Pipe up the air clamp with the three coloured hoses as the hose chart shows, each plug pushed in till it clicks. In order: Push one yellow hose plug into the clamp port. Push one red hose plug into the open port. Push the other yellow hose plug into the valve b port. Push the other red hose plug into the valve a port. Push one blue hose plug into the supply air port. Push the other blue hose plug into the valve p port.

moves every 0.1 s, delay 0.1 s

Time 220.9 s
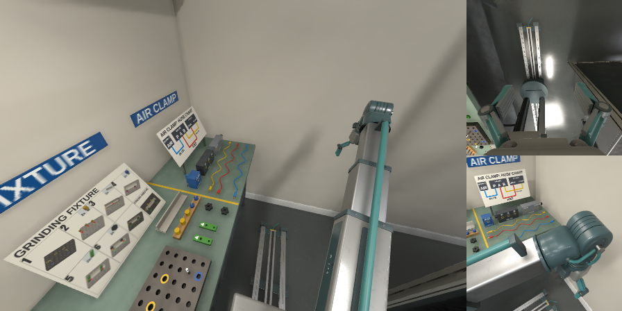C538 R643618393500600500596500474096e631570373

hold
B501500503
B504500511
B508500523
B513500535
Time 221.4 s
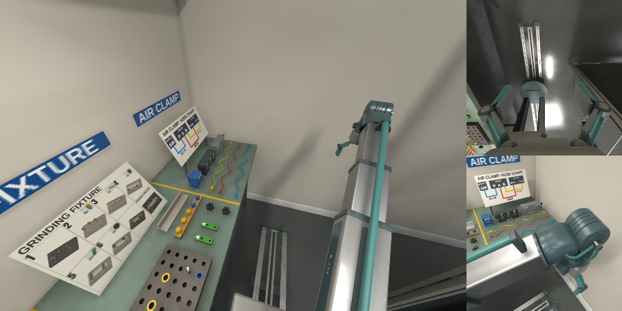C538 R642618394500600500597500474096e631570373

B517500546
B520499556
B523497564
B525496570
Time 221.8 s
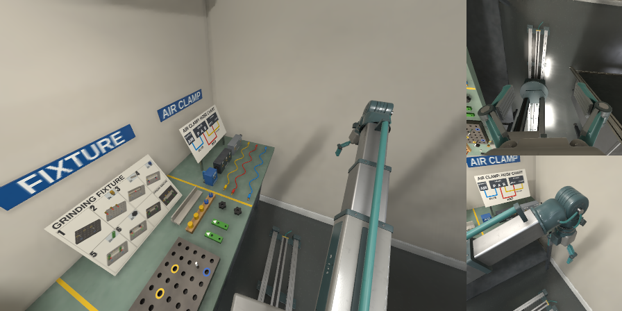C539 R634617394500600500597500475096e625569371

B527495575
B528494578
B529492580
B528489580
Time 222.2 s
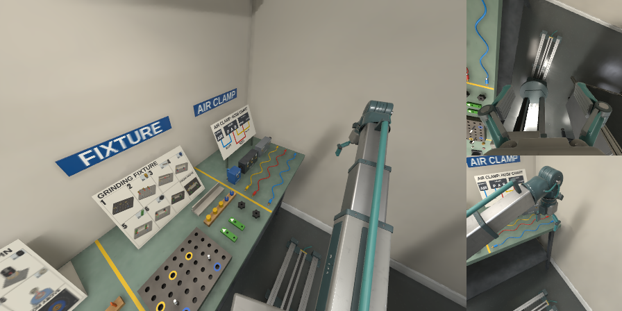C539 R635616397500600500597500476096e627568373

B526488578
B524488573
B521488567
B518488560
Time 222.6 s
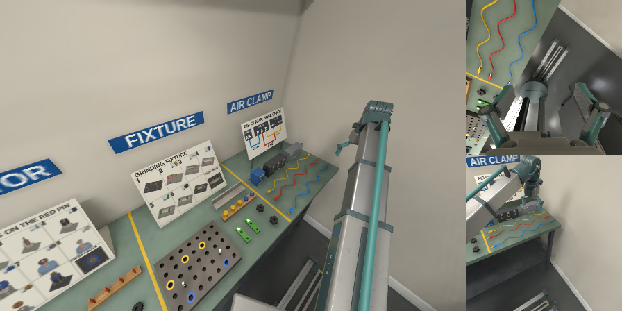C538 R637616400500600500597500476096e628568376

B515489552
B511491542
B508493531
B505495520
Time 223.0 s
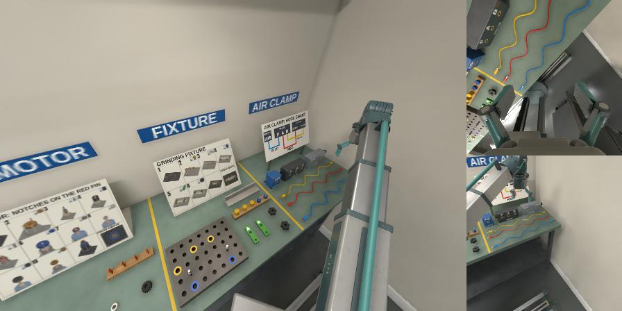C540 R637622392500600500597500476096e627574370

hold
hold
hold
hold
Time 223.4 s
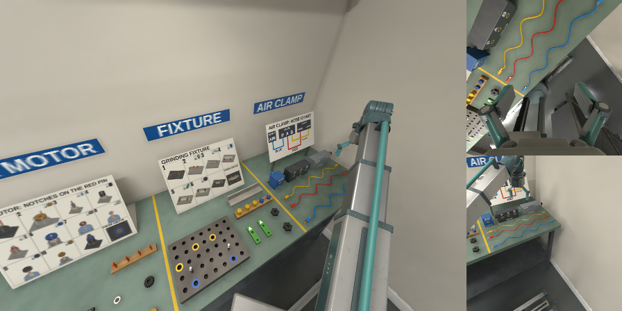C538 R639617394500600500596500473096e627569374

hold
R506506508500503500460
R512513518500506500460
R523524532500510500460
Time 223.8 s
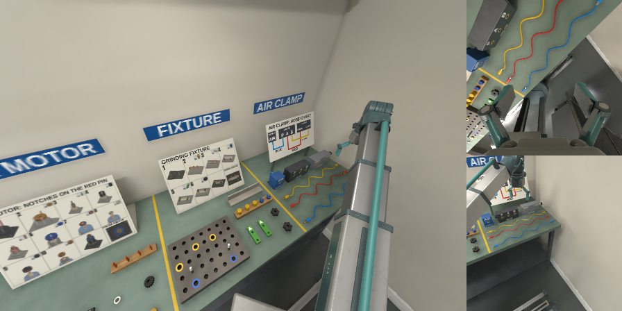C538 R639618395500600500596500472096e627569375

R532532543500513500500
R537538549500515500460
R539541551500516500460
R539542552500517500466
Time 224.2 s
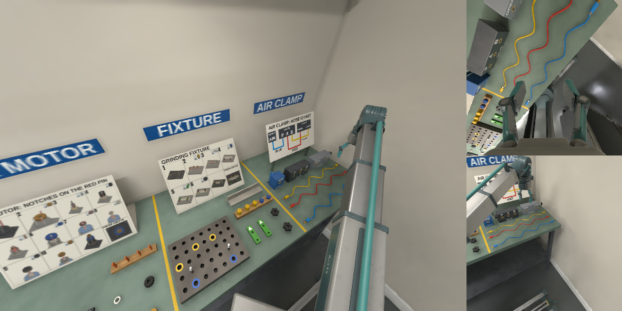C538 R649628408500600500591500458057e635576386

R538542552500517500500
R538540552501517500500
R538539551501517499500
R537539550501516499500
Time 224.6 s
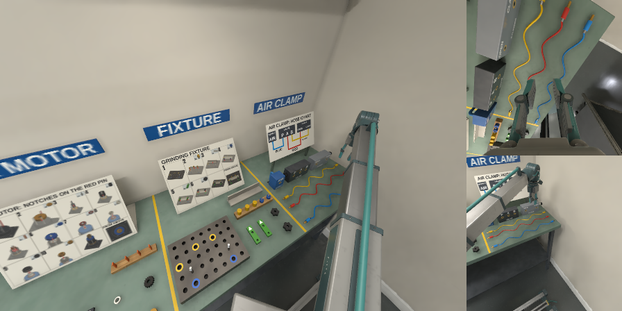C538 R661641425499600500582500442030e647588402

R536539549500516499500
R536542549500517500500
R537543550500517500500
R536546549501517500500
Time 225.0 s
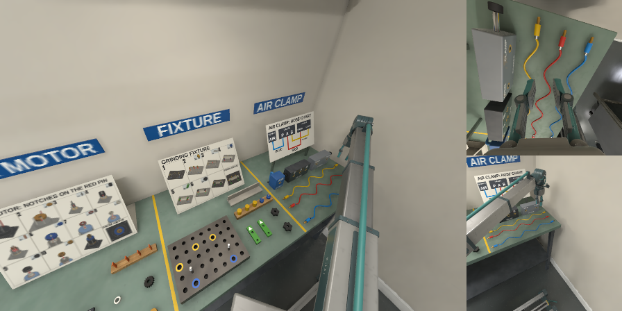C538 R673654441500600500570500428030e658599418

R533546545501515500500
R523541534501512500500
R514533521500509500500
R506521510
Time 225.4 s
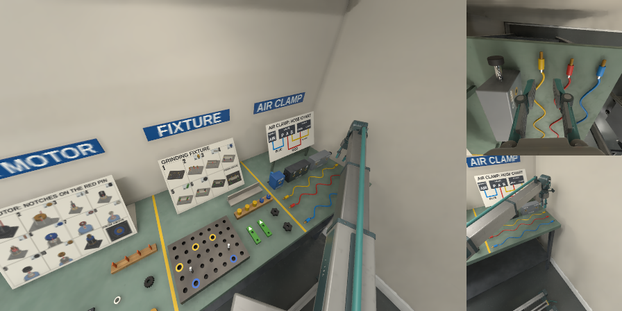C538 R683668454500600500557500418030e669611432

hold
hold
hold
hold
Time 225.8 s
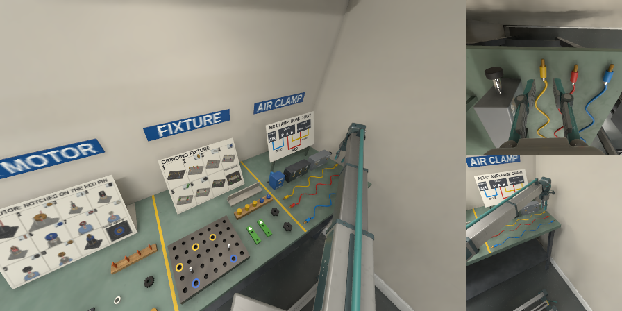C538 R684672456500600500554500416030e671616435

R499507501
R498516502
R497528503500501499500
R497536503
R497534502
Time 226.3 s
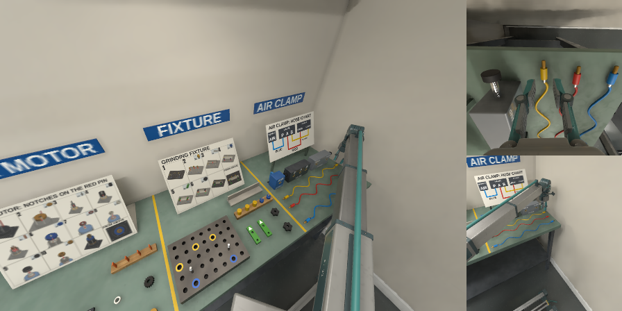C538 R683676456500600500554500416030e670620435

R498528501
R499516500
hold
hold
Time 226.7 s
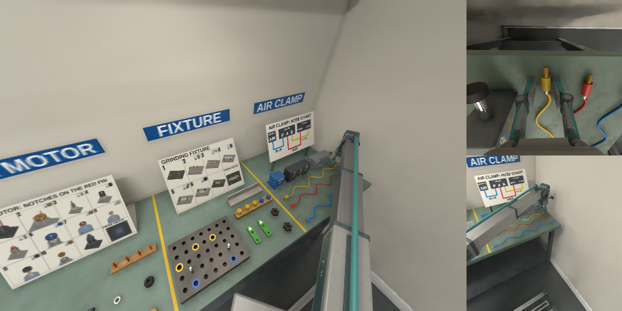C538 R682685457501600500554500416030e669628436

hold
hold
R500500500500500500470
hold
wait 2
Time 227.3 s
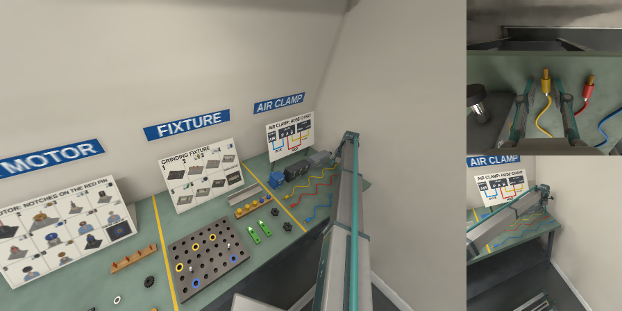C538 R682686457501600500554500416028e669629436

hold
hold
R500499500
R500493500500499500500
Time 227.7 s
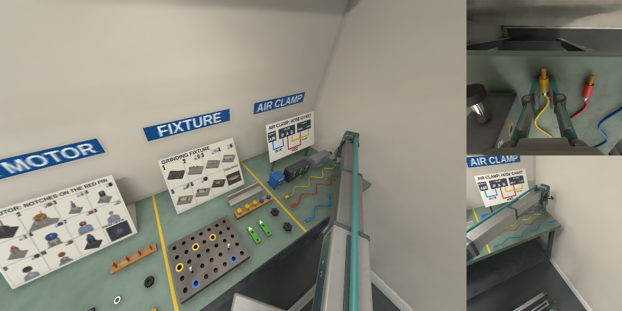C538 R683686457501600500554500416014e669629436

R499486499500496500500
R499482499500489500500
R499483499500482500500
R499485499500477500500
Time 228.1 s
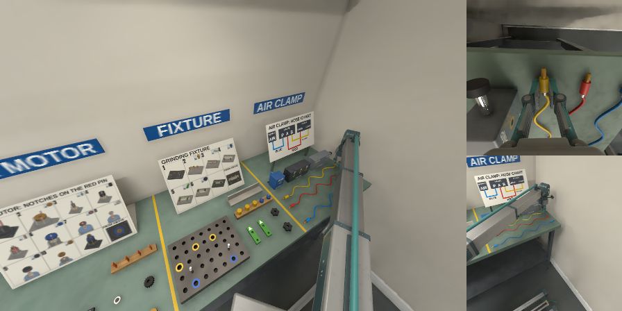C538 R682683456501600500557500418014e669626435

R499486499500474500500
R499486498500474500500
R498487498500474500500
R497488497500474500500
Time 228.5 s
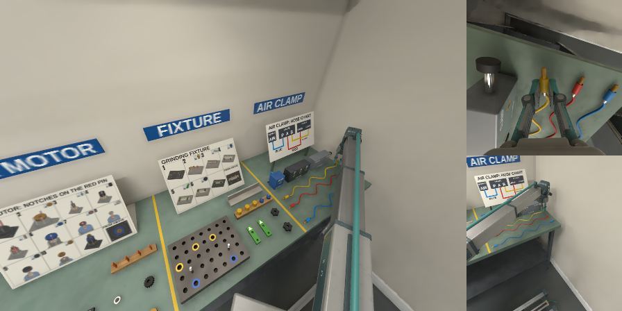C538 R682678456501600500577500436014e668622435

R496489496500474500500
R495490495500473500500
R495491495500473500500
R494492494500474500500
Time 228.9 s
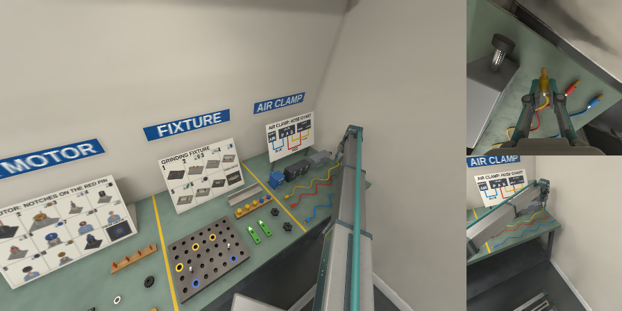C538 R681674455501600501592500460014e667618434

R493494493500474500500
R492496492500474500500
R491498492500474500500
R491500493500474500500
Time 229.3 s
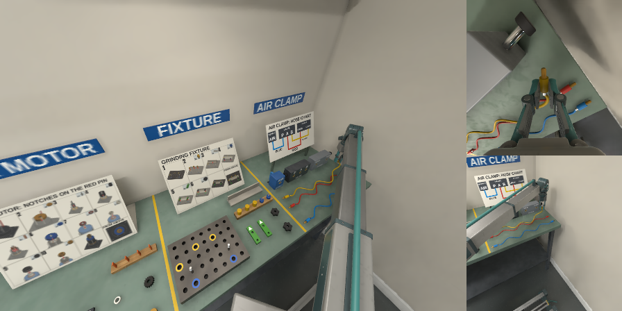C538 R679672453500600501599500489014e665616431

R490501493500474500500
R489502495500474500500
R488503496499474500500
R489504499499474500500
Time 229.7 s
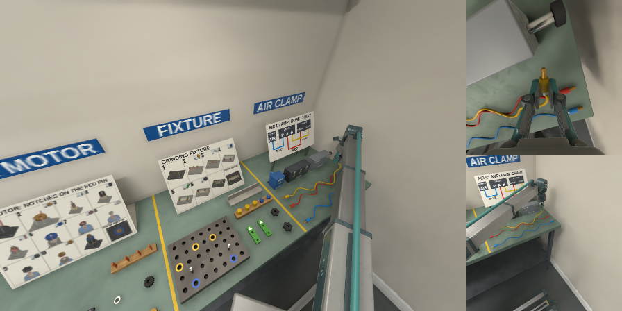C538 R676672451500600501598500517014e663617429

R490505501499475500500
R492506504500480500500
R493506506500486500500
R495504505
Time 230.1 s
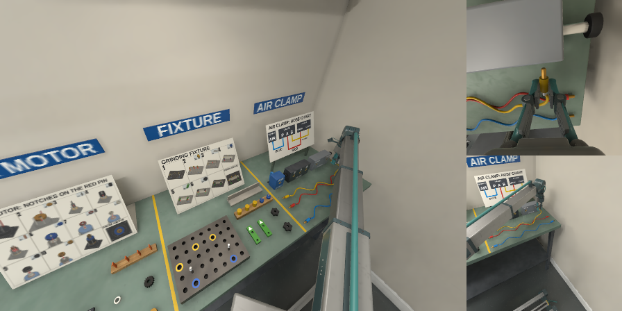C538 R672674451500600500590500543014e659618429

hold
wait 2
R500500501
R499501502
R498501504
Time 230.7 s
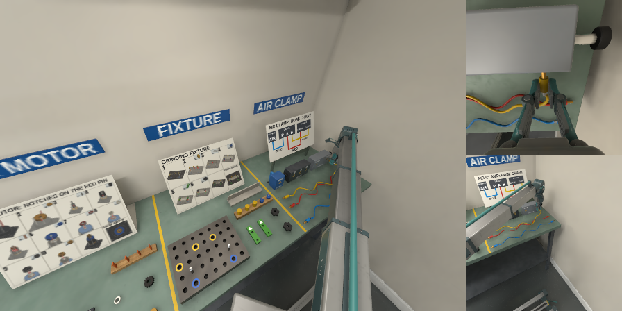C538 R671675452500600500587500549014e658619430

R497501506
R496501507
R496500507
R495500508
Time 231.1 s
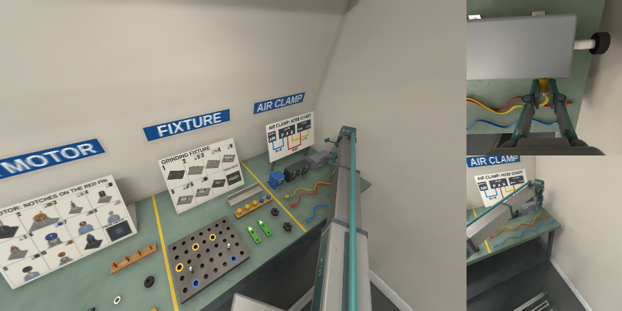C538 R670675454500600500587500549014e658619432

R495500509
R494500511
R493500513
R492500515
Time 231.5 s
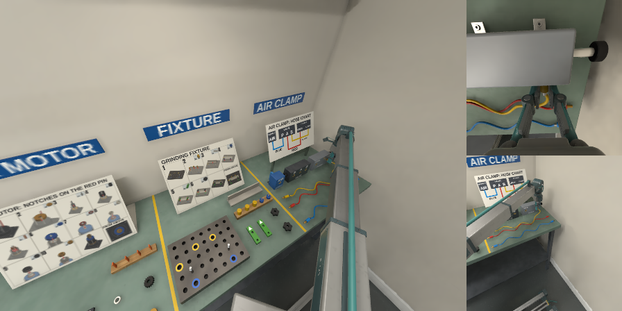C538 R669675456500600500587500549014e656619434

R493500513
hold
R497500506
R500500502
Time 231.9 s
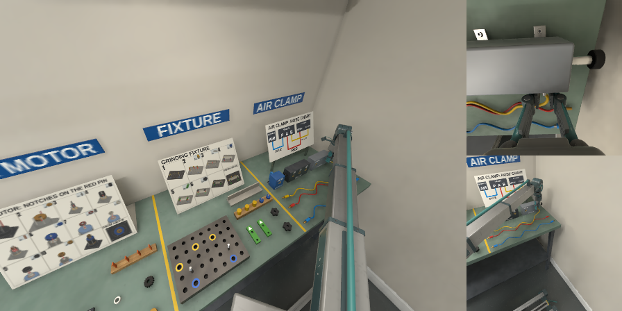C538 R668675458501600499587500549014e655619437

R501500499
R501500498
R501500498
hold
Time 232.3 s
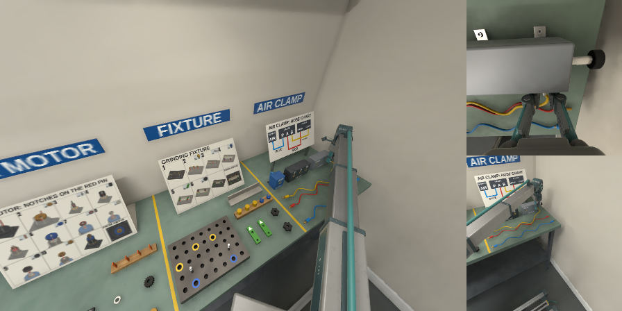C538 R668675458500600500587500549014e656619436

hold
R500500498500499500517
hold
hold
hold
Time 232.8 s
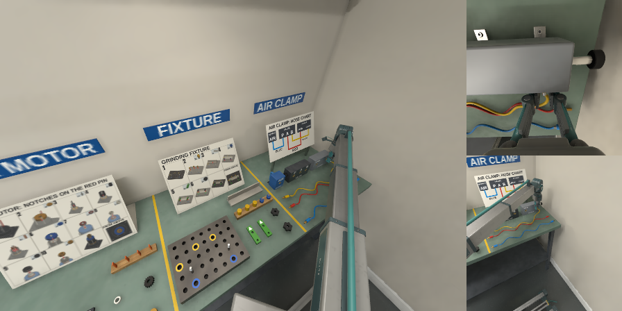C538 R668675457500600500587500549014e656619435

hold
hold
R501494499
R502483498
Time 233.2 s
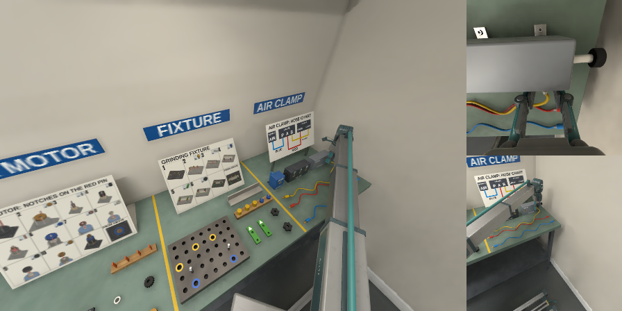C538 R668675457500600500587500550031e656619435

R503475494500504500500
R505473489500509500500
R508478486500515500500
R510485486500520500500
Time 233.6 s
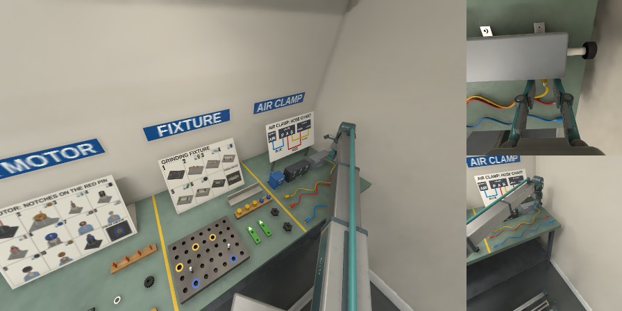C538 R669669455500600500588500547031e656614434

R511490488500523500500
R512493490500525501500
R512495490499526501500
R512497490499526500500
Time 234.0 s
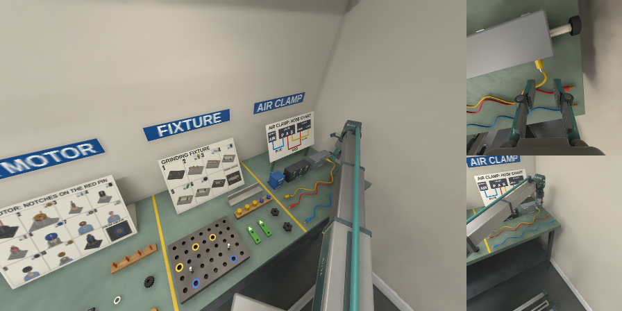C538 R672665451500600500597500525031e659610430

R513499490500526500500
R513500490500525500500
R514500491500525500500
R513501491500525500500
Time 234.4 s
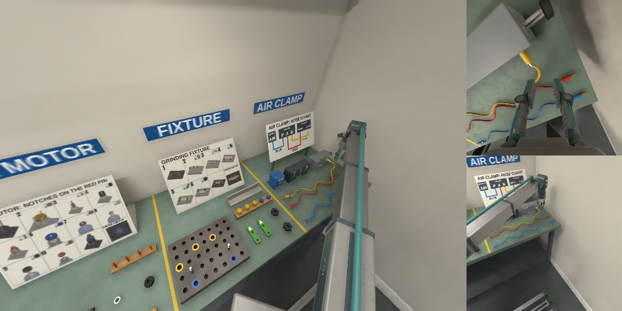C538 R676664448500600500600500496031e663609427

R513501491500525500500
R514502491500526500500
R515502491500526500500
R515503491500526500500
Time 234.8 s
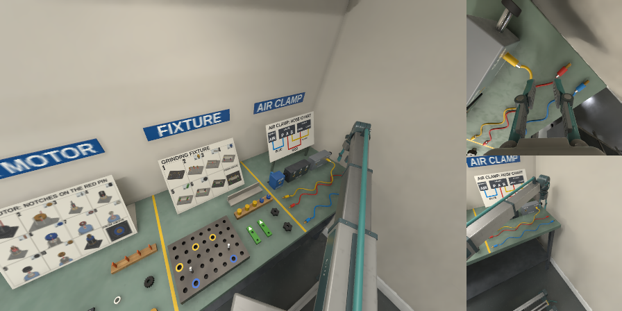C538 R681664445500600500595500469031e667609424

R514504491500525500500
R513505490500525500500
R513507491500525500500
R513508491500525500500
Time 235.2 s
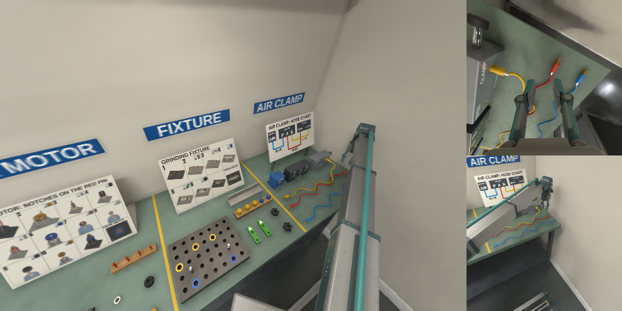C538 R685665442500600500583500444031e671611422

R512509493500525500500
R509510493500525500500
R506511495500522500500
R504512497500516500500
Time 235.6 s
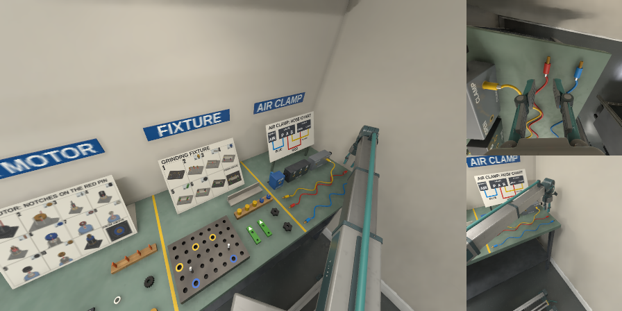C538 R689668440500600500564500423031e675613419

R502510499500510500500
hold
hold
hold
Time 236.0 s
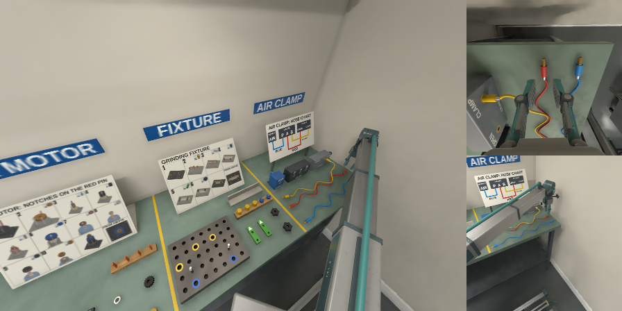C538 R690671439500600500552500414031e676616419

hold
R500508500
R499517500
R499529499500501500500
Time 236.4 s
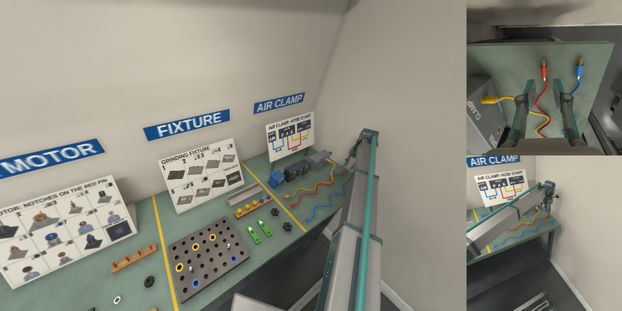C538 R690673439500600500551500414031e676616419

R499537499
R500534499
R500527499
R500515500
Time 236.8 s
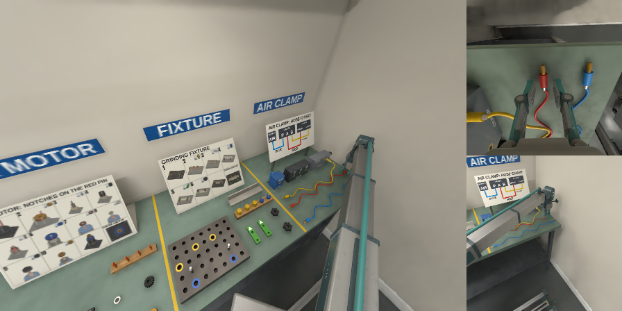C538 R690683439500600500551500414031e675625418

hold
hold
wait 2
R500500500500500499470
hold
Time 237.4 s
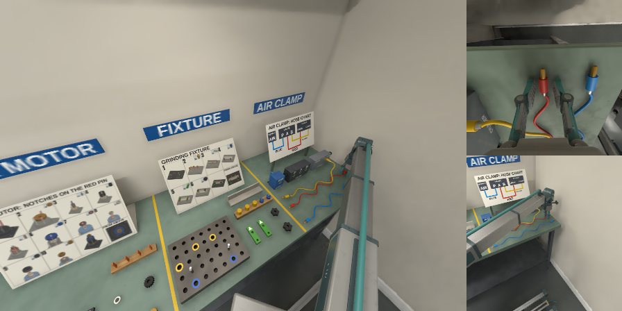C538 R690686439500600500551500414031e675629418

hold
hold
hold
hold
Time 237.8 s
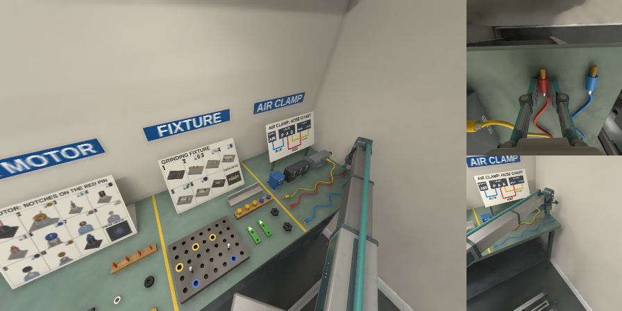C538 R690686439501600500551500414015e675629418

R500499500
R500492499500498500500
R500484499500496500500
R499476500500489500500
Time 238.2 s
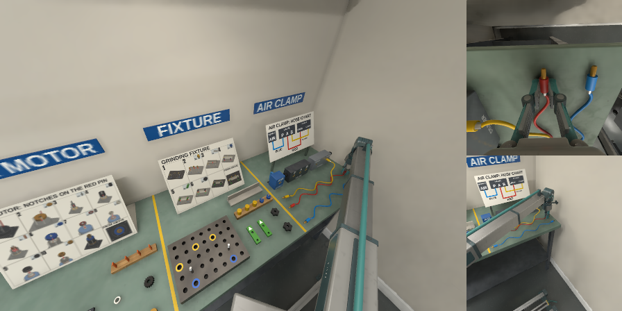C538 R690685439501600500551500414014e675628418

R498472500500483500500
R494471500500478500500
R490472499499477500500
R485476498499476500500
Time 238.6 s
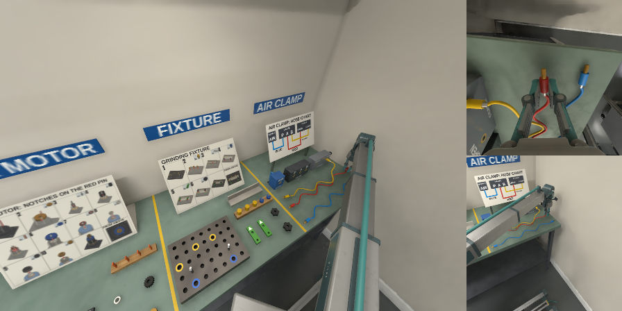C538 R689677439501600500563500423014e674621418

R481479498499476500500
R478484497500475501500
R475489497500475501500
R473494496500476501500
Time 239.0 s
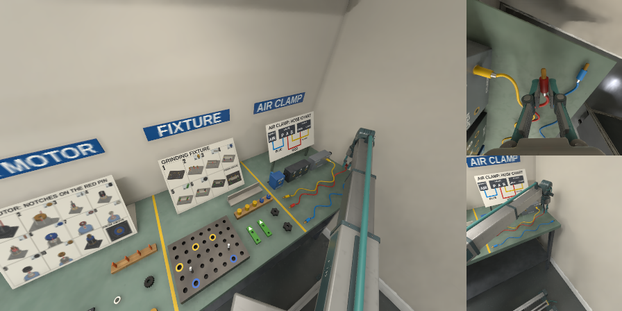C538 R684670438501600500582499442014e669615418

R471497497500476500500
R470498496500476500500
R470499496500475500500
R470500496500475500500
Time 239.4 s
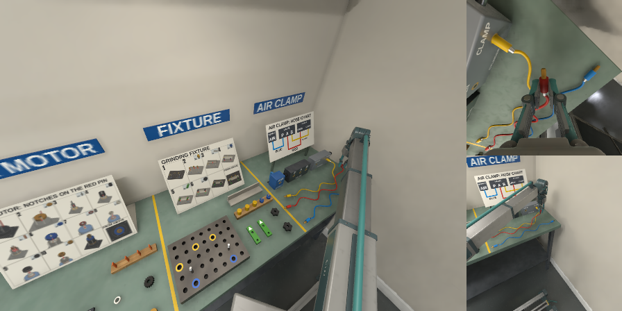C538 R675669437500600500594500466014e661613416

R470500496500475500500
R470499497500476500500
R470499498500476500500
R471500498500476500500
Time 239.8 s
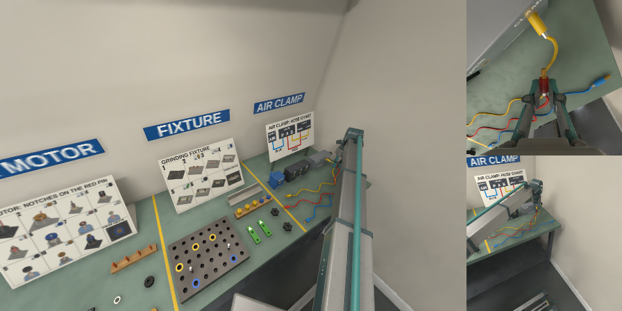C538 R665668436500600500600500493014e652613414

R471502498500475500500
R471504499500475500500
R472507500500475500500
R476511503500476500500
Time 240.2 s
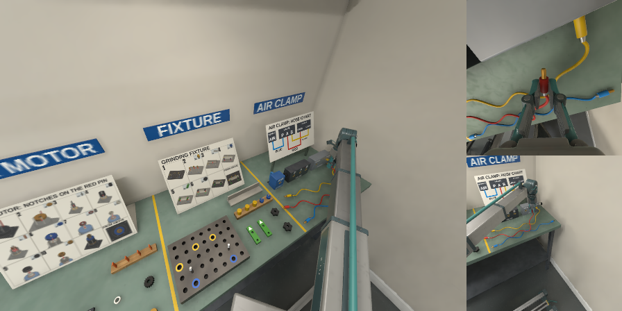C538 R656669435500600500598500520014e643614413

R480514505500478500500
R485515507500482500500
R490514507500488500500
R494509506500493500500
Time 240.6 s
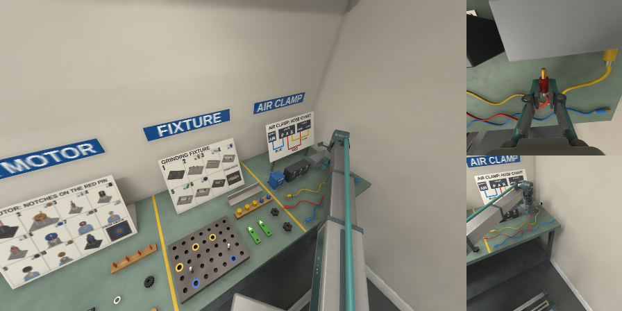C538 R649673436500600500590499544014e637617414

hold
hold
hold
hold
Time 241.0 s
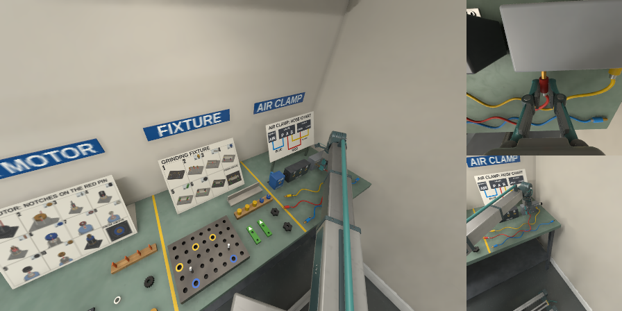C538 R647675438500600500587499549014e636619415

R499501501
R498501503
R497501506
R496500508
R495500509
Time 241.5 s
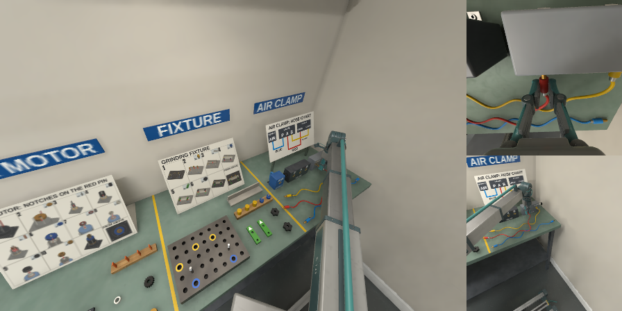C538 R647675439500600500587499549014e635619416

R495500509
R494500509
R494500510
R493501512
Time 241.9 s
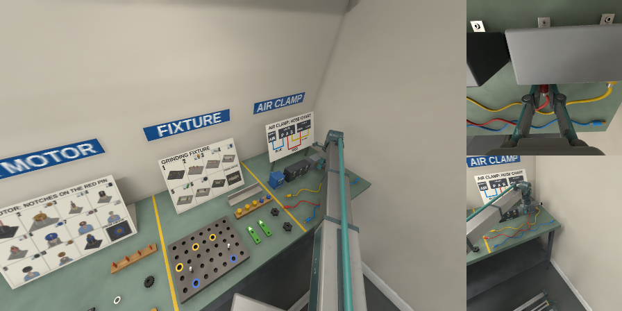C538 R645675442501600500587499549014e634619419

R492501514
R493501513
R493501513
R495501510
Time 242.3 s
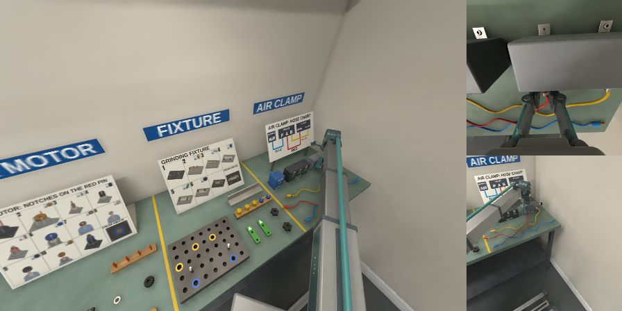C538 R644675444501600499587499549014e633619422

R498501503
R500501500501500501500
R501501498
R501501498
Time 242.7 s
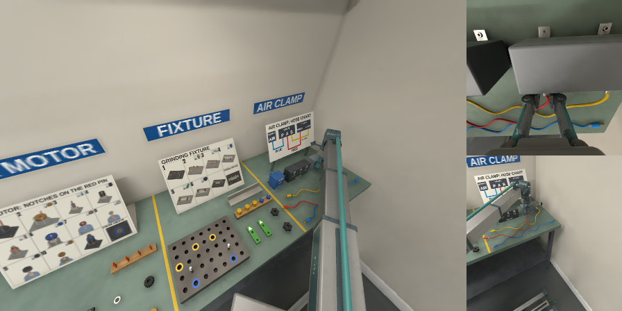C538 R644675444501600500587499549014e633619422

hold
hold
R500501498499499500517
hold
hold
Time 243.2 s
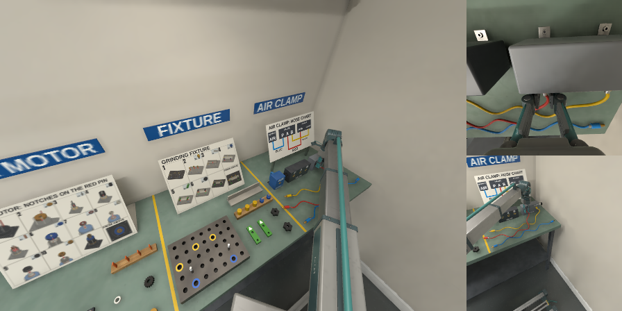C538 R644675444500600500587500549014e633619421

hold
R500500500500500500500
hold
R501494499
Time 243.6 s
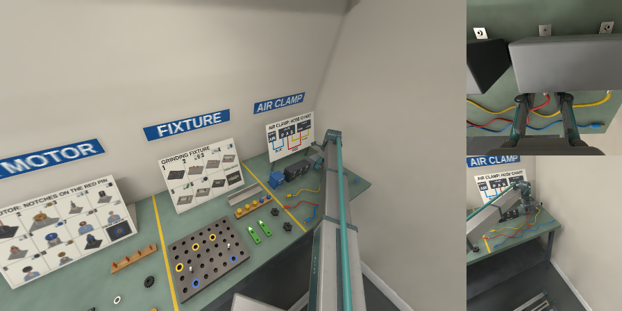C538 R644675444500600500587500550031e633619421

R501483498
R501473490500497500500
R501466478500491500500
R493471468500484500500
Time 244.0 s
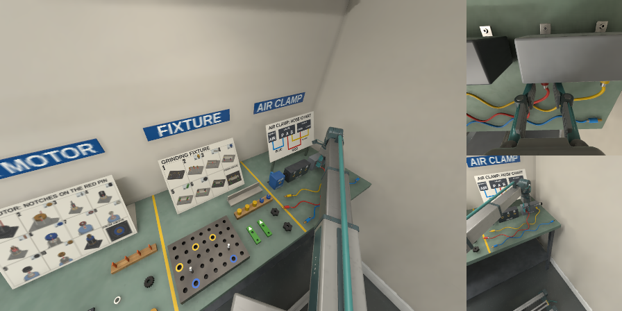C538 R644670442500600500586500551031e633616420

R479481462500479500500
R466492461500476500500
R458499463500475500500
R456501463500474500500
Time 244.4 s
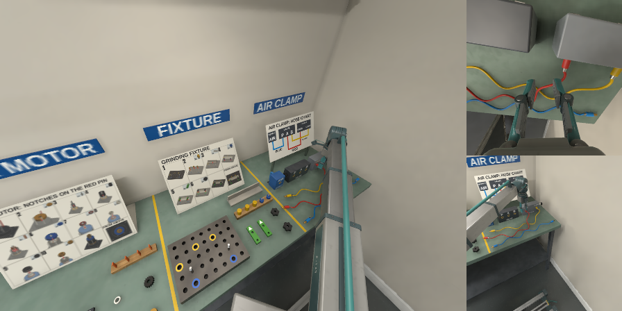C538 R638664431500600500573500569031e628610410

R454501464500474501500
R453501463499474501500
R452502463499474501500
R452502463499474500500
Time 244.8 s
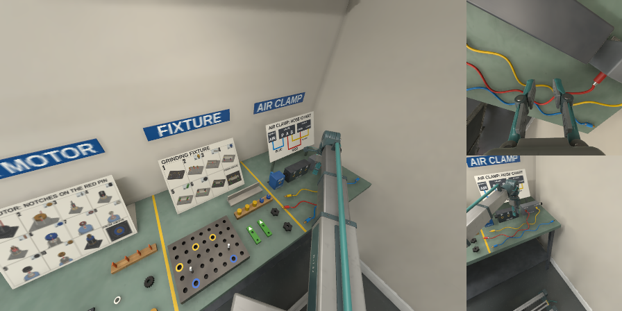C538 R623664419500600500550500587031e615610398

R452503463500473500500
R452502464500474500500
R452501465500474501500
R452501466500474501500
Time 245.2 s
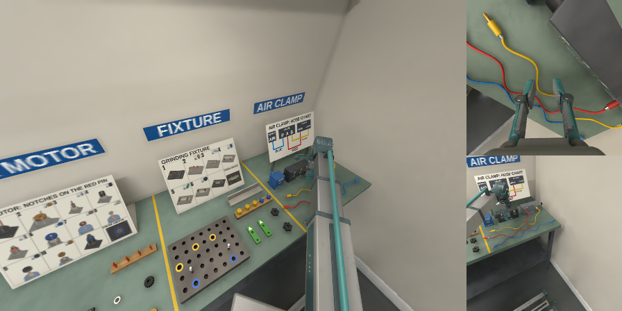C538 R608665407500600500523500597031e601611385

R453502465500474501500
R455506465500474500500
R457511465499474500500
R463515471499478500500
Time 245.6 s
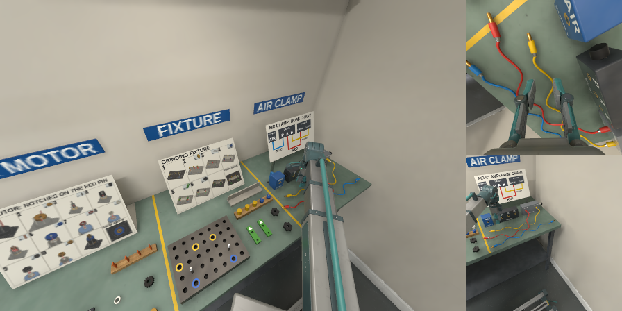C538 R593666396500600500494500600031e588612374

R473517480499483501500
R485514489500490501500
R493509496
R497505499500498500500
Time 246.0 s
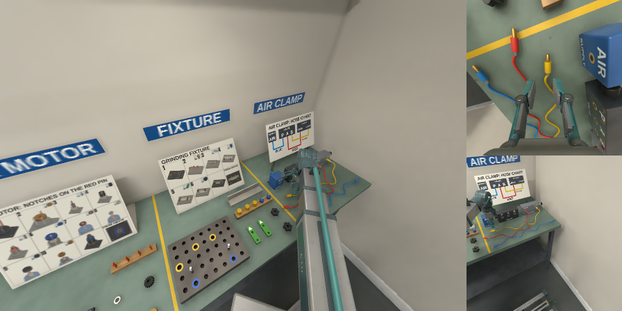C538 R585671390500600499476501597031e579616366

hold
hold
hold
R499506501
R497514502
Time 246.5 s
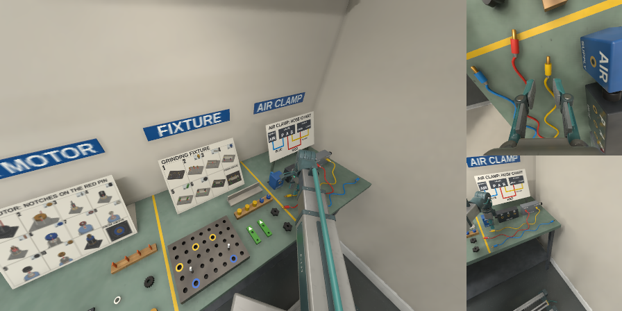C538 R584672390500600499475501597031e578617366

R495526503500501500500
R495533504
R496533504
R498527503501501500500
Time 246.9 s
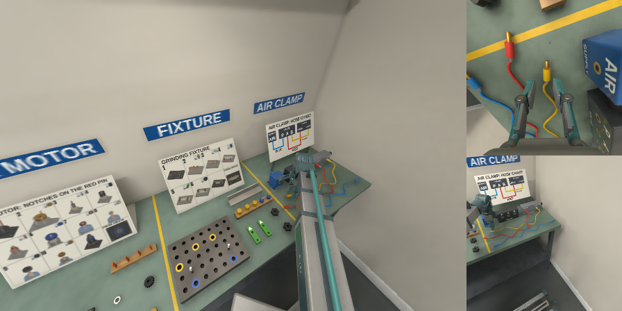C538 R583678391500600499476501597031e577622367

R499517501
hold
hold
hold
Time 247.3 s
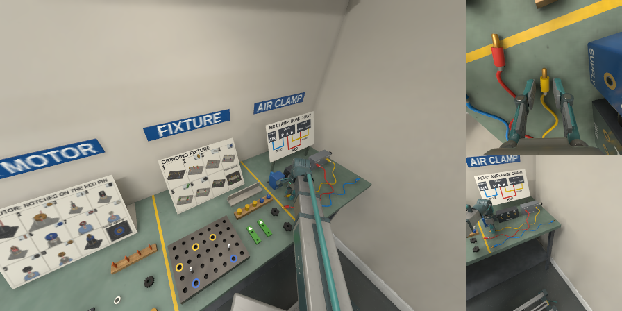C538 R582685391500600500477500597031e577628367

hold
R500500500500500500470
hold
hold
hold
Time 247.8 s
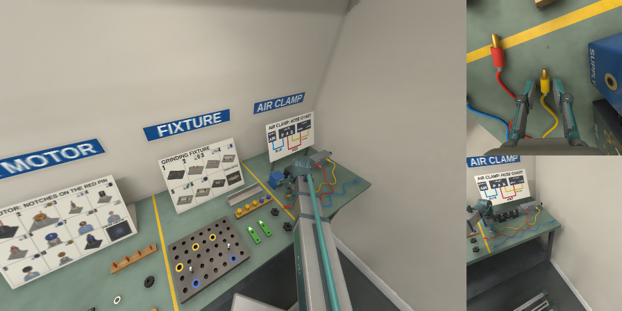C538 R582685391500600500477500597028e577628367

hold
hold
R500499500
R500492500500502500500
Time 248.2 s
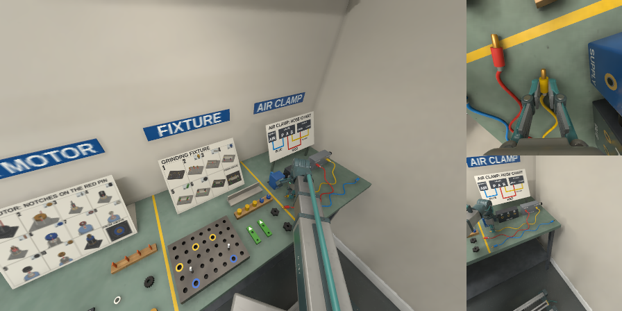C538 R582685391500600500477500597014e577628367

R501483501500504500500
R505474503500511500500
R509469507500517500500
R516470512499522500500
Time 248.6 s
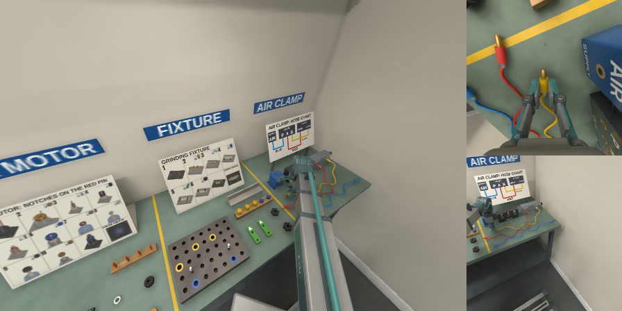C538 R583680392500600500483500599014e577625367

R521475517499524500500
R527483520500524500500
R530490523500524500500
R532495523500524500500
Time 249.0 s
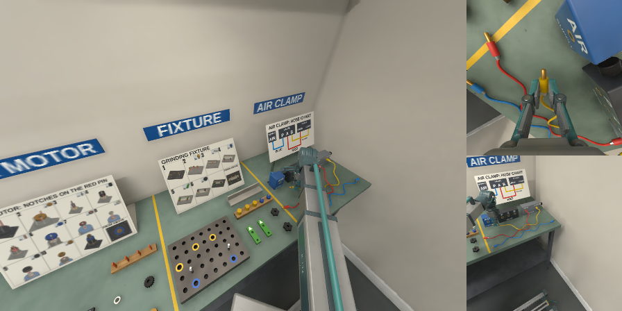C538 R590672397500600500509500600014e582618372

R532499524500525500500
R532501523500525500500
R533502522500525500500
R534501522500524499500
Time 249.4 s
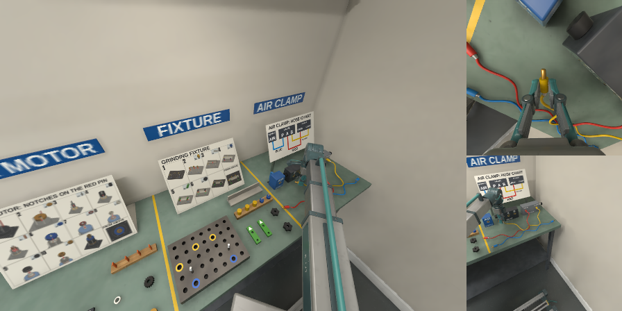C538 R600672404499600500535501593014e592617380

R534501522500524499500
R534501523500525499500
R532501524500525500500
R532500524500525500500
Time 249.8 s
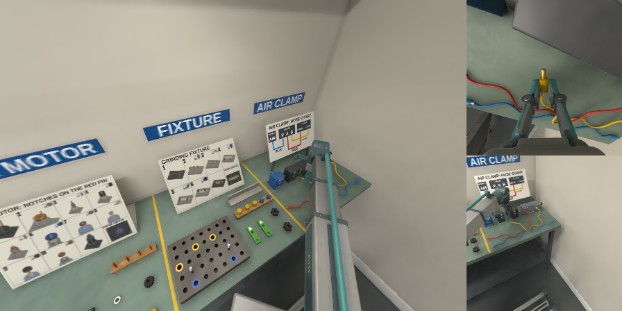C538 R611672411500600500559501580014e601617387

R532499524500524500500
R530501525500524500500
R527504525500523500500
R519507522500518499500
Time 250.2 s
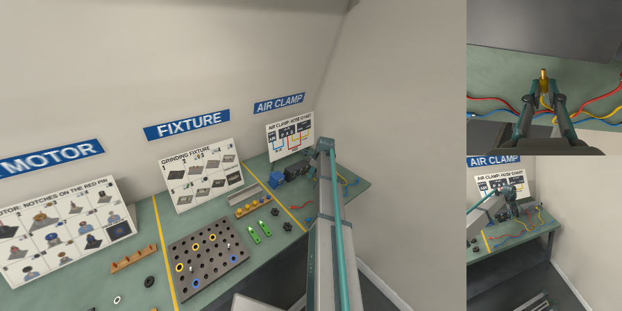C538 R621672419499600500579501562014e610617396

R510509518500512499500
R503507511501507499500
hold
hold
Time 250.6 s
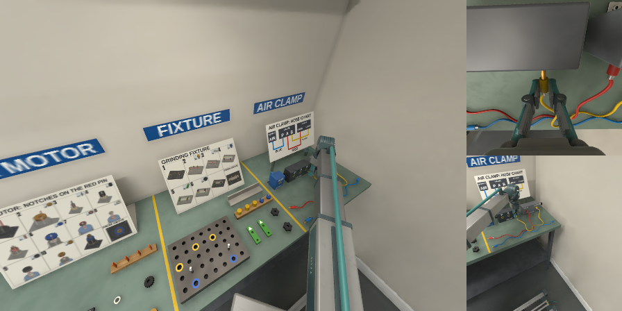C538 R624675425500600500587500550014e615619402

hold
hold
R500500502
R499500505
R498499507
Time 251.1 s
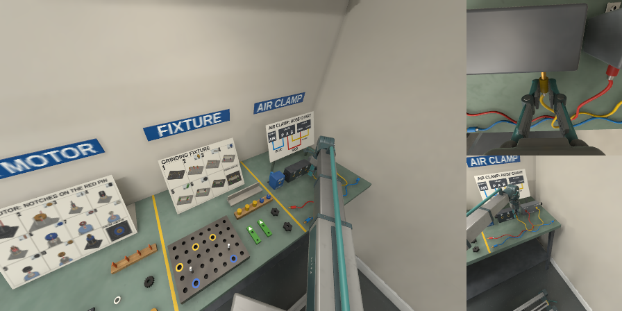C538 R624675425500600500587500549014e614619402

R497499508
R496499508
R496500509
R495500510
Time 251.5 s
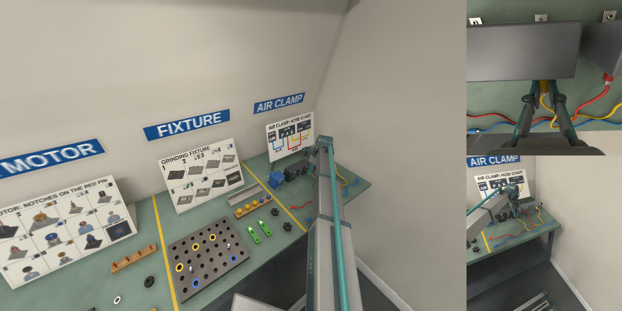C538 R623674428500600500587500549014e614619404

R494500511
R493500512
R492500514500500501500
R492500513
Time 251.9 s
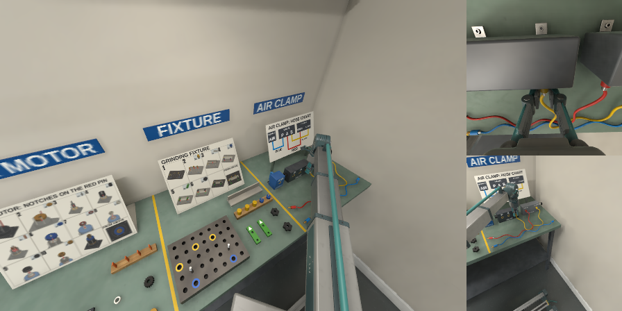C538 R622675430500600500587500549014e612619407

R493500513
R495500510
R498500503
R500500500
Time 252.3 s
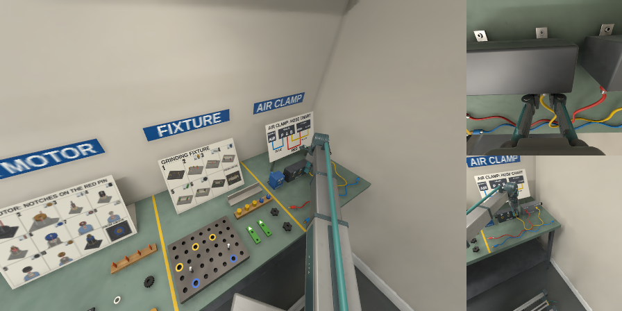C538 R621675432500600498587501549014e612619410

R501500498501500500500
R501500498
R501500498
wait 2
R500500498500499500516
hold
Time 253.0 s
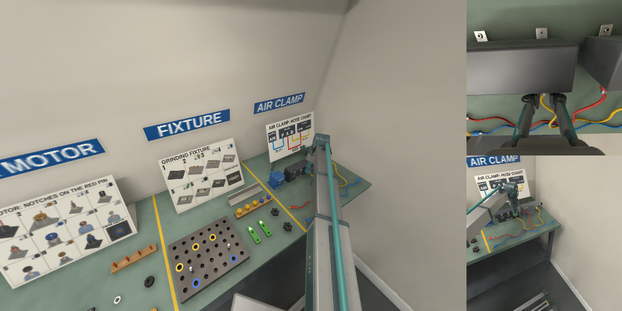C538 R621675431500600500587500549014e612619408

hold
hold
hold
hold
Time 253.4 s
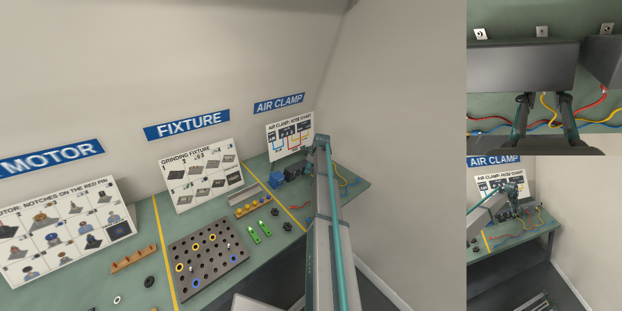C538 R621675431500600500587500550030e612619408

R501493499
R503481498
R505472490500497500500
R507468477500491500500
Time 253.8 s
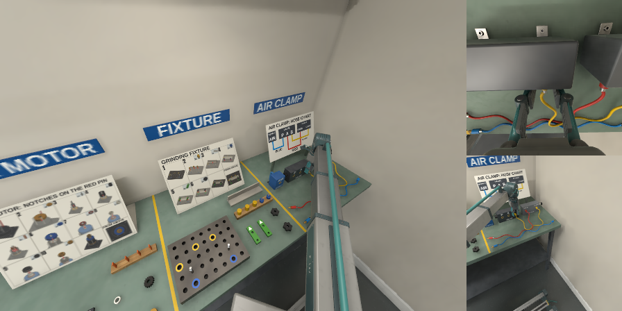C538 R622673431500600499587500550030e613617408

R501473465500484500500
R490483458500479500500
R478493455500475500500
R470499455500474500500
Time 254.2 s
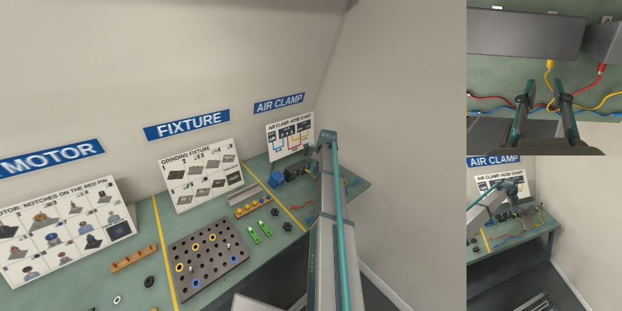C538 R622664422500600500579500561030e613610399

R467502454500473500500
R466503454500473500500
R466503454500473500500
R465503455500474500500
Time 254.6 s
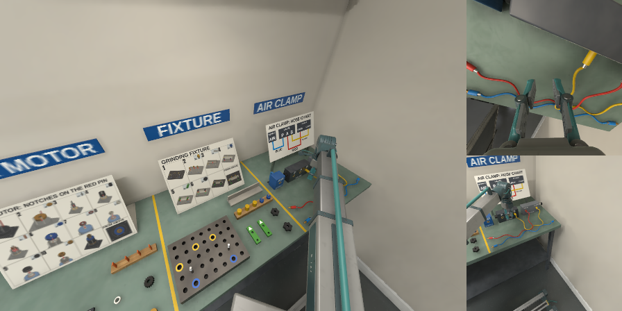C538 R612664407500600500558500582030e603610384

R464503454500474501500
R463503454499474501500
R463503454499473501500
R464503454500473500500
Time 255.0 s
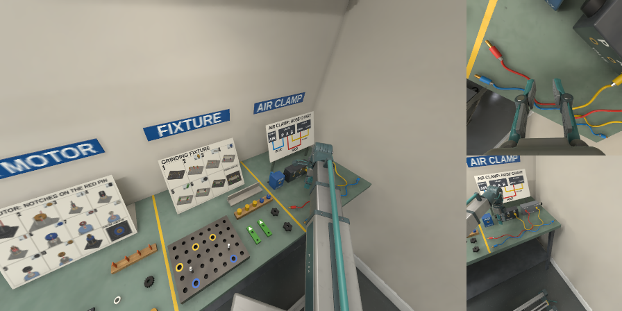C538 R601665393500600500532500595030e593611369

R466505454500473500500
R469509456500474500500
R474514464500478500500
R481518476500483501500
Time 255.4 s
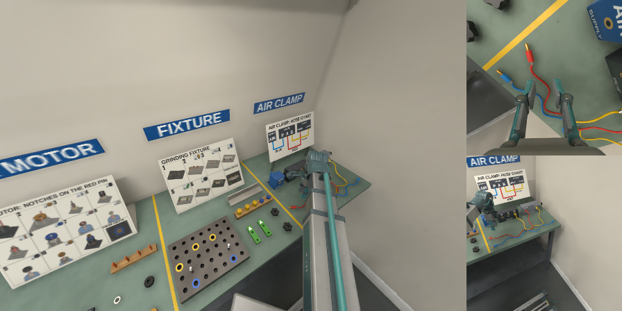C538 R590666378500600500503500600030e582613355

R489516487500489501500
hold
hold
R499501500
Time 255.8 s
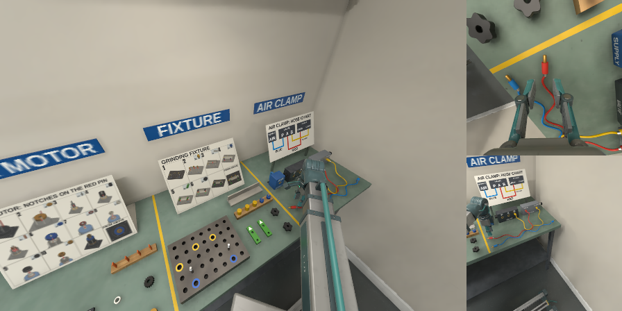C538 R585671372499600500487500599030e578617348

hold
hold
R499508500500501500500
R498517500
R497529500500502499500
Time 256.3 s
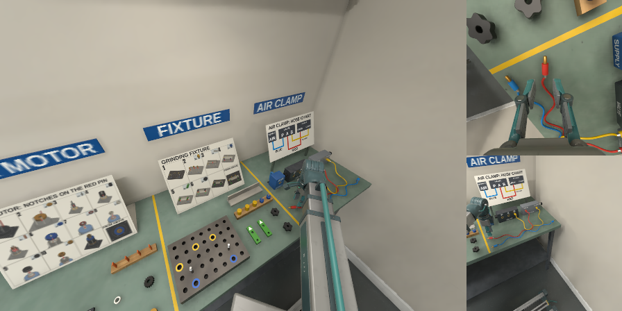C538 R585672372499600500487500599030e578617348

R496536501500502499500
R497533500
R498526500500501500500
R500515499
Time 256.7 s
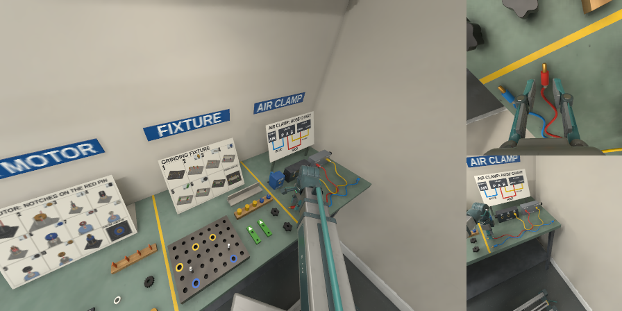C538 R584682372500600500489500599030e577625348

R500507500
hold
R500501500
hold
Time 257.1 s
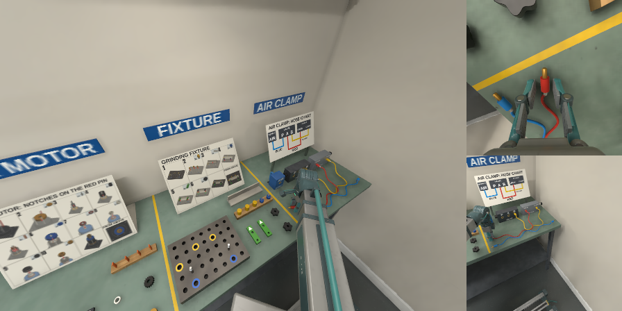C538 R584686372500600500489500599030e577629348

hold
R500500500500500500470
hold
hold
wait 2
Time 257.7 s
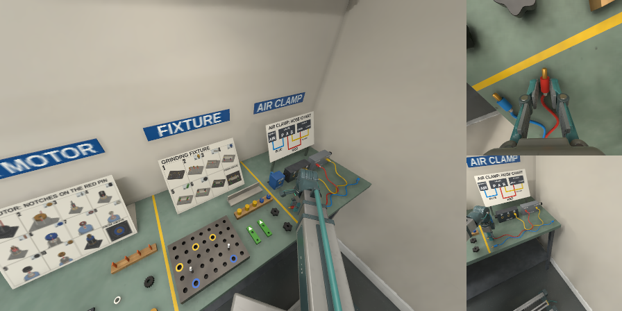C538 R584686372500600500489500599015e577629348

hold
R500495500500501500500
R500486500500503500500
R500474502500508500500
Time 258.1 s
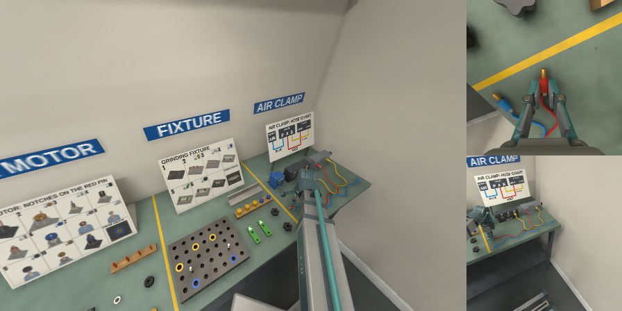C538 R584685372500600500489500599014e577628348

R501463506500514500500
R503459514500520500500
R507462524500523500500
R510472534499524500500
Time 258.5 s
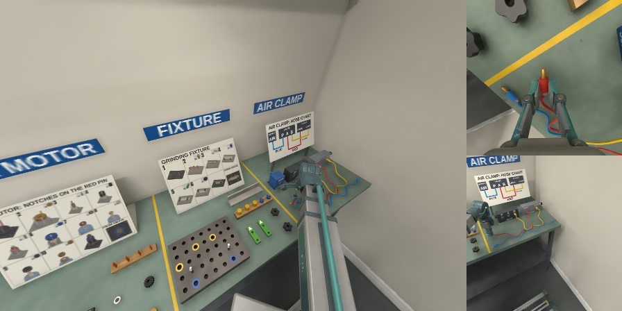C538 R584676374500600500502500600014e577620350

R512483542499525500500
R514492547500525500500
R517497548500525500500
R521499546501525500500
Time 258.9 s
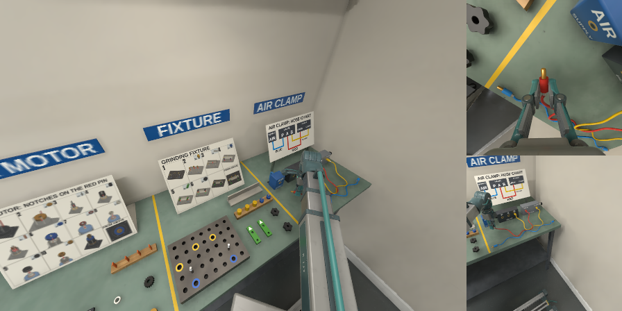C538 R587668386500600499529501596014e581614362

R526500543500525500500
R530500540500525500500
R534500537500525499500
R537501534501525499500
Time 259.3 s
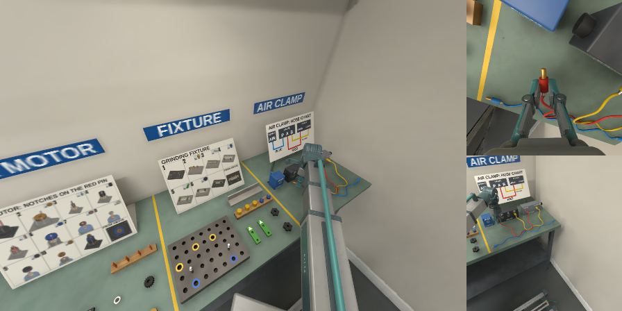C538 R595668400499600499554501584014e588614376

R538501531501524499500
R536505530501524500500
R533512531500524500500
R525517527500521500500
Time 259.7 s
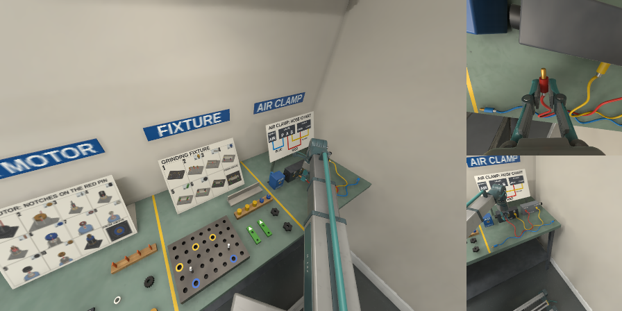C538 R606669410500600500574500567014e598614387

R515519521500516500500
R507516512
R502510506500505499500
hold
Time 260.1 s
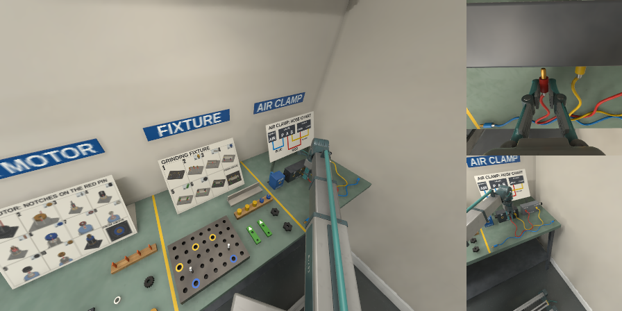C538 R613674417500600500586500551014e604618394

hold
R500500500500500500500
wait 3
R499499502
R498499504
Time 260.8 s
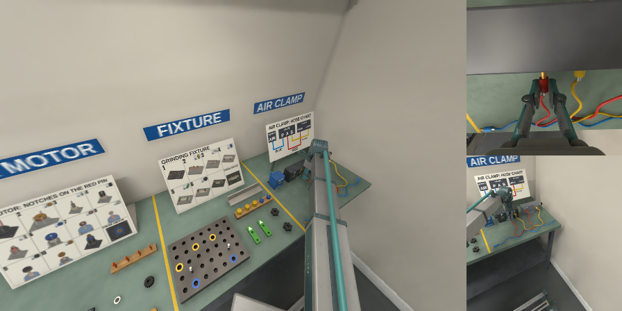C538 R613675418500600500587500549014e604620395

R497499506
R496499507
R496499507
R495499508
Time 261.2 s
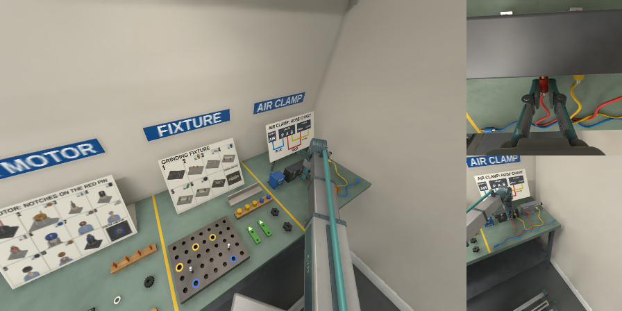C538 R612675420500600500587500549014e603619396

R494500510
R493500511
R492500514
R492499514
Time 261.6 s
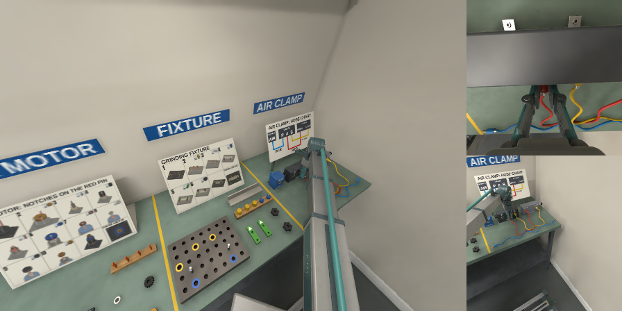C538 R611675422500600499587500549014e602619399

R493499512
hold
R497500506
R500500500
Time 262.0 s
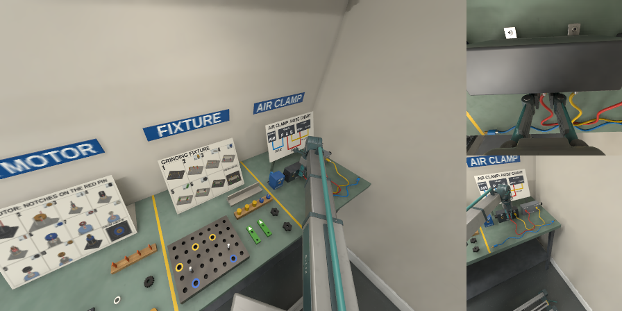C538 R609675425501600498587500549014e600619402

R501500498
R502499497
R502499497
hold
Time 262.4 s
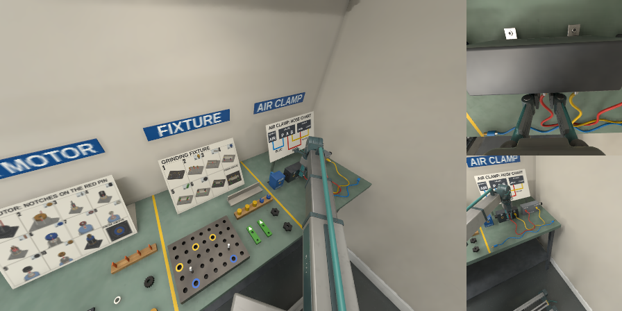C538 R609675424500600500587500549014e601619401

R501499497499500500500
hold
hold
hold
R500500500500500500500
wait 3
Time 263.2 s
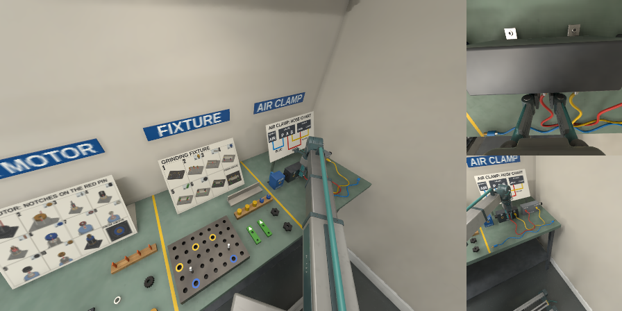C538 R609675424500600500587500549014e601619401

R501500499500500500516
hold
hold
hold
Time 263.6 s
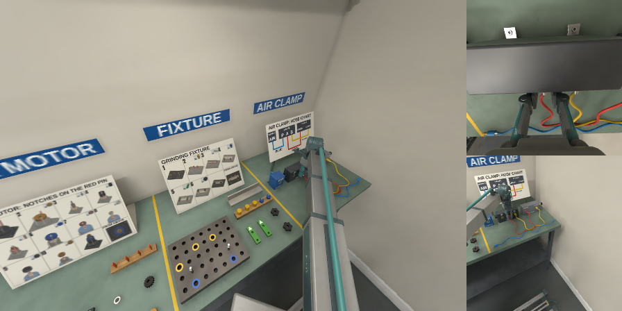C538 R610675424500600500587500549027e601619401

hold
hold
R500495499
R502484496
R505474489499497500500
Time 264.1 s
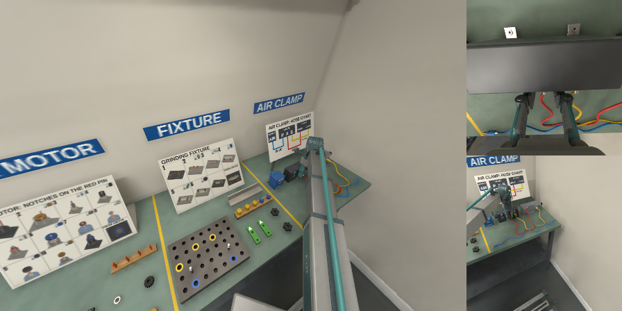C538 R610674424500600500587500549030e601619400

R508469480499492500500
R508472471500485500500
R504480466500480500500
R499489463500476500500
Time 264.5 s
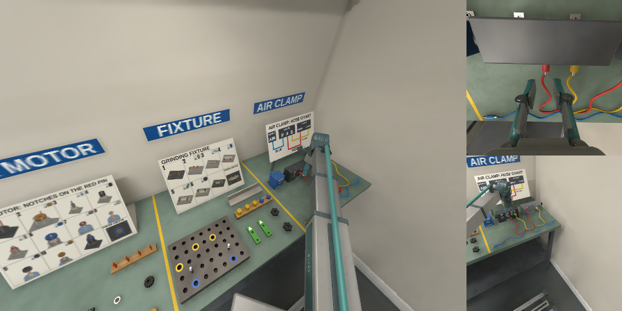C538 R612665417500600499582500557030e603612396

R495495462500474500500
R492498461500474500500
R491500460500474500500
R489501460500474500500
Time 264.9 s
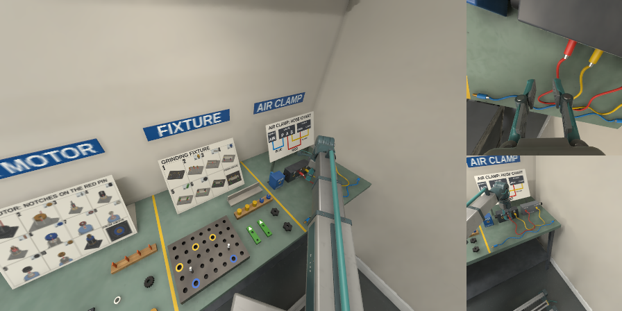C538 R610663405500600500563500578030e602609384

R488502461500473500500
R488503461499473500500
R488503461499473500500
R489502461499474500500
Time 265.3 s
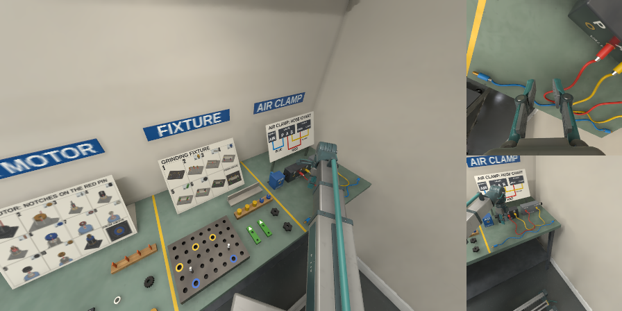C538 R607664393500600500537500593030e598610371

R489501461500474501500
R489500461500474501500
R489501461500474501500
R489502461500473500500
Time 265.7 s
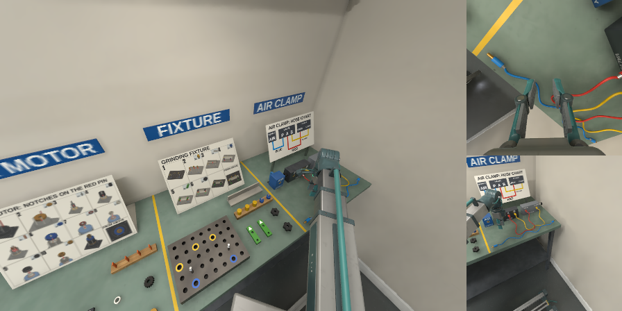C538 R603664380500600500509500600030e594611359

R490503461500473500500
R490504461500473500500
R490504460499474500500
R490506461499474500500
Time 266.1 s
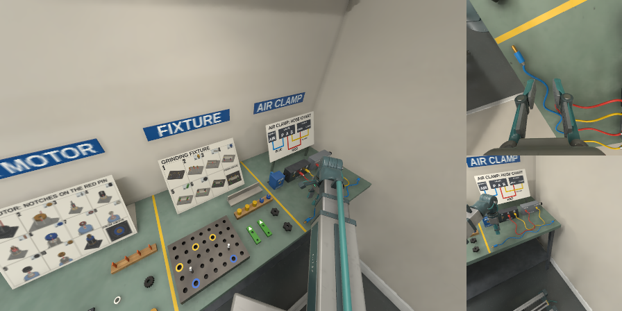C538 R600665368500600500479500598030e591612347

R490509463499474500500
R491513468500477500500
R494515477500482500500
R496514486500488500500
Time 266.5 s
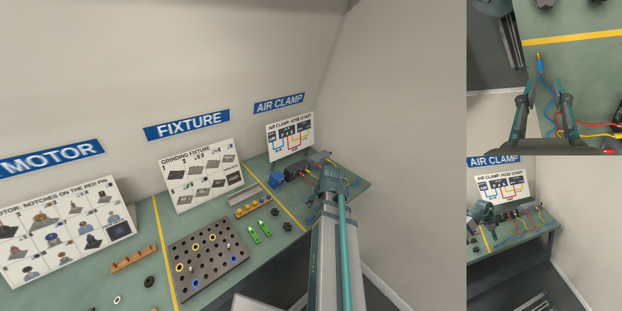C538 R597668357500600499454501589030e587614335

R498510494
hold
hold
hold
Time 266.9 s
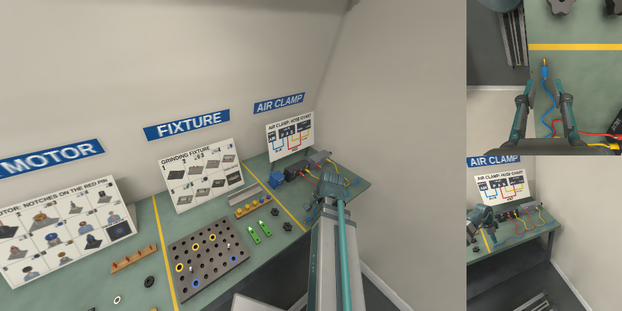C538 R596671354500600499447501585030e586617332

R500507500
R500516501
R500528501500501501500
R500535500
R500533499
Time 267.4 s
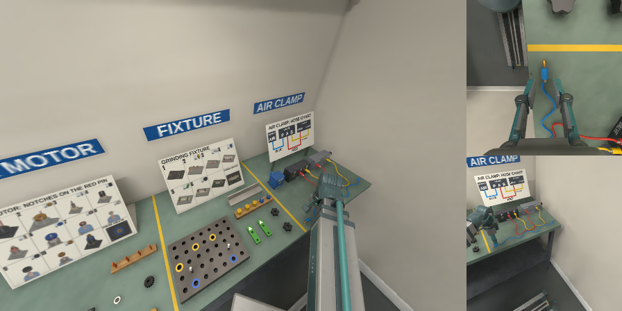C538 R596676354500600499447501585030e586621332

R500526499
R500516499
hold
hold
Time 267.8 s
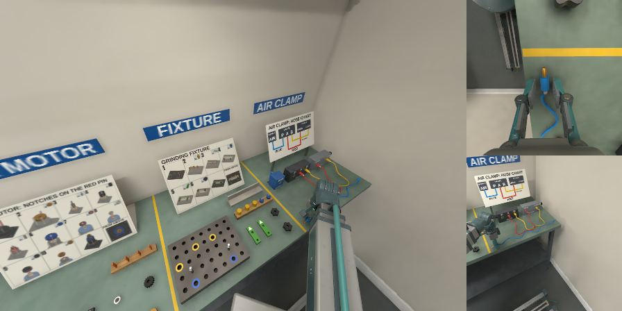C538 R596685354499600499448500585030e586628331

hold
hold
R500500500500500500471
hold
hold
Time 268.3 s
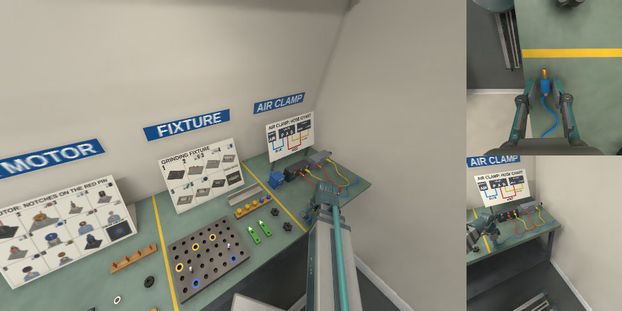C538 R596685354499600499448500585030e586628331

hold
hold
hold
R500498501
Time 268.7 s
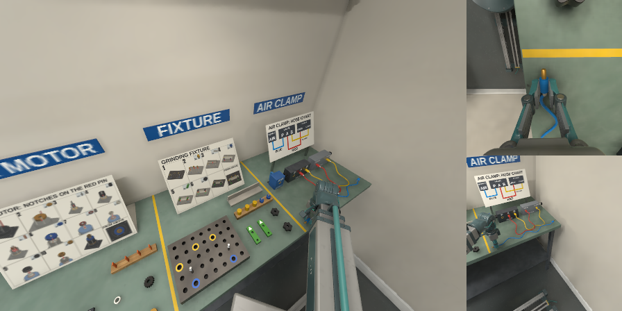C538 R596685354499600499448500585014e586628331

R500492501500502500500
R500484502500505500500
R499478504500511500500
R498475507500517500500
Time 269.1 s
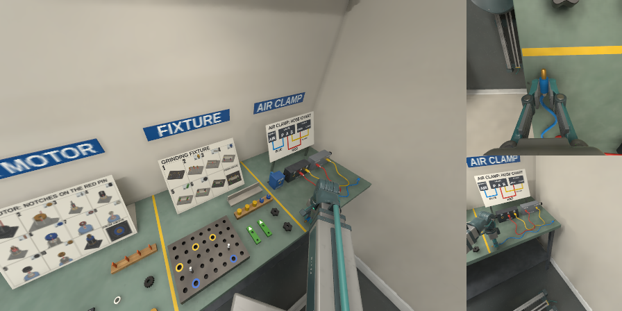C538 R596683354499600499450500587014e586627332

R496475511500522500500
R493477515500524500500
R491482518500525500500
R489487521500525500500
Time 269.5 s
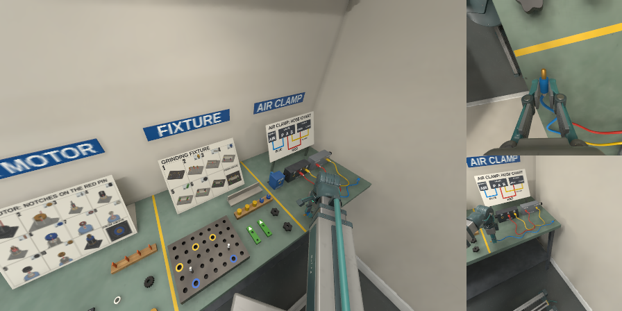C538 R595675358499600499472500596014e586621334

R488492523500525500500
R487496526500525500500
R488498527500526500500
R488499528500525500500
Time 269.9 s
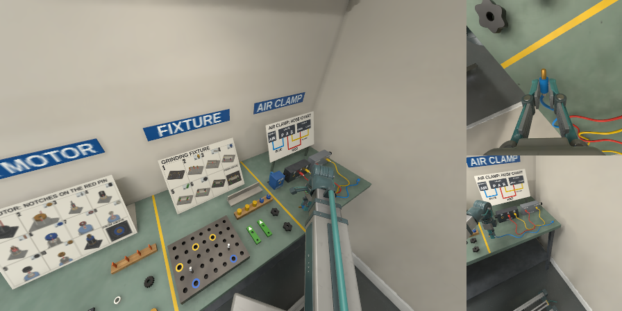C538 R591672365500600499499501600014e583618341

R488500527501525500500
R488500527501525500500
R488500527501525500500
R488500527500526500500
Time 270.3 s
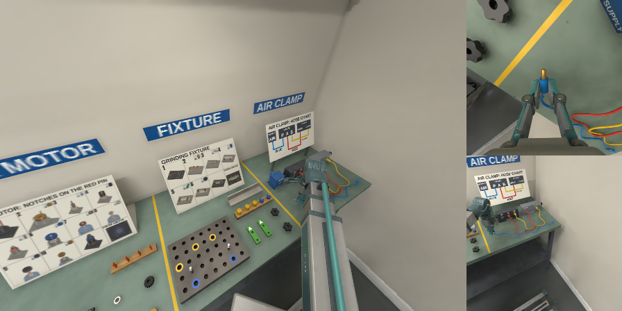C538 R587672374500600500527500596014e580617349

R489500526500526500500
R489500525500525500500
R489501525500525500500
R489501525500525500500
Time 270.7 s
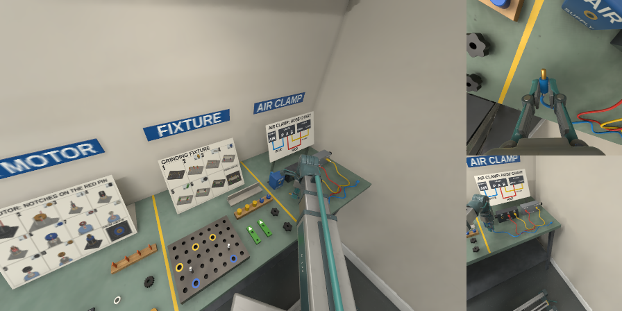C538 R584672382500600500553500585014e578617357

R488502525500525500500
R488502525500525500500
R488504525500525501500
R488505524500524501500
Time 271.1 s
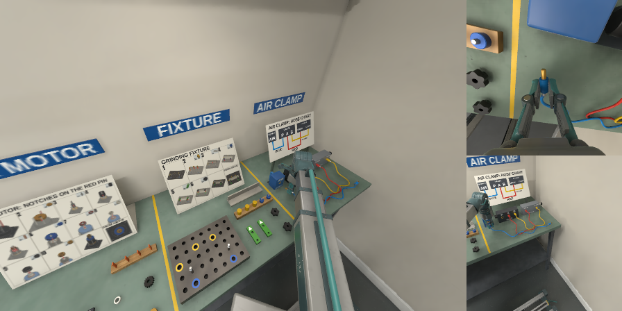C538 R580673390500600500574500567014e575618365

R489506520500519500500
R491506515500513500500
R494504509
R497502505501503500500
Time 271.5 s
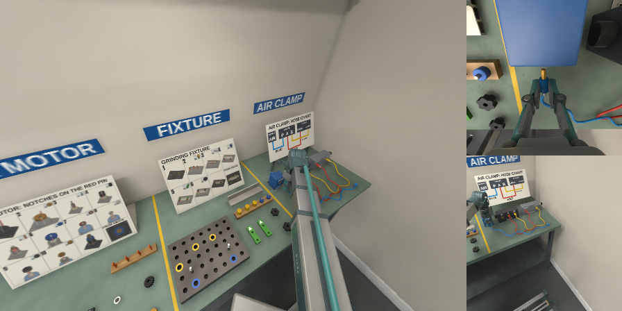C538 R577675396500600500586500551014e572619372

hold
hold
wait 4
R499500501
R498500503
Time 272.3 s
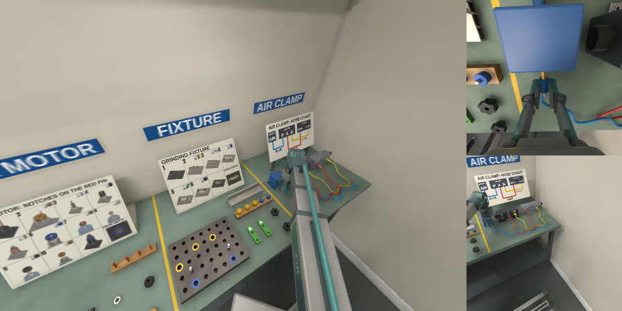C538 R576675397500600501587500550014e572620372

R496500505
R495500506
R495500507
R495500508
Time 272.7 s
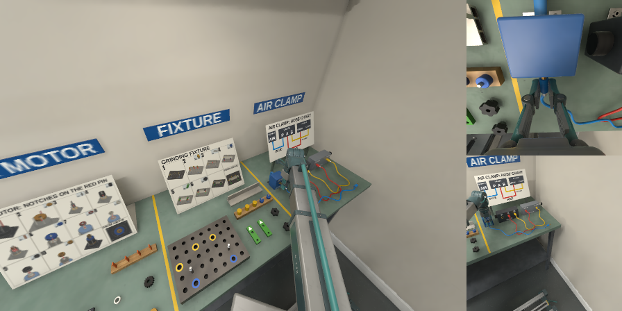C538 R575675399500600501587500550014e571620374

R495500509
R494500510
R493500512
R492500514
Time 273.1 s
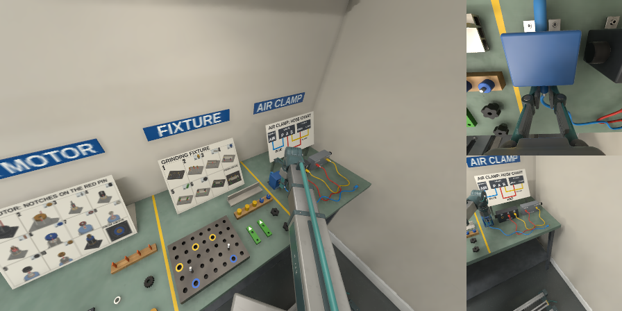C538 R573675401500600500587500550014e569620376

R492501514
R493501512
R495501510501500501500
R498501504
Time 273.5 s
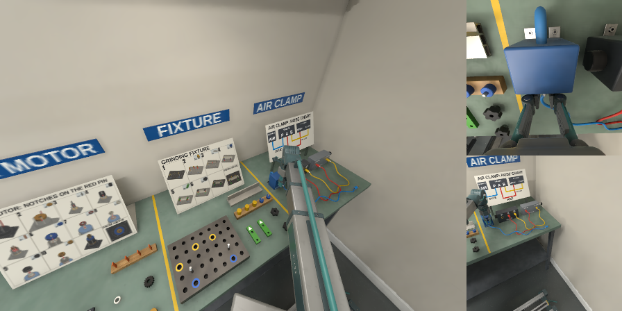C538 R572675404500600499587500550014e568620380

R500501501
R501501499
R501501497500500500500
hold
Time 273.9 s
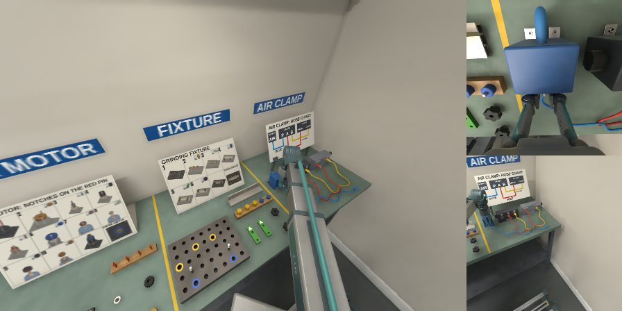C538 R572675403500600500587500550014e569620379

hold
hold
R500500500500500500500
hold
hold
hold
R500500500500500500516
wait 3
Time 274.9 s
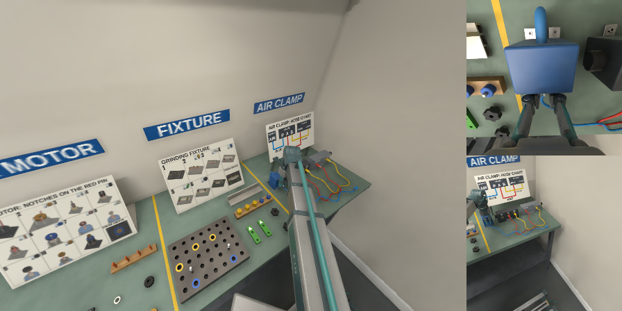C538 R572675403500600500587500550016e569619379

hold
hold
R501497499
R501487496
R504476492499501500500
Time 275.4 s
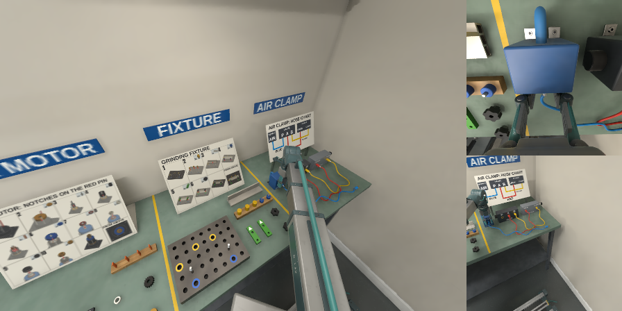C538 R572675403500600500587500550030e569619379

R515468485500506500500
R529468481500512500500
R546478484500518500500
R558488491500522500500
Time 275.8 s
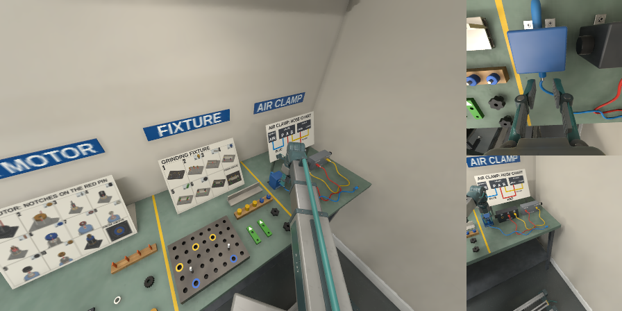C538 R576666400500600500589500545030e572612375

R565496498499524500500
R567499502499525499500
R567499503500525499500
R566500503500525499500
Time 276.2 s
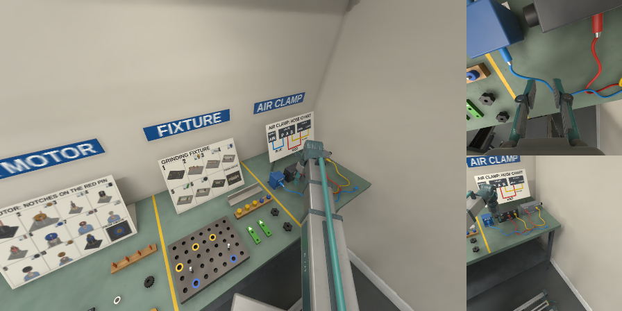C538 R595663398499600500598501521030e588610374

R567502503500525500500
R569503503500525500500
R569503504500525500500
R569502505500525499500
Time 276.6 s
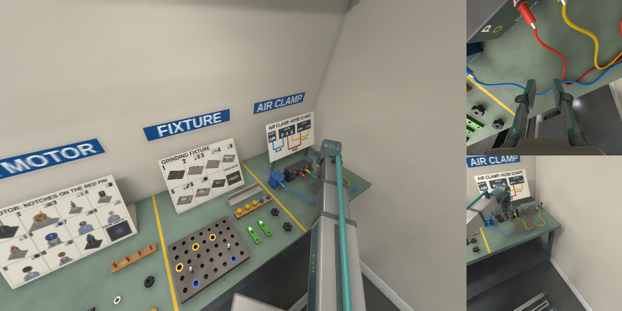C538 R617664399499600500600501494030e607610376

R568502506500525499500
R568502506500525499500
R569502505500525499500
R569500505500525499500
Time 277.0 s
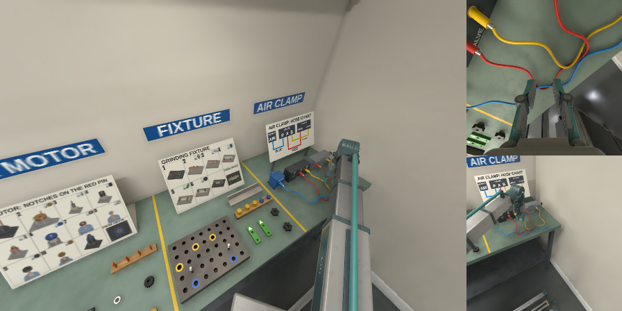C538 R638664400500600500594500467030e626610379

R569500505500525500500
R569500505500525500500
R570500505500525500500
R569501506500525499500
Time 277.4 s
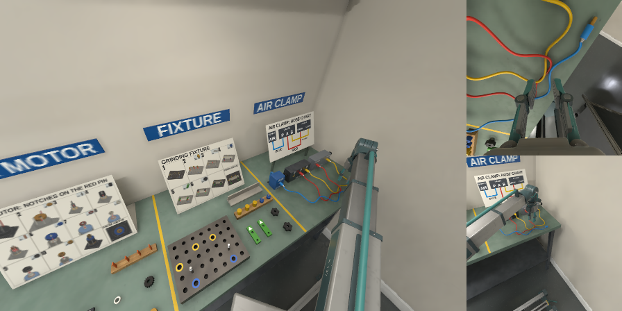C538 R660665402500600500581500442030e646610382

R565506506500524499500
R558513505500523499500
R543518503500518500500
R527520501500512500500
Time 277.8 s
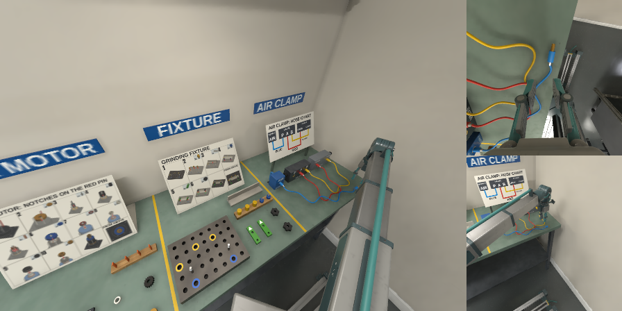C538 R681666404500600500563500422030e666611385

R513514500500507500500
hold
hold
R500501500
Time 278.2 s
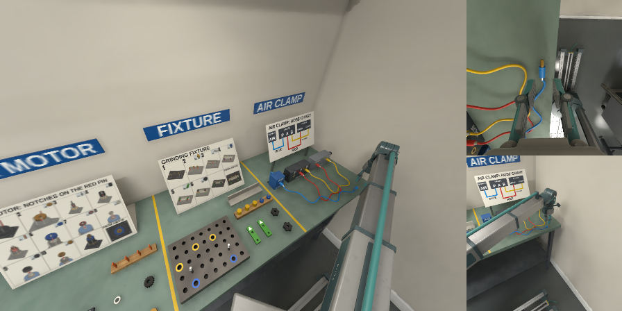C538 R688671404500600500554500416030e672616385

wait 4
R499500501
hold
hold
hold
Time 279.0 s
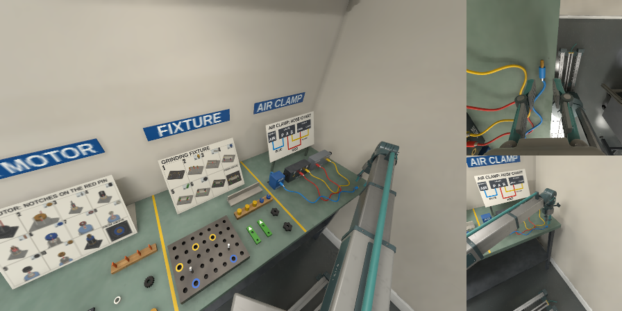C538 R688671404500600500554500416030e672616386

R500501500
R499508500500501500500
R498516501500502500500
R496528502500504500500
R495535502500505500500
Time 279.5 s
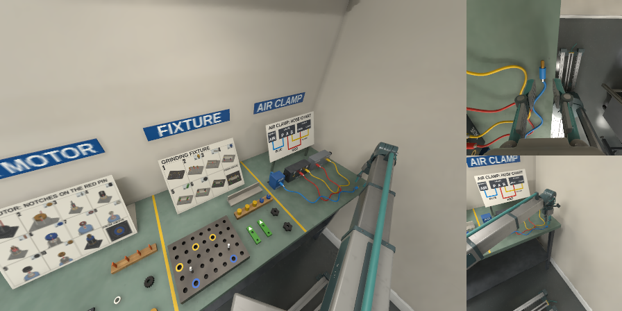C538 R688673404500600500553500415030e672618386

R495534501
R497528499
R498517499
hold
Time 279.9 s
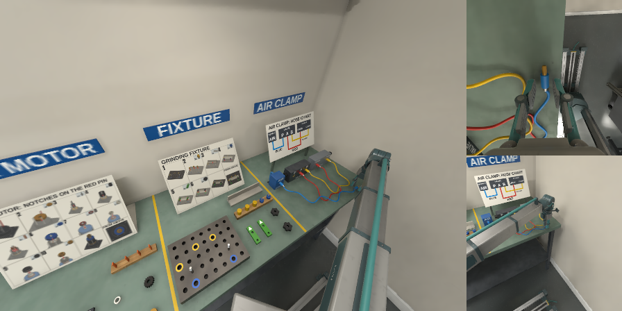C538 R686684405500600500549500413030e670627386

hold
R500501500
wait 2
R500500500500500500471
hold
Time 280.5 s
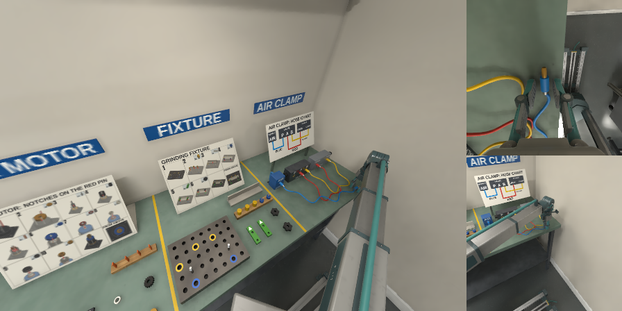C538 R686686405500600500549500413030e670629386

hold
hold
hold
hold
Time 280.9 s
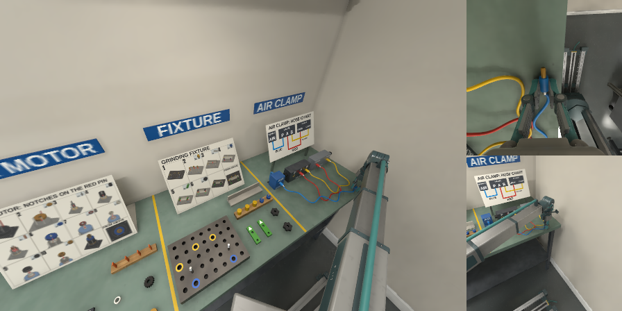C538 R686686405500600500549500413014e670629386

R500495500
R500485500500498500500
R498473500500493500500
R494462500500486500500
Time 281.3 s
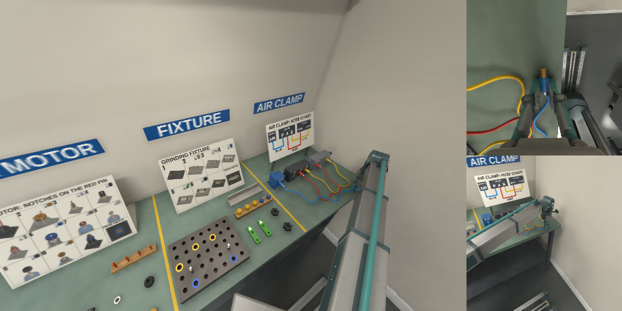C538 R686684405500600500550500413014e670627386

R485459501500480500500
R472463501500477500500
R461473501500475500500
R454484501500475500500
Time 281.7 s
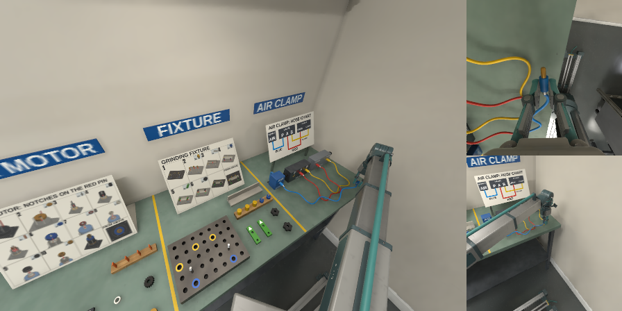C538 R682672405500600500564500424014e667617386

R450492501500475500500
R448497501500475500500
R446499501500475500500
R447500501500475500500
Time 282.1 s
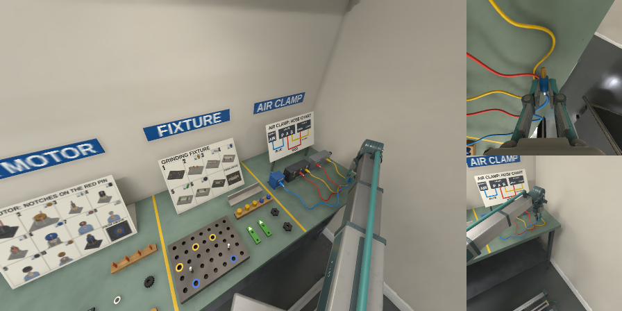C538 R667668405501600500583500444014e652613385

R447501501500475500500
R447501502500476501500
R447501502500476501500
R447501502500475501500
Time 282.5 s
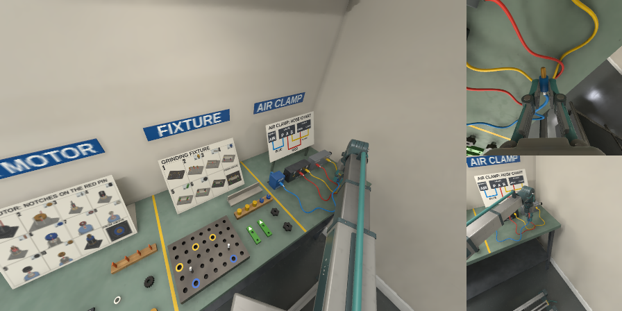C538 R650668406501600500595499469014e637614384

R447501501500475500500
R446501501500475500500
R446500500500475500500
R447499501500475501500
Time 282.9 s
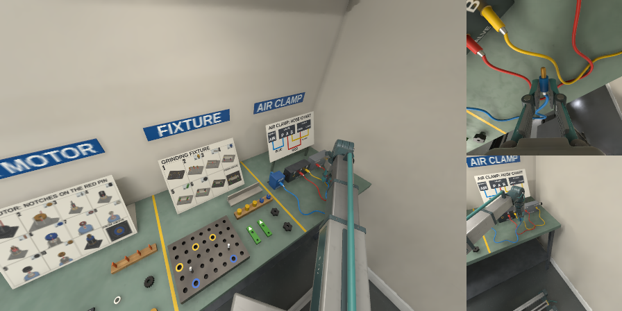C538 R633669406500600500600500496014e621614384

R447499501500475501500
R448500502500476501500
R449505503500476500500
R451512507500476500500
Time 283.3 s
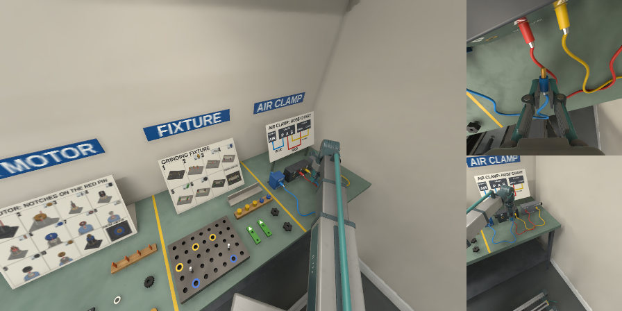C538 R616669407500600500597500523014e607614383

R460517509500479500500
R473518510500484500500
R485514509
R494509506500495501500
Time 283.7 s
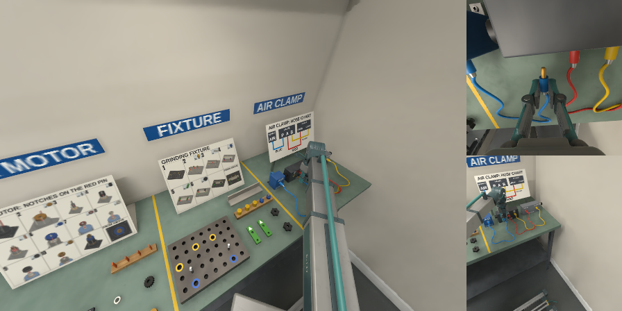C538 R603673409500600500589500546014e595618385

R497504503
hold
R499500500500500500500
hold
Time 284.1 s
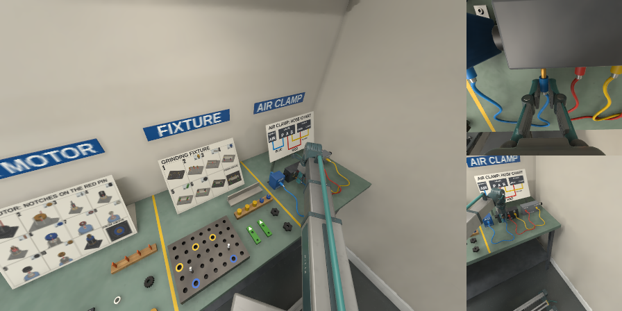C538 R601675410499600500587500550014e594620387

R500500500
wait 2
R500500502
R499500504
R497500507
R496500508
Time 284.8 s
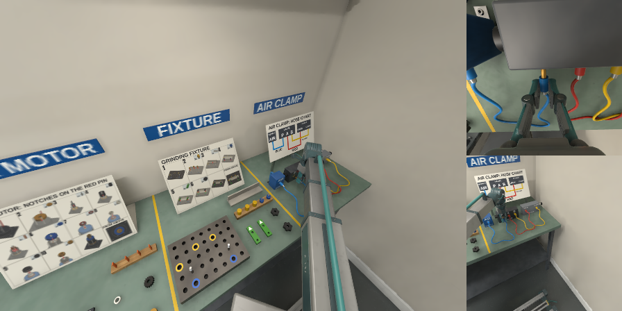C538 R601675411500600500587500550014e594620387

R495500509
R495500509
R495500510
R494500511
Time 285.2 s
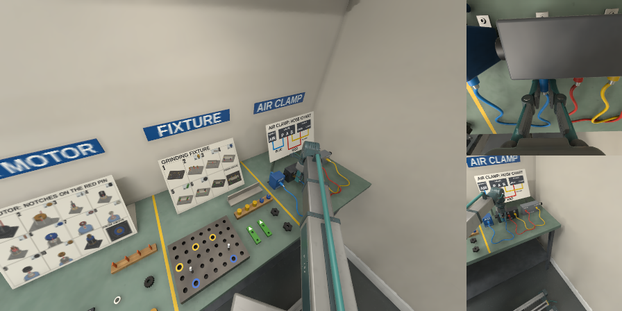C538 R600675414500600500587500550014e592620390

R493500512
R492500514
R493500513
R494500512
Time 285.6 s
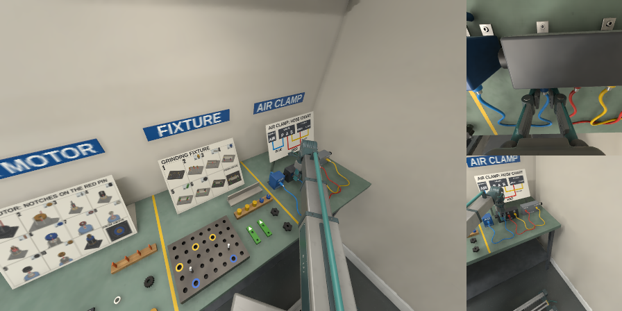C538 R598675416500600499587500549014e591620393

R496500509
R499500502
R501500500
R502500498501500500500
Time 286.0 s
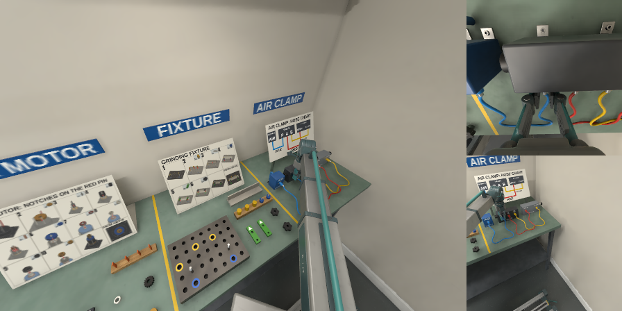C538 R597675418500600499587500549014e590620394

R502500497
hold
hold
R500500500
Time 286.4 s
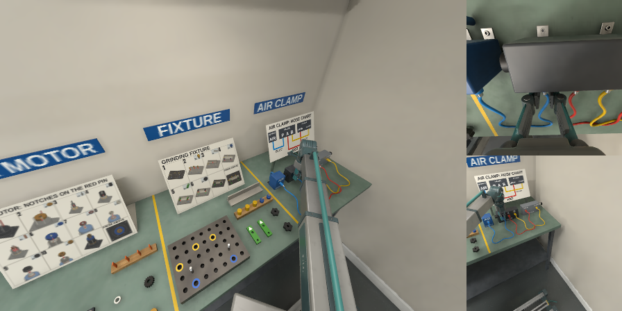C538 R598675417500600500587500549014e591619393

hold
hold
hold
R500500500
hold
hold
hold
R500500500500500500522
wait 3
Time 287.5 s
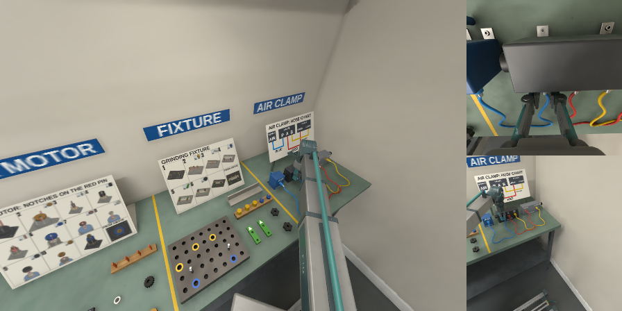C538 R598675417500600500587500550018e591619393

R500500500
hold
hold
R501494498
R503484495
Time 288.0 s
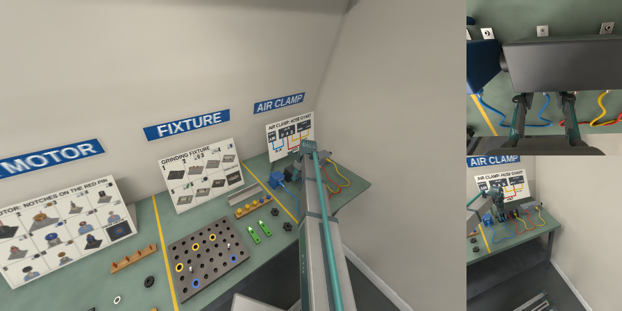C538 R598675417500600500587500550036e591619393

R508473487
R514464477
R519460468
R521459461
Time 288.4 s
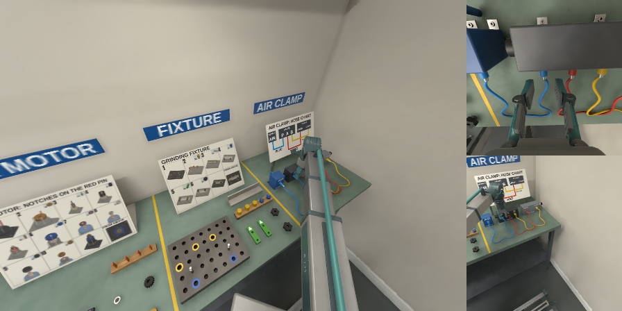C538 R600667413500600500587500550036e592614390

R522460458
R522462458
R522462458
R521463460
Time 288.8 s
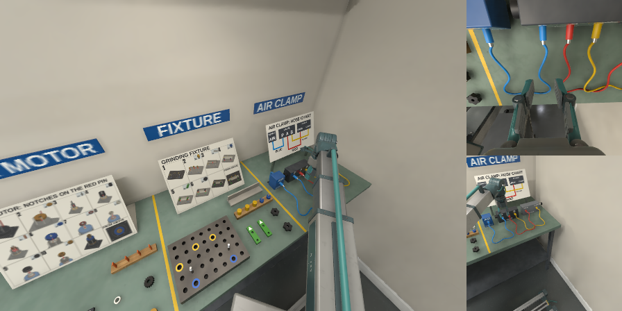C538 R607654400500600500587500550036e598603378

R518468466
R514476474
R509485485
hold
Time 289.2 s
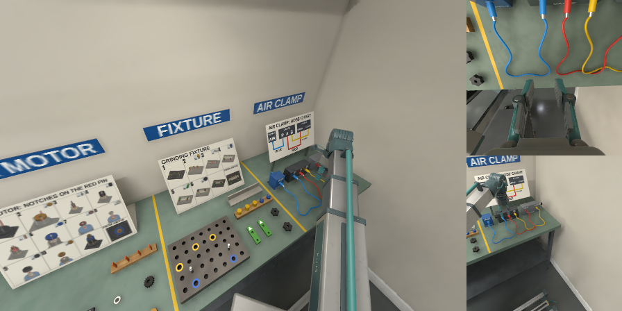C538 R613644389500600500587500550036e603594368

hold
hold
hold
hold
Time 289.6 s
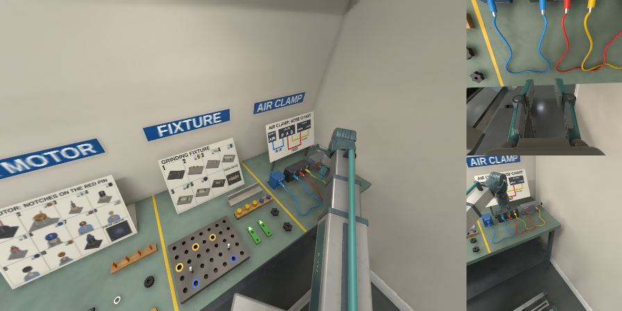C538 R614643388500600500587500550036e604592366

hold
hold
hold
hold
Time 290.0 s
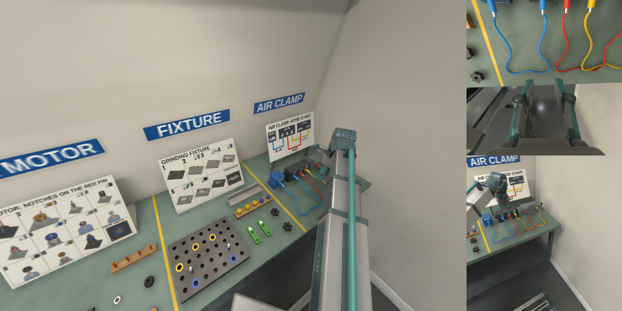C538 R614643388500600500587500550036e604592366

hold
hold
hold
hold
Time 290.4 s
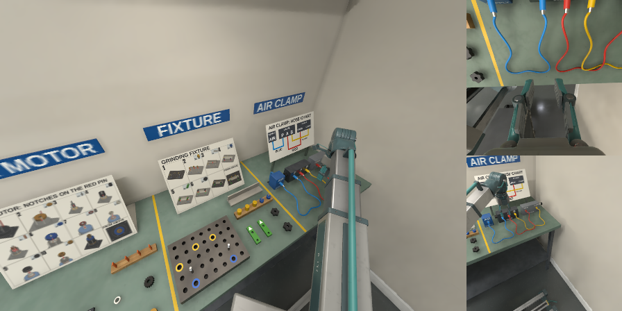C538 R614643388500600500587500550036e604592366

done
